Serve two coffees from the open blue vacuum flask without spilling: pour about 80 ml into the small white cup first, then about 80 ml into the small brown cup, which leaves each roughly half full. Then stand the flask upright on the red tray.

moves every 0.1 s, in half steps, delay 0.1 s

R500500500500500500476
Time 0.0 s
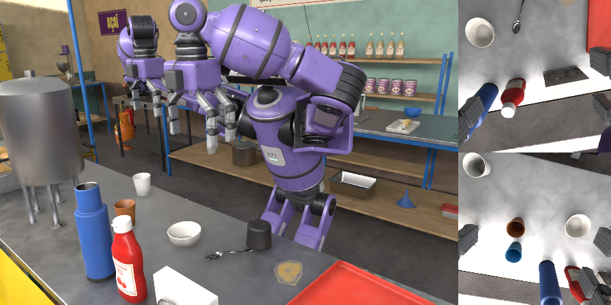C519 R439555514500600500576500435128e415534585 L482553427500600500576500435128e557529431

R500502500500502500500
R498502499499504497500
R494508494500508493500
R490514489497516489500
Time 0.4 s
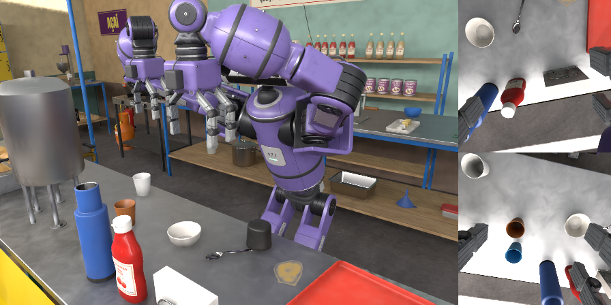C519 R438556514502600499574498433104e415534585 L482553427500600500576500435128e557529431

R486520485495526481500
R482528483494534475500
R479534476493540473500
R479536473492544470500
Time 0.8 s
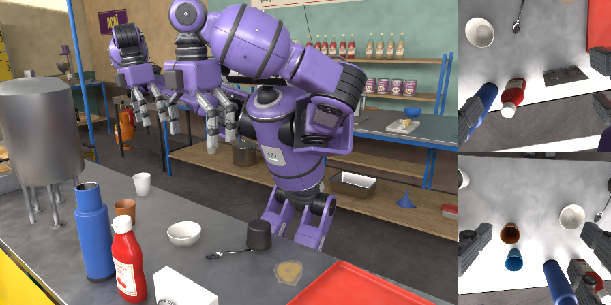C519 R434562509519598493553483417104e414539589 L482553427500600500576500435128e557529431

R482538471493544468500
R483538469492544470500
R484540467492546470500
R487542467491546469500
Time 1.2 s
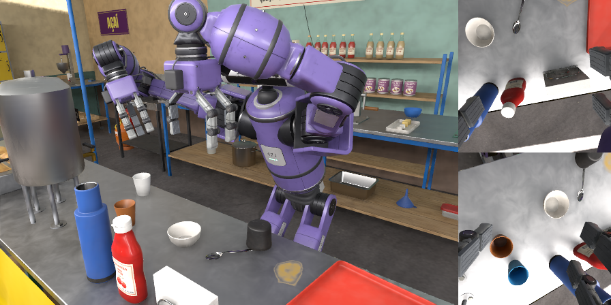C519 R431569503535592480521472406104e413542593 L482553427500600500576500435128e557529431

R489544463491546469500
R490544462491544469500
R492546458491544469500e506510529
R495548457491544469500e506508525
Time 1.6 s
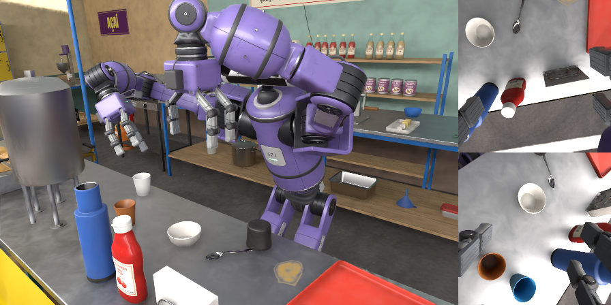C519 R428581494546578458476466409104e414547601 L482553427500600500576500435128e557529431

R494548455492546470500
R494550452493546468500
R490546450491546469500
R487548448491544469500
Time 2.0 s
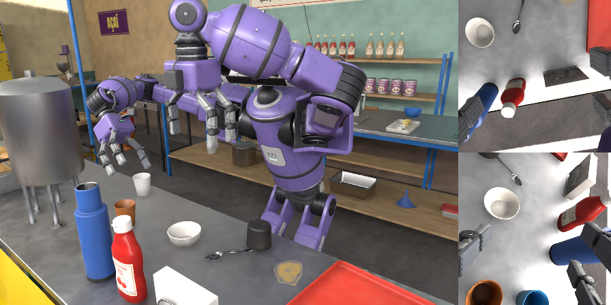C519 R426591483545564438439472426104e414550604 L482553427500600500576500435128e557529431

R479542446491544469500
R468536444492546470500
R454522449492544470500
R442508456491542472500
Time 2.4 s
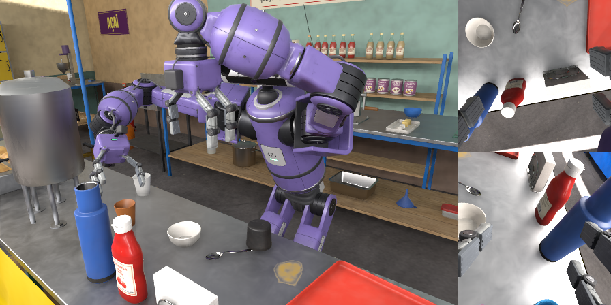C519 R419599471535551421413486452104e413554602 L482553427500600500576500435128e557529431

R441498467494536475500
R449492477495530481500
R463492485495520488500
R479494492497510493500
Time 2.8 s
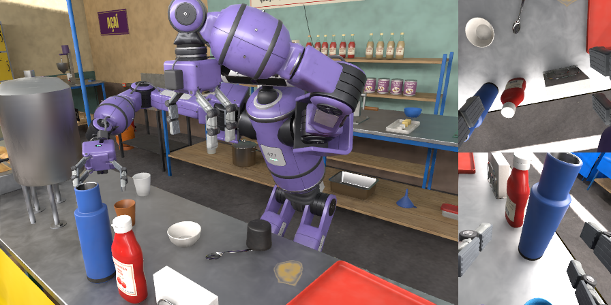C519 R407598466524543413404499473104e412556600 L482553427500600500576500435128e557529431

R492496498
R498498499500502500500
hold
hold
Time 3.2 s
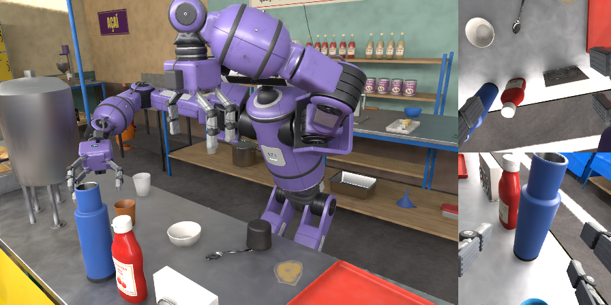C519 R406598466523542412403500475104e412556600 L482553427500600500576500435128e557529431

hold
R500502496
R502504492e499492490
R505510480e495496481
R508516467
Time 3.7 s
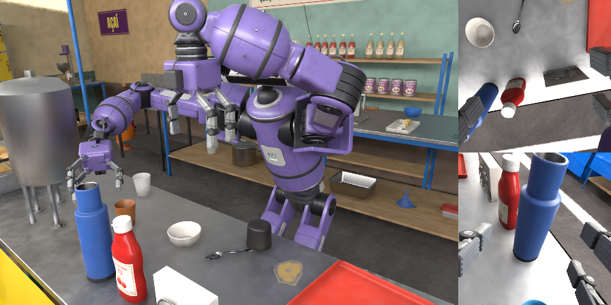C519 R407598464523542412403500475104e411555598 L482553427500600500576500435128e557529431

R509526457
R512528449
R511530446
R511528446
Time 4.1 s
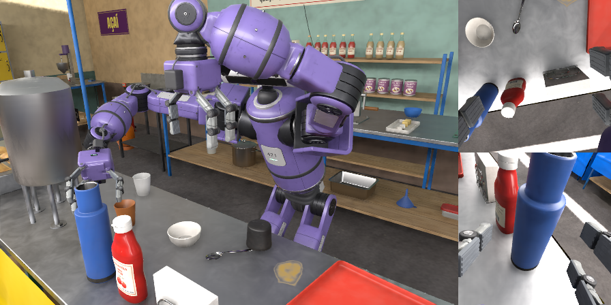C519 R409603456523542412403500475104e409558591 L482553427500600500576500435128e557529431

R514526450
R513520452
R510516455
R510512459
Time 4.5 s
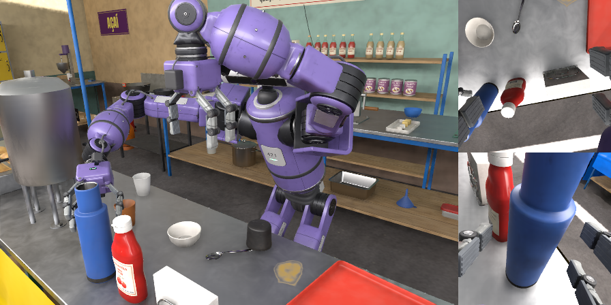C519 R411609443523542412403500475104e407562577 L482553427500600500576500435128e557529431

R508510467
R507506476
R504504486
R502502492
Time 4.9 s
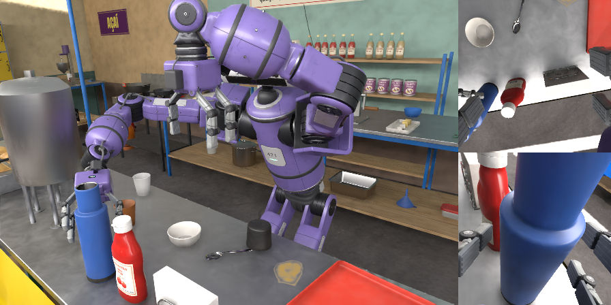C519 R413611437523542412403500475104e407563572 L482553427500600500576500435128e557529431

hold
hold
R500500500500500500460
R500500500500500500460
R500500500500500500460
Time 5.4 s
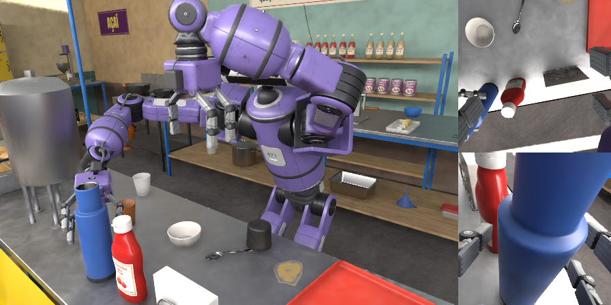C519 R413611436523542412403500475104e407563571 L482553427500600500576500435128e557529431

hold
R500500500500500500460
R500500500500500500460
R500500500500500500490
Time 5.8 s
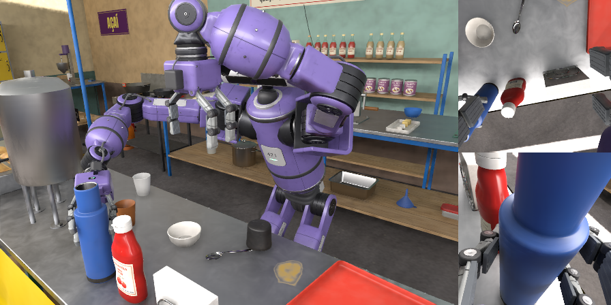C519 R413611436523542412403500475072e407563571 L482553427500600500576500435128e557529431

R500500500500500500490
R498500499500500500490
hold
hold
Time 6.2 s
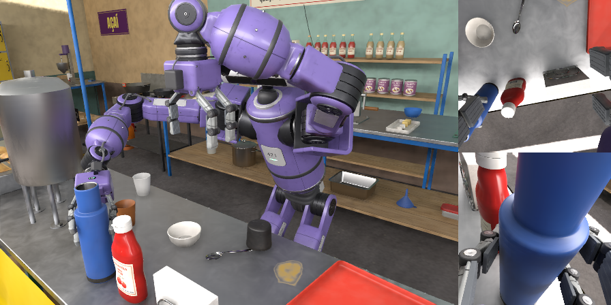C519 R413611436523542412403500475072e407563571 L482553427500600500576500435128e557529431

hold
hold
hold
R500494500 L500496500
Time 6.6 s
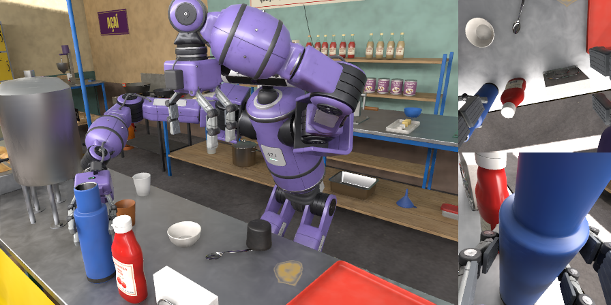C519 R413611436523542412403500475071e407563571 L482553427500600500576500435128e557529431

R500480500e501494505 L502482501e502482504
R500460500497500501500e503486507 L501464503499500502500e503464507
R500440500e505474508 L502448504e502454508
R502434504e507466509 L504442505e498452511
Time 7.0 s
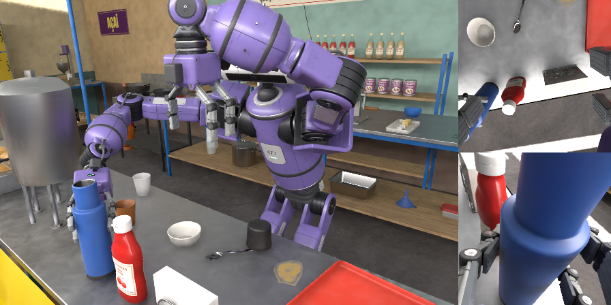C519 R413605435522542412403499475071e407560572 L482547427499600500576500435128e558523432

R502432501e507464509 L503442502e499450513
R500444500499500502500e508470507 L502452501497500501500e500456512
R502458501e507476504 L502462501e501462510
R499460502e509478505 L502464501e501464510
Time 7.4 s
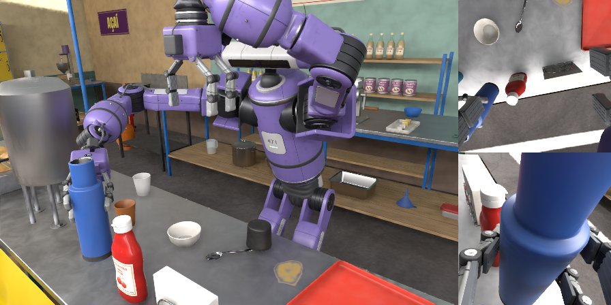C519 R413593436522542412403499475071e409553573 L483535427499600499576500435128e557512435

R501462503e510478503 L502466501e501464510
R502460501e512478503 L501462503e499462513
R502464501e513480501 L500466500e498462515
R500472500e516488500 L498474499501500498500e498466515
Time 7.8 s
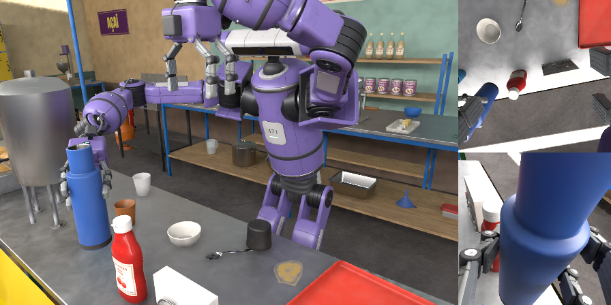C519 R413584436522542412403498475071e411548573 L483526427499600499576500435128e557504438

R500492500501502498500e520502498 L498490496e498472515
R499508502502502497500e514516497 L496506495503500499500
R499510502e504514498 L498510496
Re497506498
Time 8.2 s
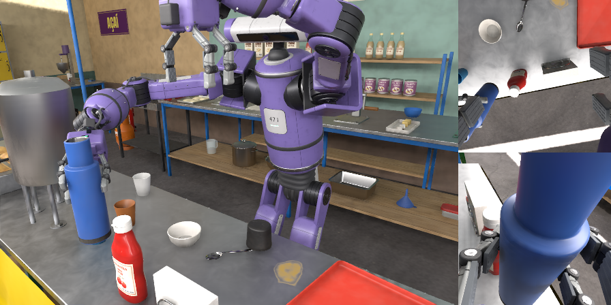C519 R413583436522543412403500476071e414550572 L482525427500600501576500435128e557501440

R501486498
hold
R504494505 L502498504
R501494505 L500504504500498500500
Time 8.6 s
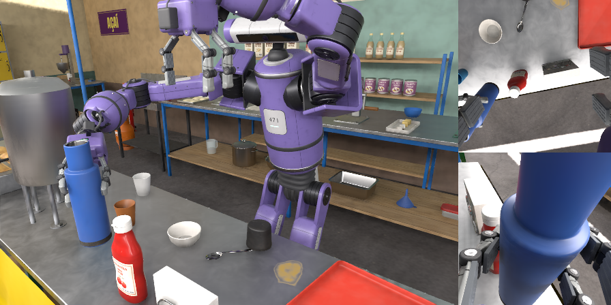C519 R413584436522542412403500476071e414550573 L482525427500600500576500435128e557501440

R502496508503500499500 L497512505501498498500e503494502
R508496518505500496500 L495526513504496498500e503492502
R516492535508500495500 L490540524507492497500e505492503
R522492553513500494500 L486560536509490496500e503502499
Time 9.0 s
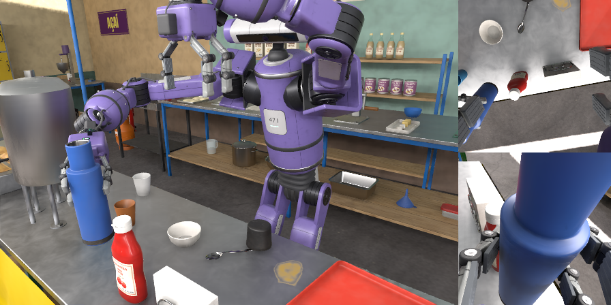C519 R414584437523544413403502476071e414549574 L481529428501600502577500436128e557501440

R530492567517498491500 L482574543510488494500e498504499
R535488579519498488500 L480584546513486494500e491514495
R539490591522498487500 L478588549513484494500e483530490
R539480598523500488500 L474584552513484494500e477536491
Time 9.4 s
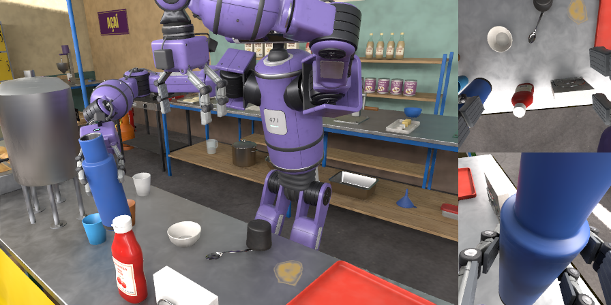C519 R421583454527553420404514477071e413537589 L477547438506599511584501445128e555504439

R542482602524498487500 L469582556516484493500e468536495
R541486603524498487500 L465578558516482493500
R538490604524498487500 L459574562516482493500
R533488606523498486500 L451562564516482493500
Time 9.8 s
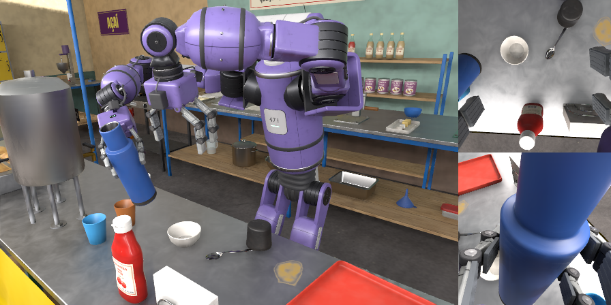C519 R430580476533564430406527480071e417528604 L469565450509597523590502457128e547512438

R532492607523498486500 L447552566517480491500
R529496608522500487500 L441538572518480492500
R526500609522500487500 L434524575518480492500
R522506608522498487500 L433512574518478492500e434520533
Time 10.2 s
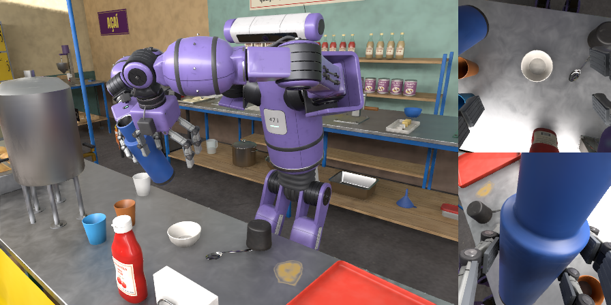C519 R437579499539571441409538486071e424521620 L457576465511592537596500471128e532520443

R517512608522498487500 L430502575518478492500
R513516608519498488500 L429492576518478492500
R510522608519498488500 L430492579520476491500
R506526608521498489500 L430492579520476491500
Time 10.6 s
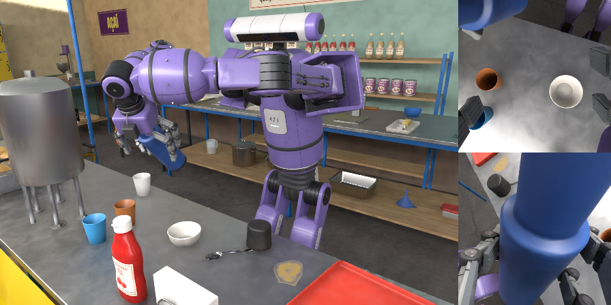C519 R440582519545574450412546490071e431516630 L443576480511586550599496485128e521523450

R500532605521500489500 L432494578521476492500
R495538602519500488500e533488531 L437502579521474492500
R491544602518498490500 L439510580522474490500
R487548597517498491500 L444520578522474490500
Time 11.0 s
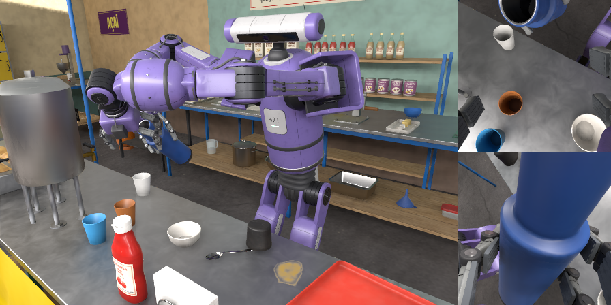C519 R440591545551576461416555497071e442511641 L427576500506575566599487505128e506532463

R481552594517500491500 L450526577521474492500
R479558590515500490500 L455532571521474492500
R476560588515500490500 L459532564518476492500
R473562581517500491500 L469528552516482493500
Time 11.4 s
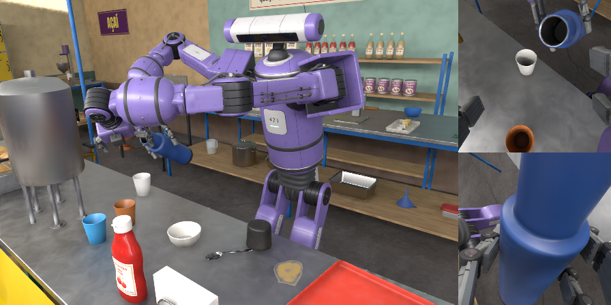C519 R436603565556577468420560503071e443510642 L416582517498563578595477521128e501541469

R472560574516500493500 L478522538512486495500
R476554565513498494500 L486514520508492498500
R480546553510498494500 L495506509503496499500
R484534539509500496500
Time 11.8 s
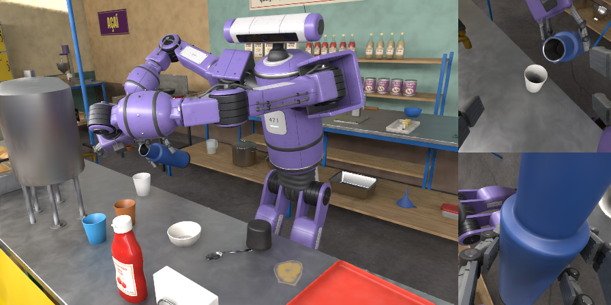C519 R431616580560576475423563507071e439514639 L411586524494557582592471527128e500545471

R488522528
R493512516505500499500
R498504508
hold
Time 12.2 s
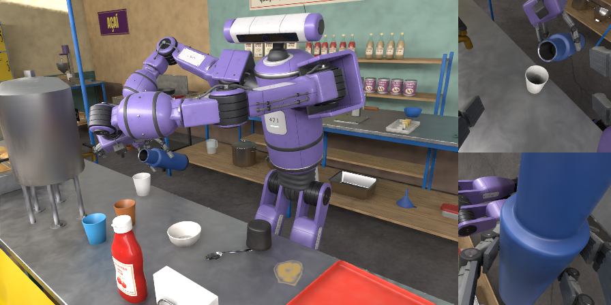C519 R428621585561576477424564509071e437515638 L411586524493557582592471528128e500545471

hold
hold
R500498500504500498500
R500500500508500495500
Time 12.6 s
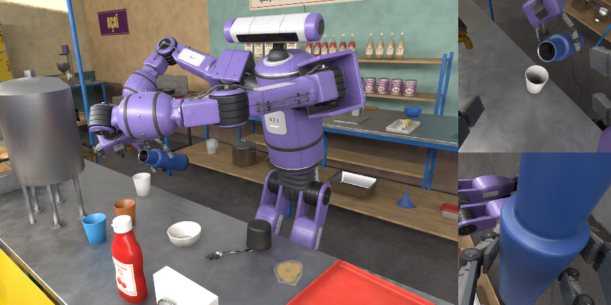C519 R428621585561576478423564510071e437515638 L411586524493557582592472528128e500545471

R501504498510500494500
R503506499510500494500
R502508501511500493500
R502508501515500490500
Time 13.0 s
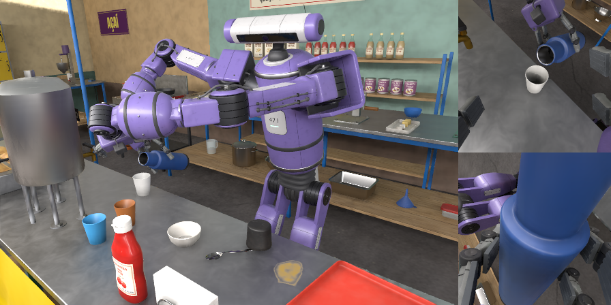C519 R429623585563575482426566514071e434518636 L411586524493557582592472528128e500545471

R502506501517500491500
R500500500516500493500
R500492500514500492500
R500486500514500492500
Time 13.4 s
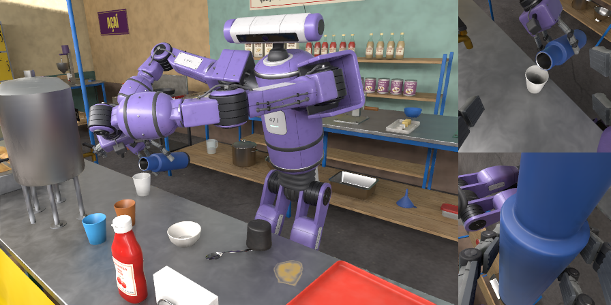C519 R429625585567573489430568520071e432521633 L411586524493557582592472528128e500545471

R500484500512500491500
R500486500511500493500
R500488500510500494500
R500490500
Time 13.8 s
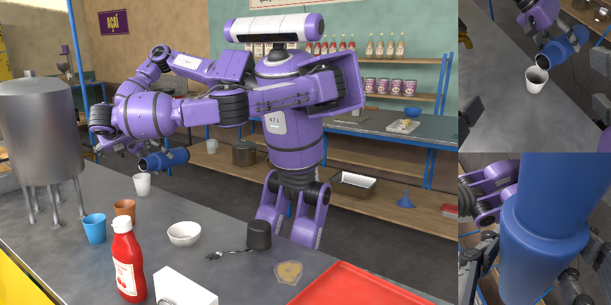C519 R429622586572570496434570527071e430523631 L411586524493557582592472528128e500545471

R500492500504500498500
R500494500504500498500
hold
hold
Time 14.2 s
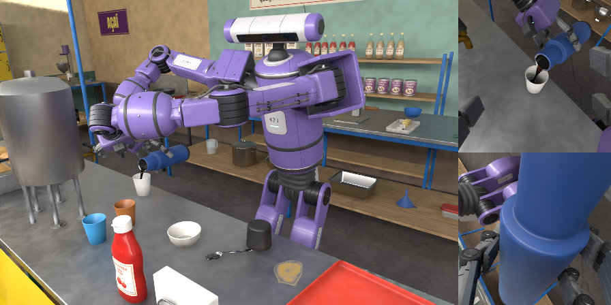C519 R429621586573569498435570529071e430523631 L411586524493557582592472528128e500545471

R500496500
hold
hold
hold
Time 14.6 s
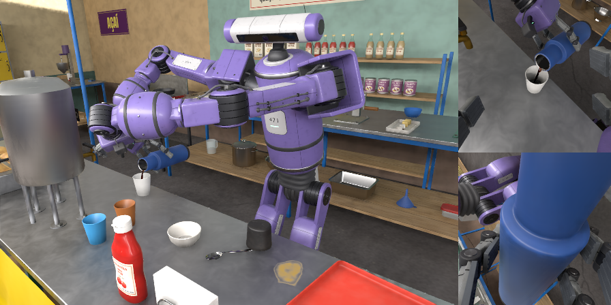C519 R429621586573569498435570529071e430523631 L411586524493557582592472528128e500545471

hold
R500496500504500498500
hold
hold
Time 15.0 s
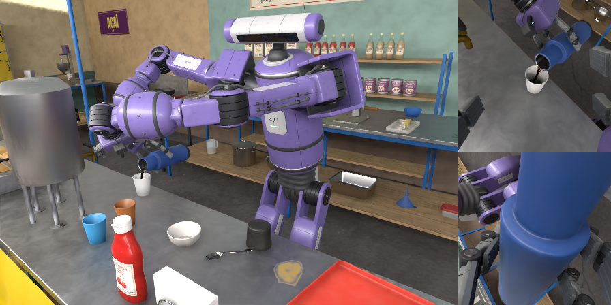C519 R429621585573568499435570529071e429523631 L411586524493557582592472528128e500545471

hold
R500496500
hold
hold
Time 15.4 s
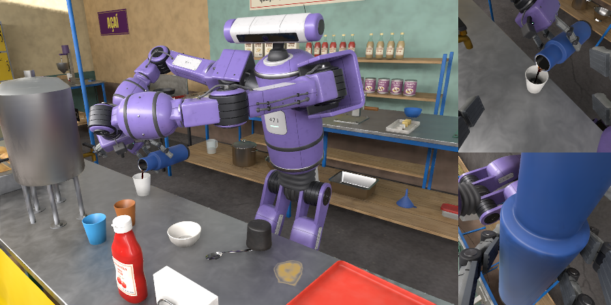C519 R429621585573568499435570529071e429523631 L411586524493557582592472528128e500545471

hold
hold
hold
hold
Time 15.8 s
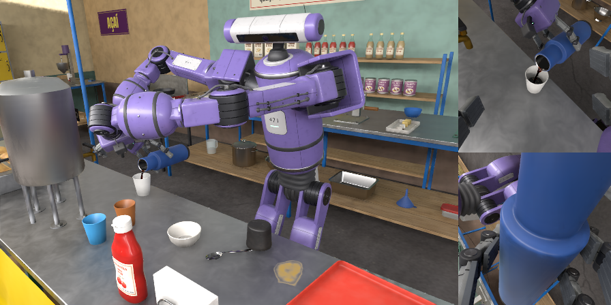C519 R429621585573568499435570529071e429523631 L411586524493557582592472528128e500545471

hold
R500496500
R500494500504500498500
hold
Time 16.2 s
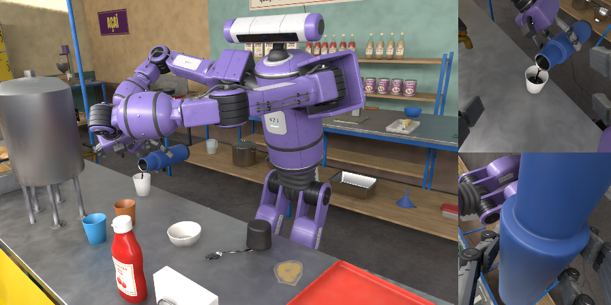C519 R429621585573568499435570530071e429523631 L411586524493557582592472528128e500545471

hold
R498496499
hold
R500496500503500499500
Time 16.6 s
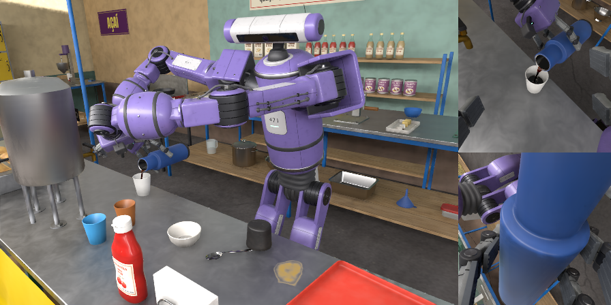C519 R429620585574568499436570530071e429524631 L411586524493557582592472528128e500545471

hold
hold
R500496500501500498500
hold
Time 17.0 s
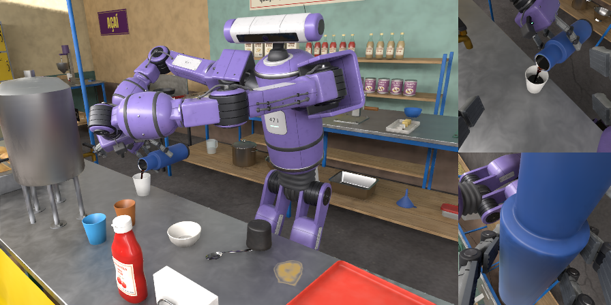C519 R429620585574568500436570530071e429524630 L411586524493557582592472528128e500545471

hold
hold
hold
hold
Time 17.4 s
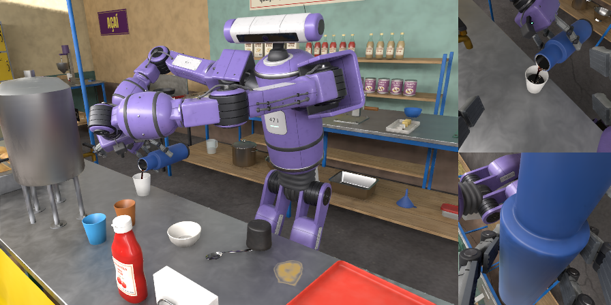C519 R429620585574567500436570530071e429524630 L411586524493557582592472528128e500545471

hold
hold
hold
hold
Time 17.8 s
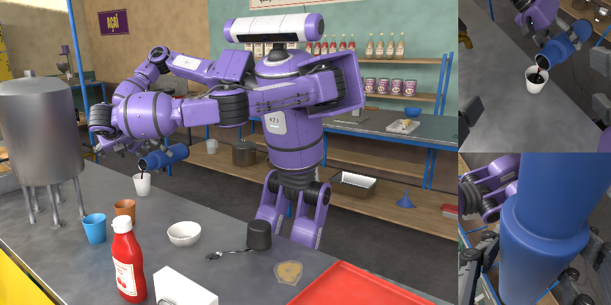C519 R429620585574567500436570530071e429524630 L411586524493557582592472528128e500545471

R500502500497500501500
R500506500493500503500
R502512501489500507500
R500514500486500508500
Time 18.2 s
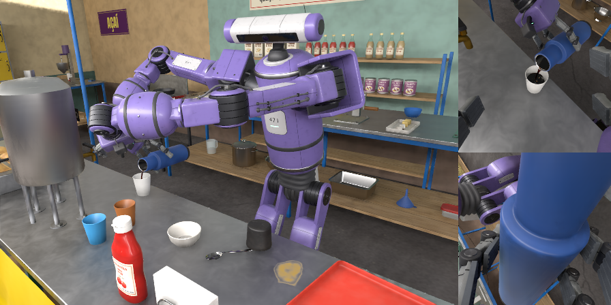C519 R429622585572569497434570527071e430523632 L411586524493557582592472528128e500545471

R500512500485500510500
R500508500485500510500
R500498500486500508500
R498490499489500507500
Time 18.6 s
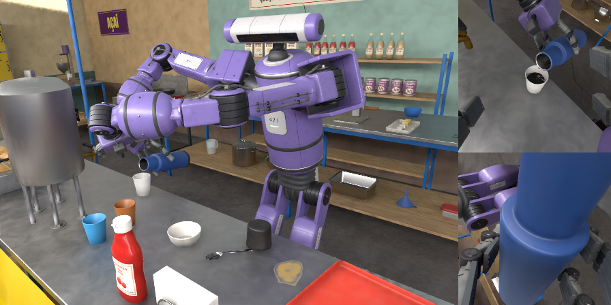C519 R429625585567574488429568518071e433520634 L411586524493557582592472528128e500545471

R498488499492500505500
R498490499496500502500
hold
R500496500501500498500
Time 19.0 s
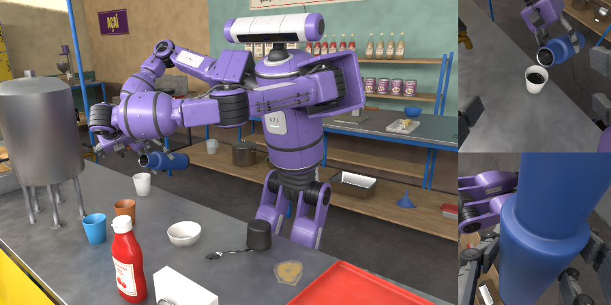C519 R429623585563575483426566514071e435518636 L411586524493557582592472528128e500545471

hold
hold
hold
hold
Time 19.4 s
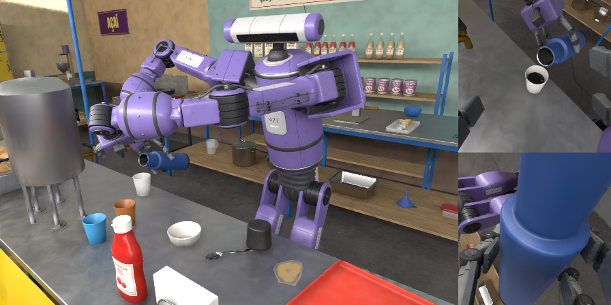C519 R429623585564575483426566514071e435518636 L411586524493557582592472528128e500545471

hold
hold
hold
hold
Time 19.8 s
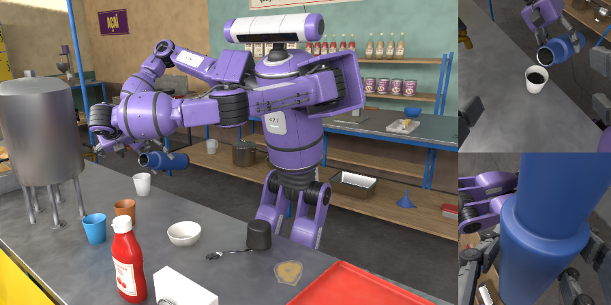C519 R429623585564575483426566514071e435518636 L411586524493557582592472528128e500545471

hold
hold
hold
hold
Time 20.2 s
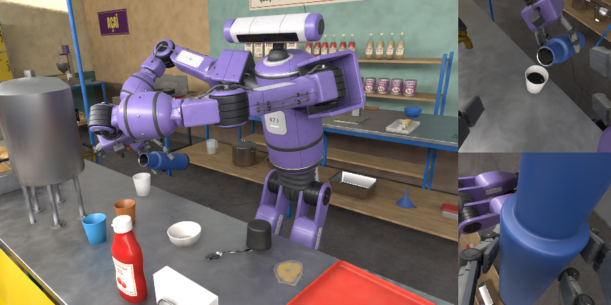C519 R429623585564575483426566514071e435518636 L411586524493557582592472528128e500545471

R502494501 L502502497
R504490500502502501500 L502504489501500503500
R510480499503504502500 L505508475
R517470499502506504500 L507512460500500504500
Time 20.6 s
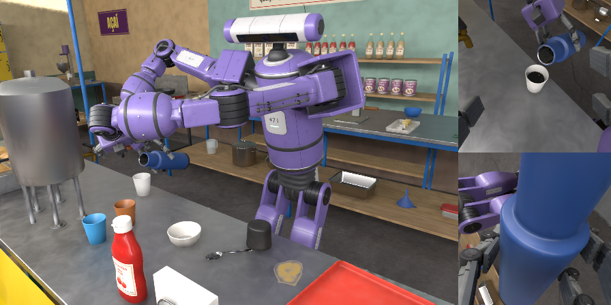C519 R429622585563576482426565515071e436516637 L411587523493557582592473528128e501546469

R524460491503508507500e535470528 L511520442498500508500
R532454482505510508500 L514526429498500511500
R535450465506512510500 L513526419498500511500
R535454449506514510500 L515532416498500511500
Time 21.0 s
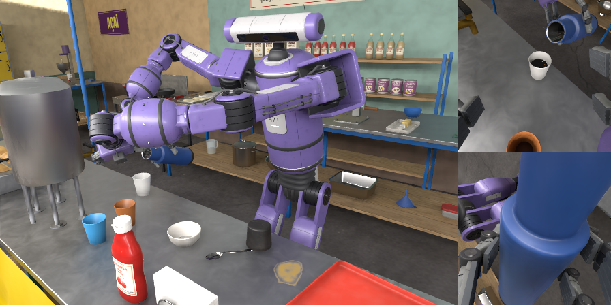C519 R435614582557580480423560522071e445509643 L414591509489557581594479528128e505549464

R527462428506514510500 L513530415497500512500
R520476416507512509500 L513532415498500511500
R511490404505510508500 L511528418498500511500
R500504398503510507500 L512526426497500510500
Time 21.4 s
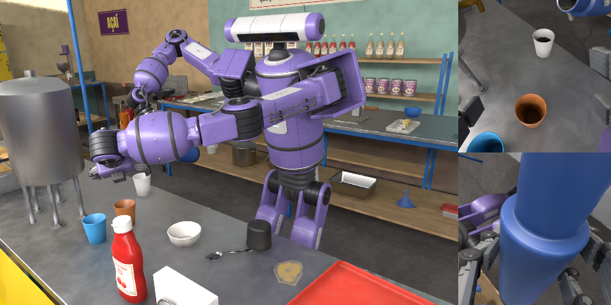C519 R441607566547585478421552532071e443509641 L417598490484557581595487528128e508553461

R494514396503508507500 L511520439498500508500
R488522400501508505500 L509516454499500506500
R481528403502508504500 L505512473
R477532410502506504500 L501506487
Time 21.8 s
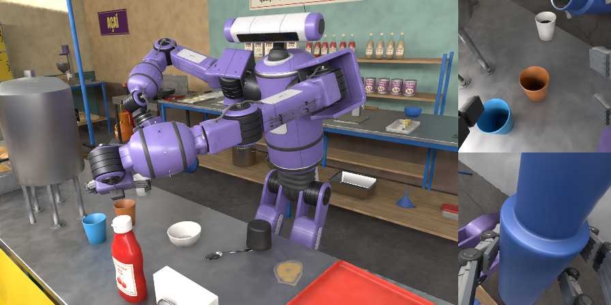C519 R439612543541588476420548537071e429521629 L419602478480557580596493528128e507555463

R477532421
R480530437501502503500
R484524453e476524458
R486516468
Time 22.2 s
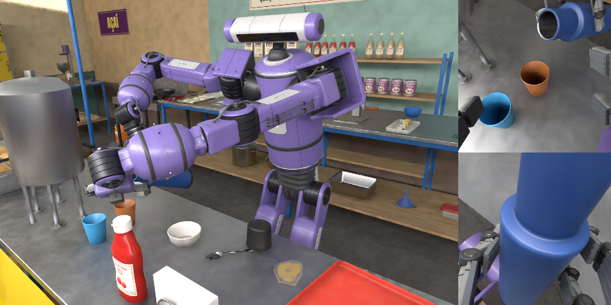C519 R435619527539589476420545539071e421530617 L419603477481557580596493528128e506555464

R490508482
R495504492501502498500
hold
hold
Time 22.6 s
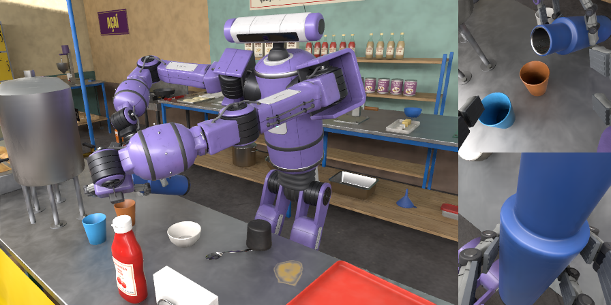C519 R433621523539589476420545540071e420532614 L419603477481557580596493528128e506555464

hold
R499498502504500498500
R499502502507500497500
R501506503509500493500
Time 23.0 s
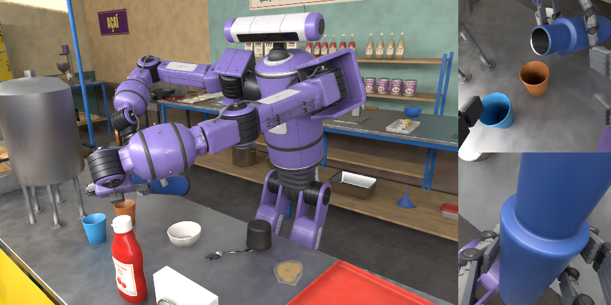C519 R433621523539589477421545541071e419532614 L419603477481557580596493528128e506555464

R502510504511500490500
R501512503512500488500
R501510503513500489500
R501502503516500489500
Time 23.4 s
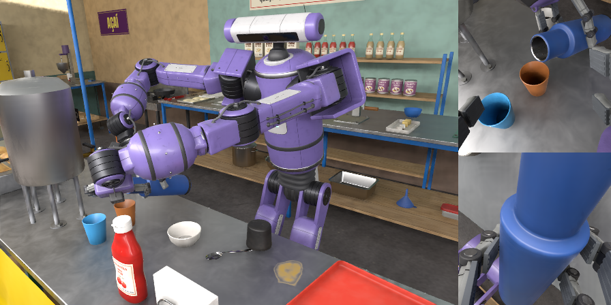C519 R433624524545588483424548544071e417536609 L419603477481557580596493528128e506555464

R502494501514500488500
R500486500514500488500
R500482500513500489500
R500482500512500491500
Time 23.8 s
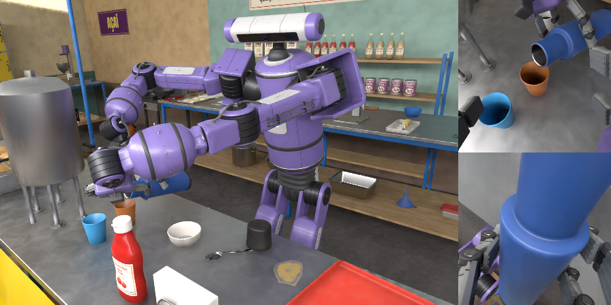C519 R433623524553585493428549549071e416538604 L419603477481557580596493528128e506555464

R501484498511500490500
R501488498510500492500
R500490500508500495500
R500492500505500496500
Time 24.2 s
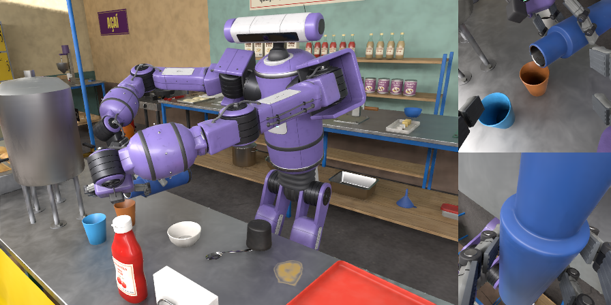C519 R433621524557582498431550552071e415539602 L419603477481557580596493528128e506555464

hold
hold
hold
R500496500503500499500
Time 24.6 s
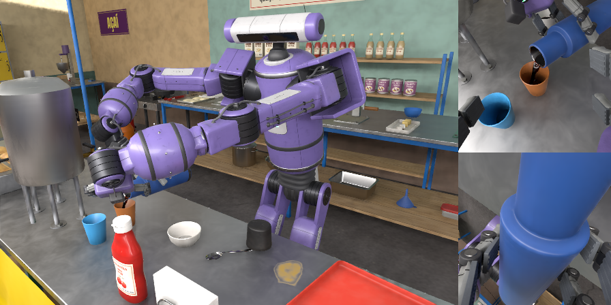C519 R433620524559581499432550553071e415539601 L419603477481557580596493528128e506555464

hold
R500496500501500498500
hold
hold
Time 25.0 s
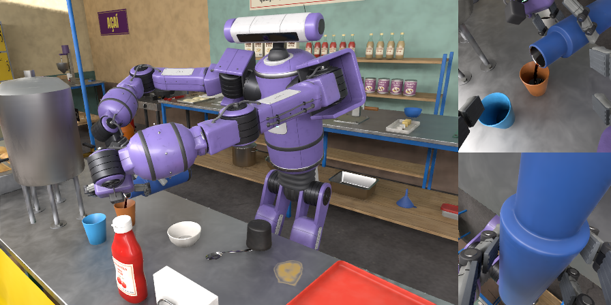C519 R433620524559581500432550553071e415539600 L419603477481557580596493528128e506555464

hold
hold
hold
hold
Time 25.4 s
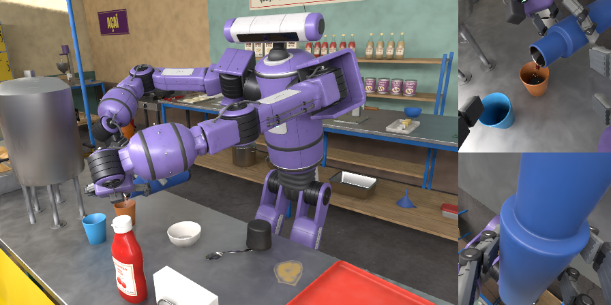C519 R433620524559581500432550553071e415539600 L419603477481557580596493528128e506555464

hold
hold
hold
hold
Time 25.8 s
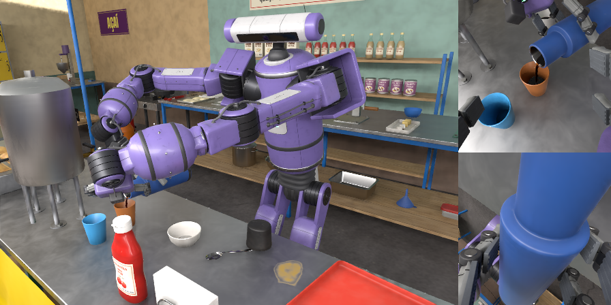C519 R433620524559581500432550553071e415539600 L419603477481557580596493528128e506555464

hold
hold
hold
R500496500
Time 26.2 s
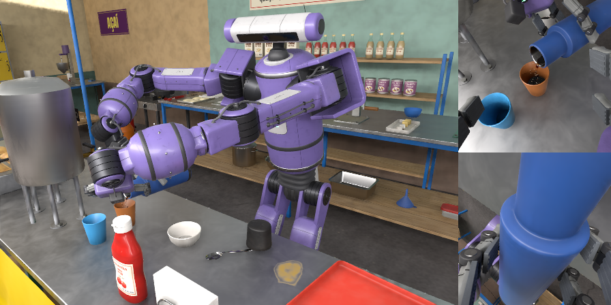C519 R433620524559581500432550553071e415539600 L419603477481557580596493528128e506555464

R500496500504500498500
R500494500
hold
hold
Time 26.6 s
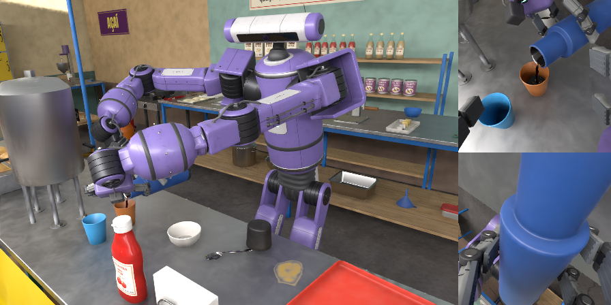C519 R433620524559580501432550554071e415539600 L419603477481557580596493528128e506555464

R500496500501500498500
hold
hold
hold
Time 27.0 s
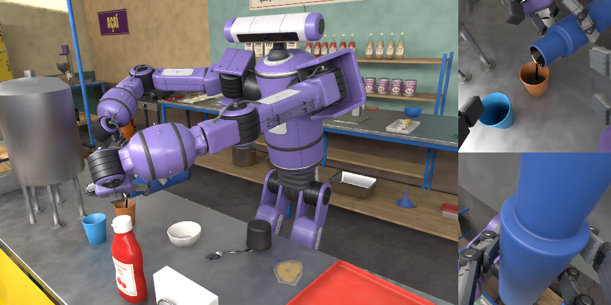C519 R433619524560580501432550554071e415539600 L419603477481557580596493528128e506555464

hold
hold
hold
hold
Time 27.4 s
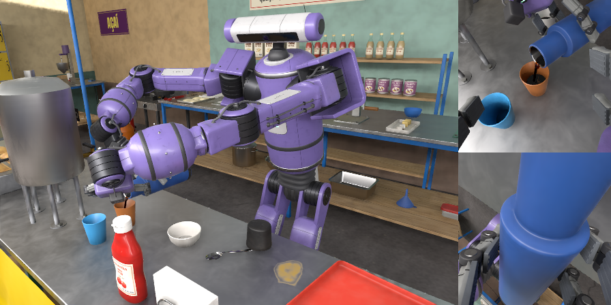C519 R433619524560580501432550554071e415539600 L419603477481557580596493528128e506555464

hold
hold
hold
hold
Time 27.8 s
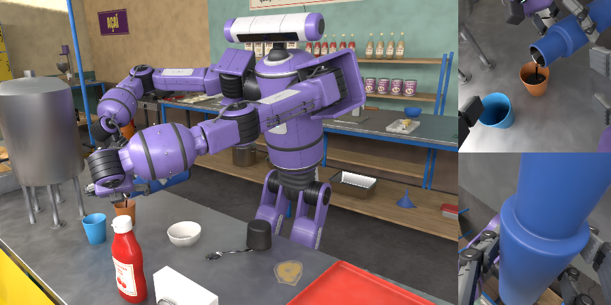C519 R433619524560580501432550554071e415539600 L419603477481557580596493528128e506555464

hold
R497496501503500499500
hold
R500496500501500498500
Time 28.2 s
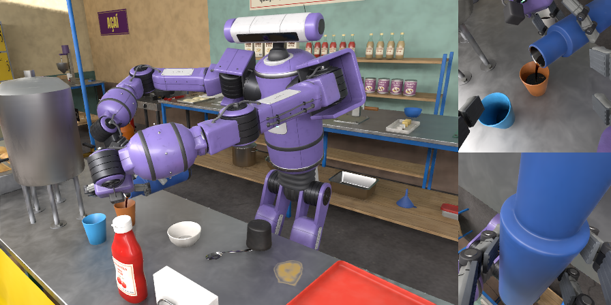C519 R433619524560580501432550554071e415539599 L419603477481557580596493528128e506555464

hold
R500496500501500498500
hold
R500502500499500502500
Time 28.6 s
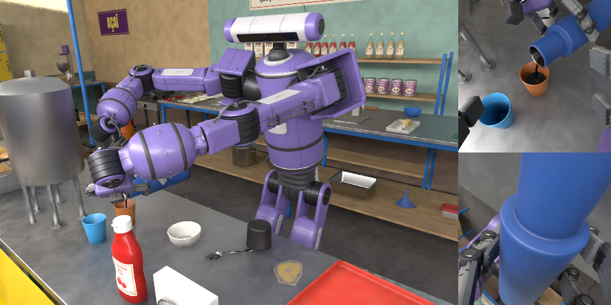C519 R433619524560580501433550554071e415540599 L419603477481557580596493528128e506555464

R502508501494500506500
R502514501487500511500
R501516503483500513500
R501518503483500513500
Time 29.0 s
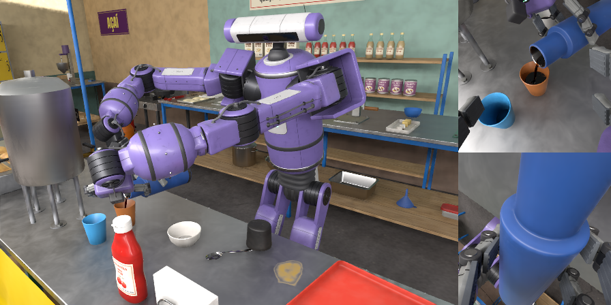C519 R433622524555584495429549550071e416538604 L419603477481557580596493528128e506555464

R499514502485500514500
R500502500486500512500
R498492499487500511500
R498488499491500507500
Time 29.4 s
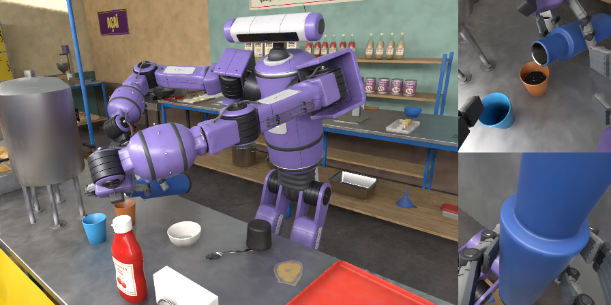C519 R433625524545588484424547544071e418535611 L419603477481557580596493528128e506555464

R500490500496500502500
hold
R500496500
hold
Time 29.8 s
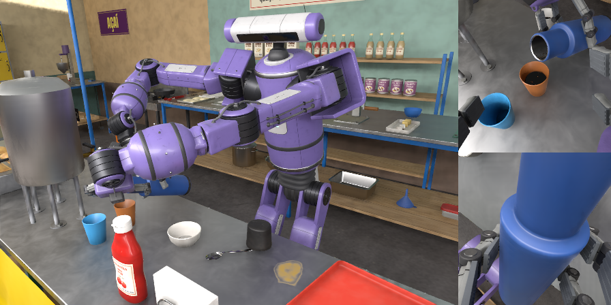C519 R433623524542588481423547543071e418534612 L419603477481557580596493528128e506555464

hold
hold
hold
hold
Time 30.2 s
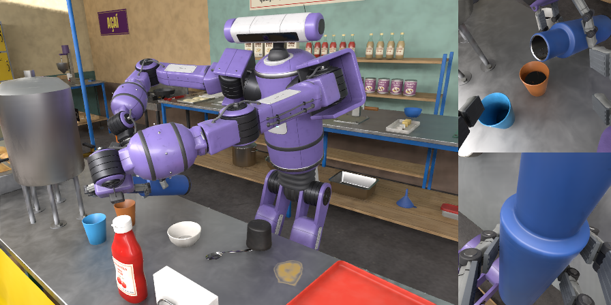C519 R433623524543588481423547543071e418534612 L419603477481557580596493528128e506555464

hold
hold
hold
hold
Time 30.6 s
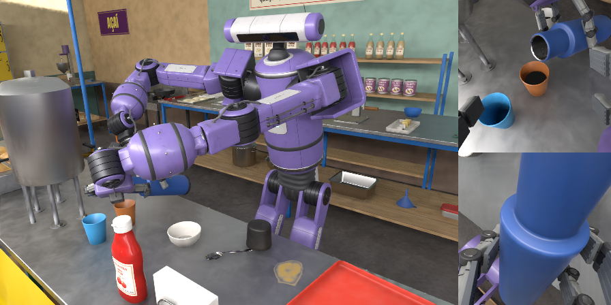C519 R433623524543588481423547543071e418534612 L419603477481557580596493528128e506555464

hold
hold
hold
hold
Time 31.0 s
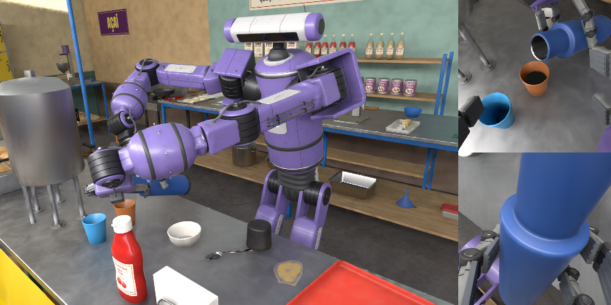C519 R433623524543588481423547543071e418534612 L419603477481557580596493528128e506555464

hold
hold
hold
hold
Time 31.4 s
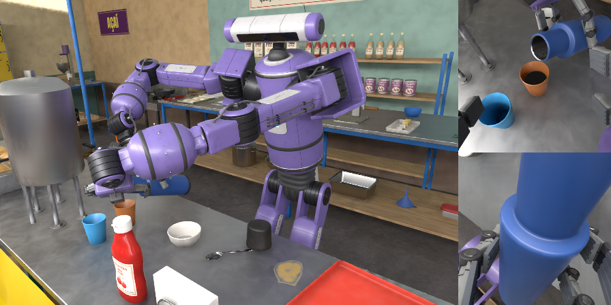C519 R433623524543588481423547543071e418534612 L419603477481557580596493528128e506555464

hold
hold
hold
R503494499500500500500 L503496499499500502500
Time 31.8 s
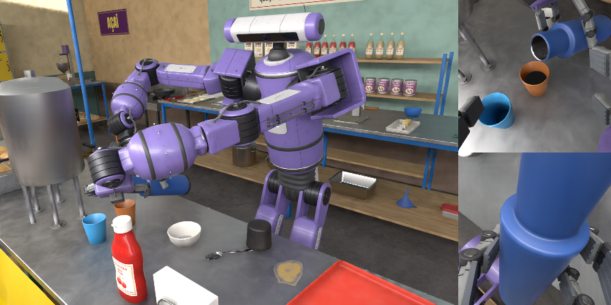C519 R433623524543588481423547543071e418534612 L419603477481557580596493528128e506555464

R505492499 L507488497
R516484493497498501500 L515472490501500503500
R526476488495496501500 L522456487
R536466479492494502500 L534436483500500504500
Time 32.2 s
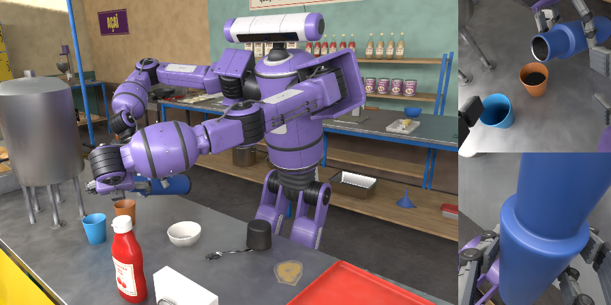C519 R435621522542588479422547541071e419533613 L421599476480557580596495528128e512553456

R545458471490492501500 L543420479500500507500e569456431
R557450459485490502500e499486490 L549410476500500507500
R563446449482488503500e496488484 L554408476500500507500
R562446439482488503500e491496472 L554404476500502507500
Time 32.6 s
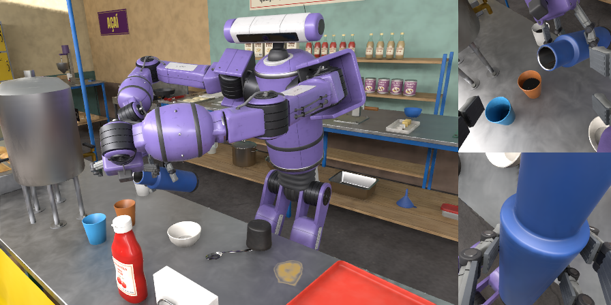C519 R446612515541587472418548530071e419531611 L430581471477557579596499528128e528542442

R561450429482486503500e486506457 L555408477500502507500
R555452419482486503500e483508446 L554404479502502508500
R553458415482488503500 L557410478502502508500
R551462410481488505500 L558410476500502507500
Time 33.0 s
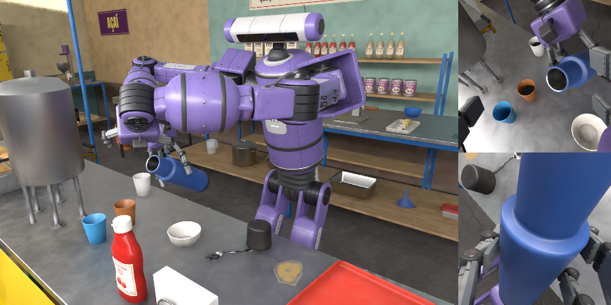C519 R459602498541584464414548515071e415533599 L442561466474555579596505528128e542533436

R548464408481488505500 L560408477500502507500
R546468407479488504500 L563412480502502508500
R546472404479488504500e497514415 L564416478502502508500
R544476403481488505500e502512410 L568418475500502507500
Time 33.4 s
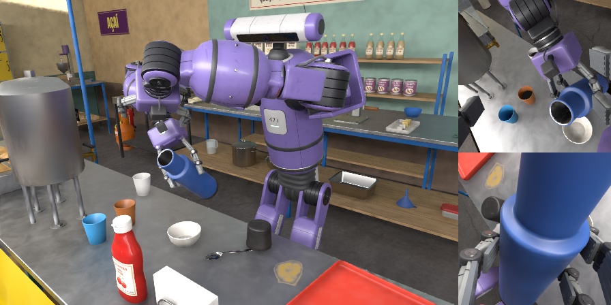C519 R468596480541580456411546501071e413536586 L454544462471554579596510528128e552528433

R545478401481488505500e507514411 L568420475499502509500
R545480401481488505500e511518411 L568426475499502509500
R545482401479488504500 L565434473500502507500
R546486404479488504500e522542416 L554448476501502505500e539478500
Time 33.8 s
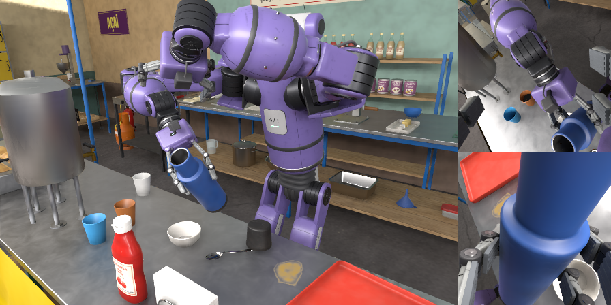C519 R479592458542575449410541486071e415539565 L469526456468552579595517527128e565521431

R547488402481490505500e529544417 L541464482500500504500
R550490404481490505500e533532417 L527478490
R554492406479488504500e536522419 L515488495502502501500
R556498410481488505500e542528422 L504498498
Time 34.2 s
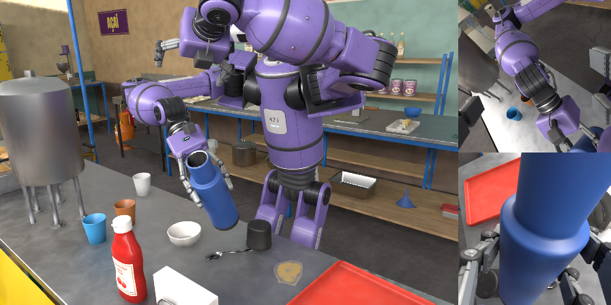C519 R491589434545567441411533470071e423549542 L479517452467551579594520527128e572517431

R558498411481490505500e549546425
R563500414481490505500e555546428
R569506420479488504500e557534432
R574506423479488504500 L502498501
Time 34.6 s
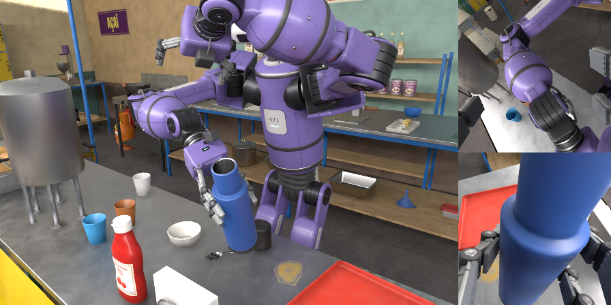C519 R505590415548560436413524457071e435557525 L479517452467550580594520526128e572517431

R579508430481490505500
R584514441481490505500
R587516447481490505500
R588518457481490505500
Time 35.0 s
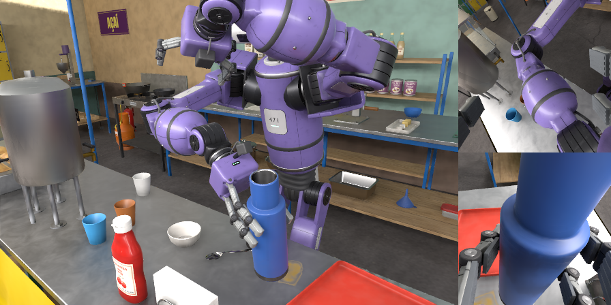C519 R521592401552553433416515448071e446561515 L479517452467550580594520526128e572517432

R589516464481490505500
R581516474484490504500
R569516483488492505500
R549512487491494504500
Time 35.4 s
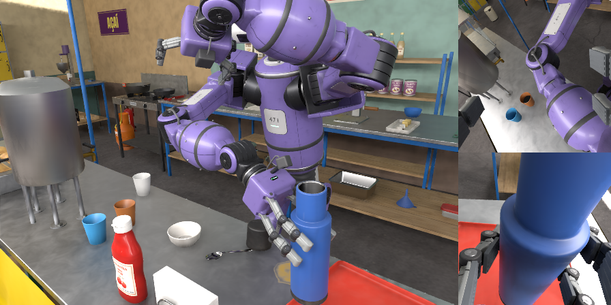C519 R540596393556545430421504439071e460566506 L479517452467550580594520526128e572517432

R535508493492496502500
R518504497
R508502498
hold
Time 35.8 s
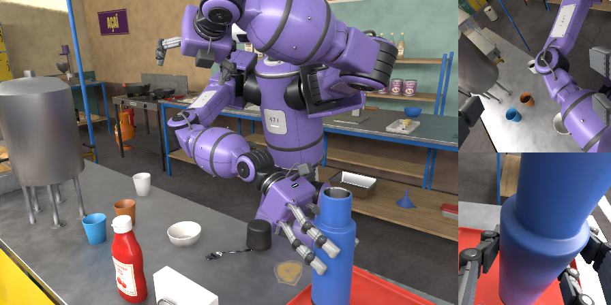C519 R549599390557543430422500437071e467568503 L479517452467550580594520526128e572517432

hold
R499498502497500501500
hold
hold
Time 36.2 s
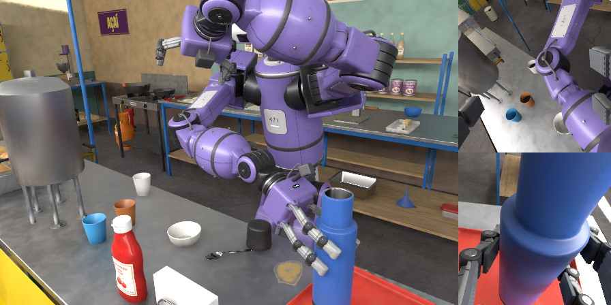C519 R549599390557542429422498437071e467569503 L479517452467550580594520526128e572517432

R499500502
R500506500
R500520500
R501530503e504508500
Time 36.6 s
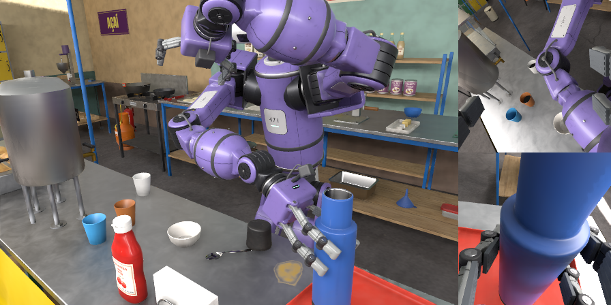C519 R549599390557542429422499437071e467569504 L479517452467550580594520526128e572517432

R501536503e504512500
R500534500
R499530502
R497516501
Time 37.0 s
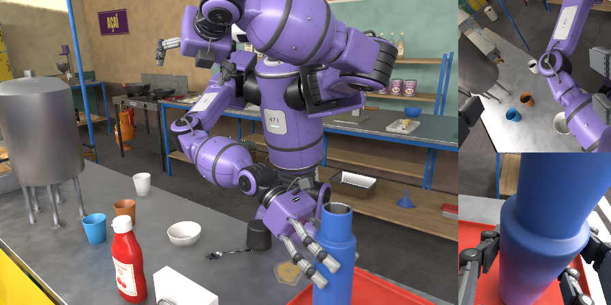C519 R550608390557542429422499437071e468572504 L479517452467550580594520526128e572518431

R497508501
hold
R500502500
hold
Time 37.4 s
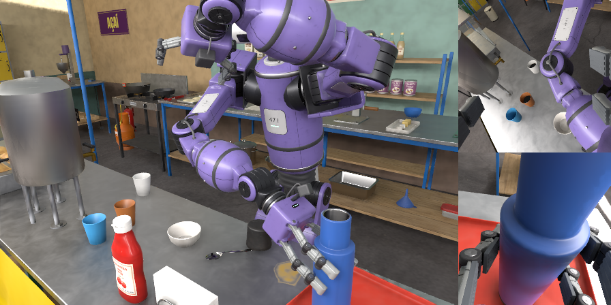C519 R549610390557542429422499437071e469573504 L479517452467550580594520526128e572517432

hold
R500504500500500500533
hold
hold
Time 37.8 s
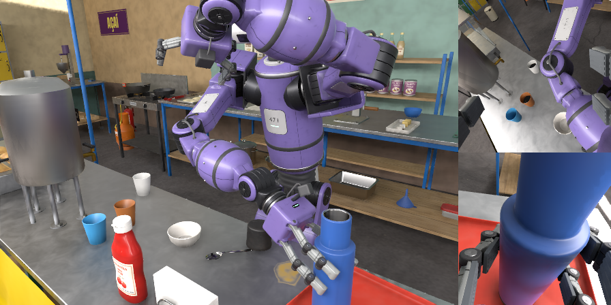C519 R549610390557542429422498437071e469573504 L479517452467550580594520526128e572517432

R499502502
hold
hold
hold
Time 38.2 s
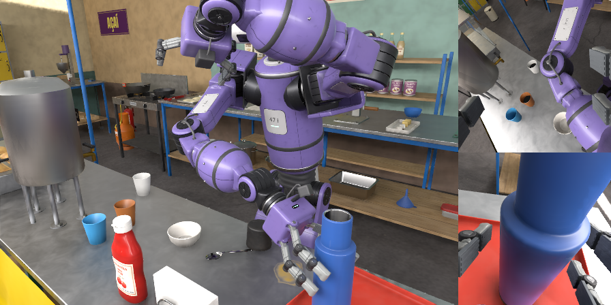C519 R549610390557542429422499437104e469574504 L479517452467550580594520526128e572517431

R498498503
R491494511
R476486528
R463478543
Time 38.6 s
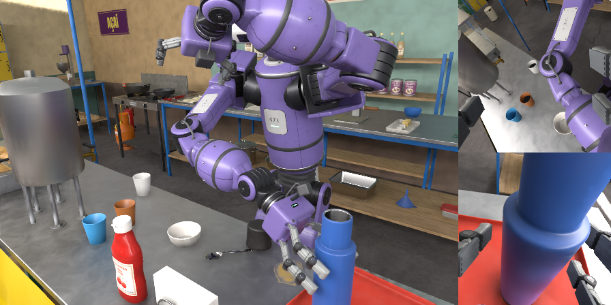C519 R548610392557542429422499437104e465574507 L479517452467550580594520526128e572517431

R451472559
R446468568
R449470563
R459476550e444488539
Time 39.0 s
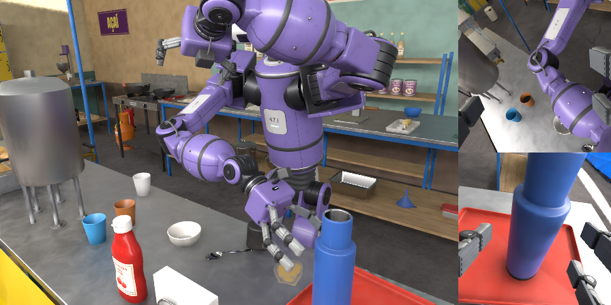C519 R537603405556542429422498437104e450576517 L479517452467550580594520526128e572517431

R475486534e464486525
R487492518
hold
hold
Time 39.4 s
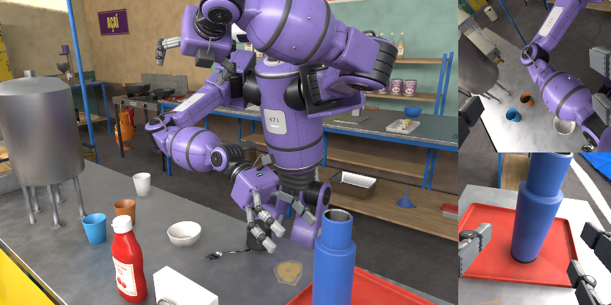C519 R532600411556542429422498437104e444574521 L479517452467550580594520526128e572517432

hold
R500500500
hold
hold
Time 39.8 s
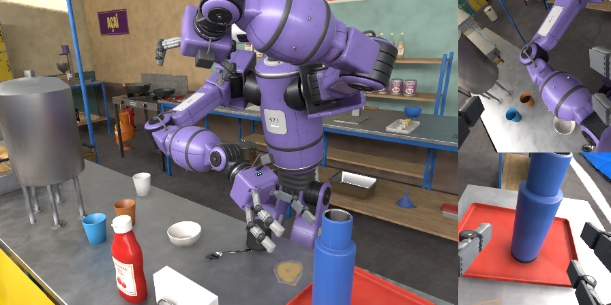C519 R532600411557542429422499437104e444574521 L479517452467550580594520526128e572517432

hold
hold
hold
hold
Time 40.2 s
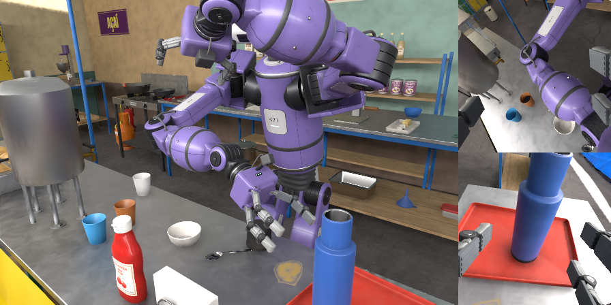C519 R532600411557542429422499437104e444574521 L479517452467550580594520526128e572517432

hold
hold
hold
hold
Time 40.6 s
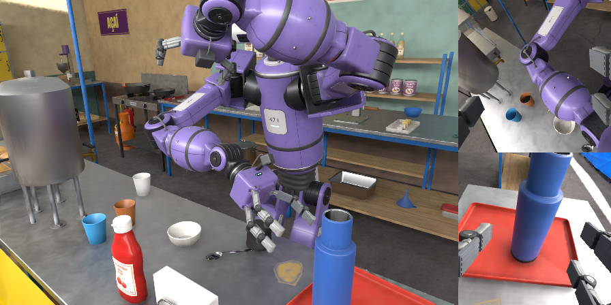C519 R532600411557542429422499437104e444574521 L479517452467550580594520526128e572517432

hold
hold
hold
hold
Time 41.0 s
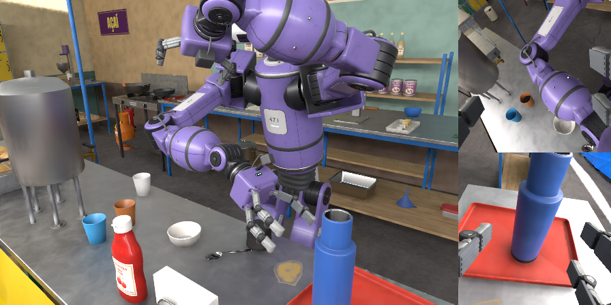C519 R532600411557542429422499437104e444574521 L479517452467550580594520526128e572517432

done
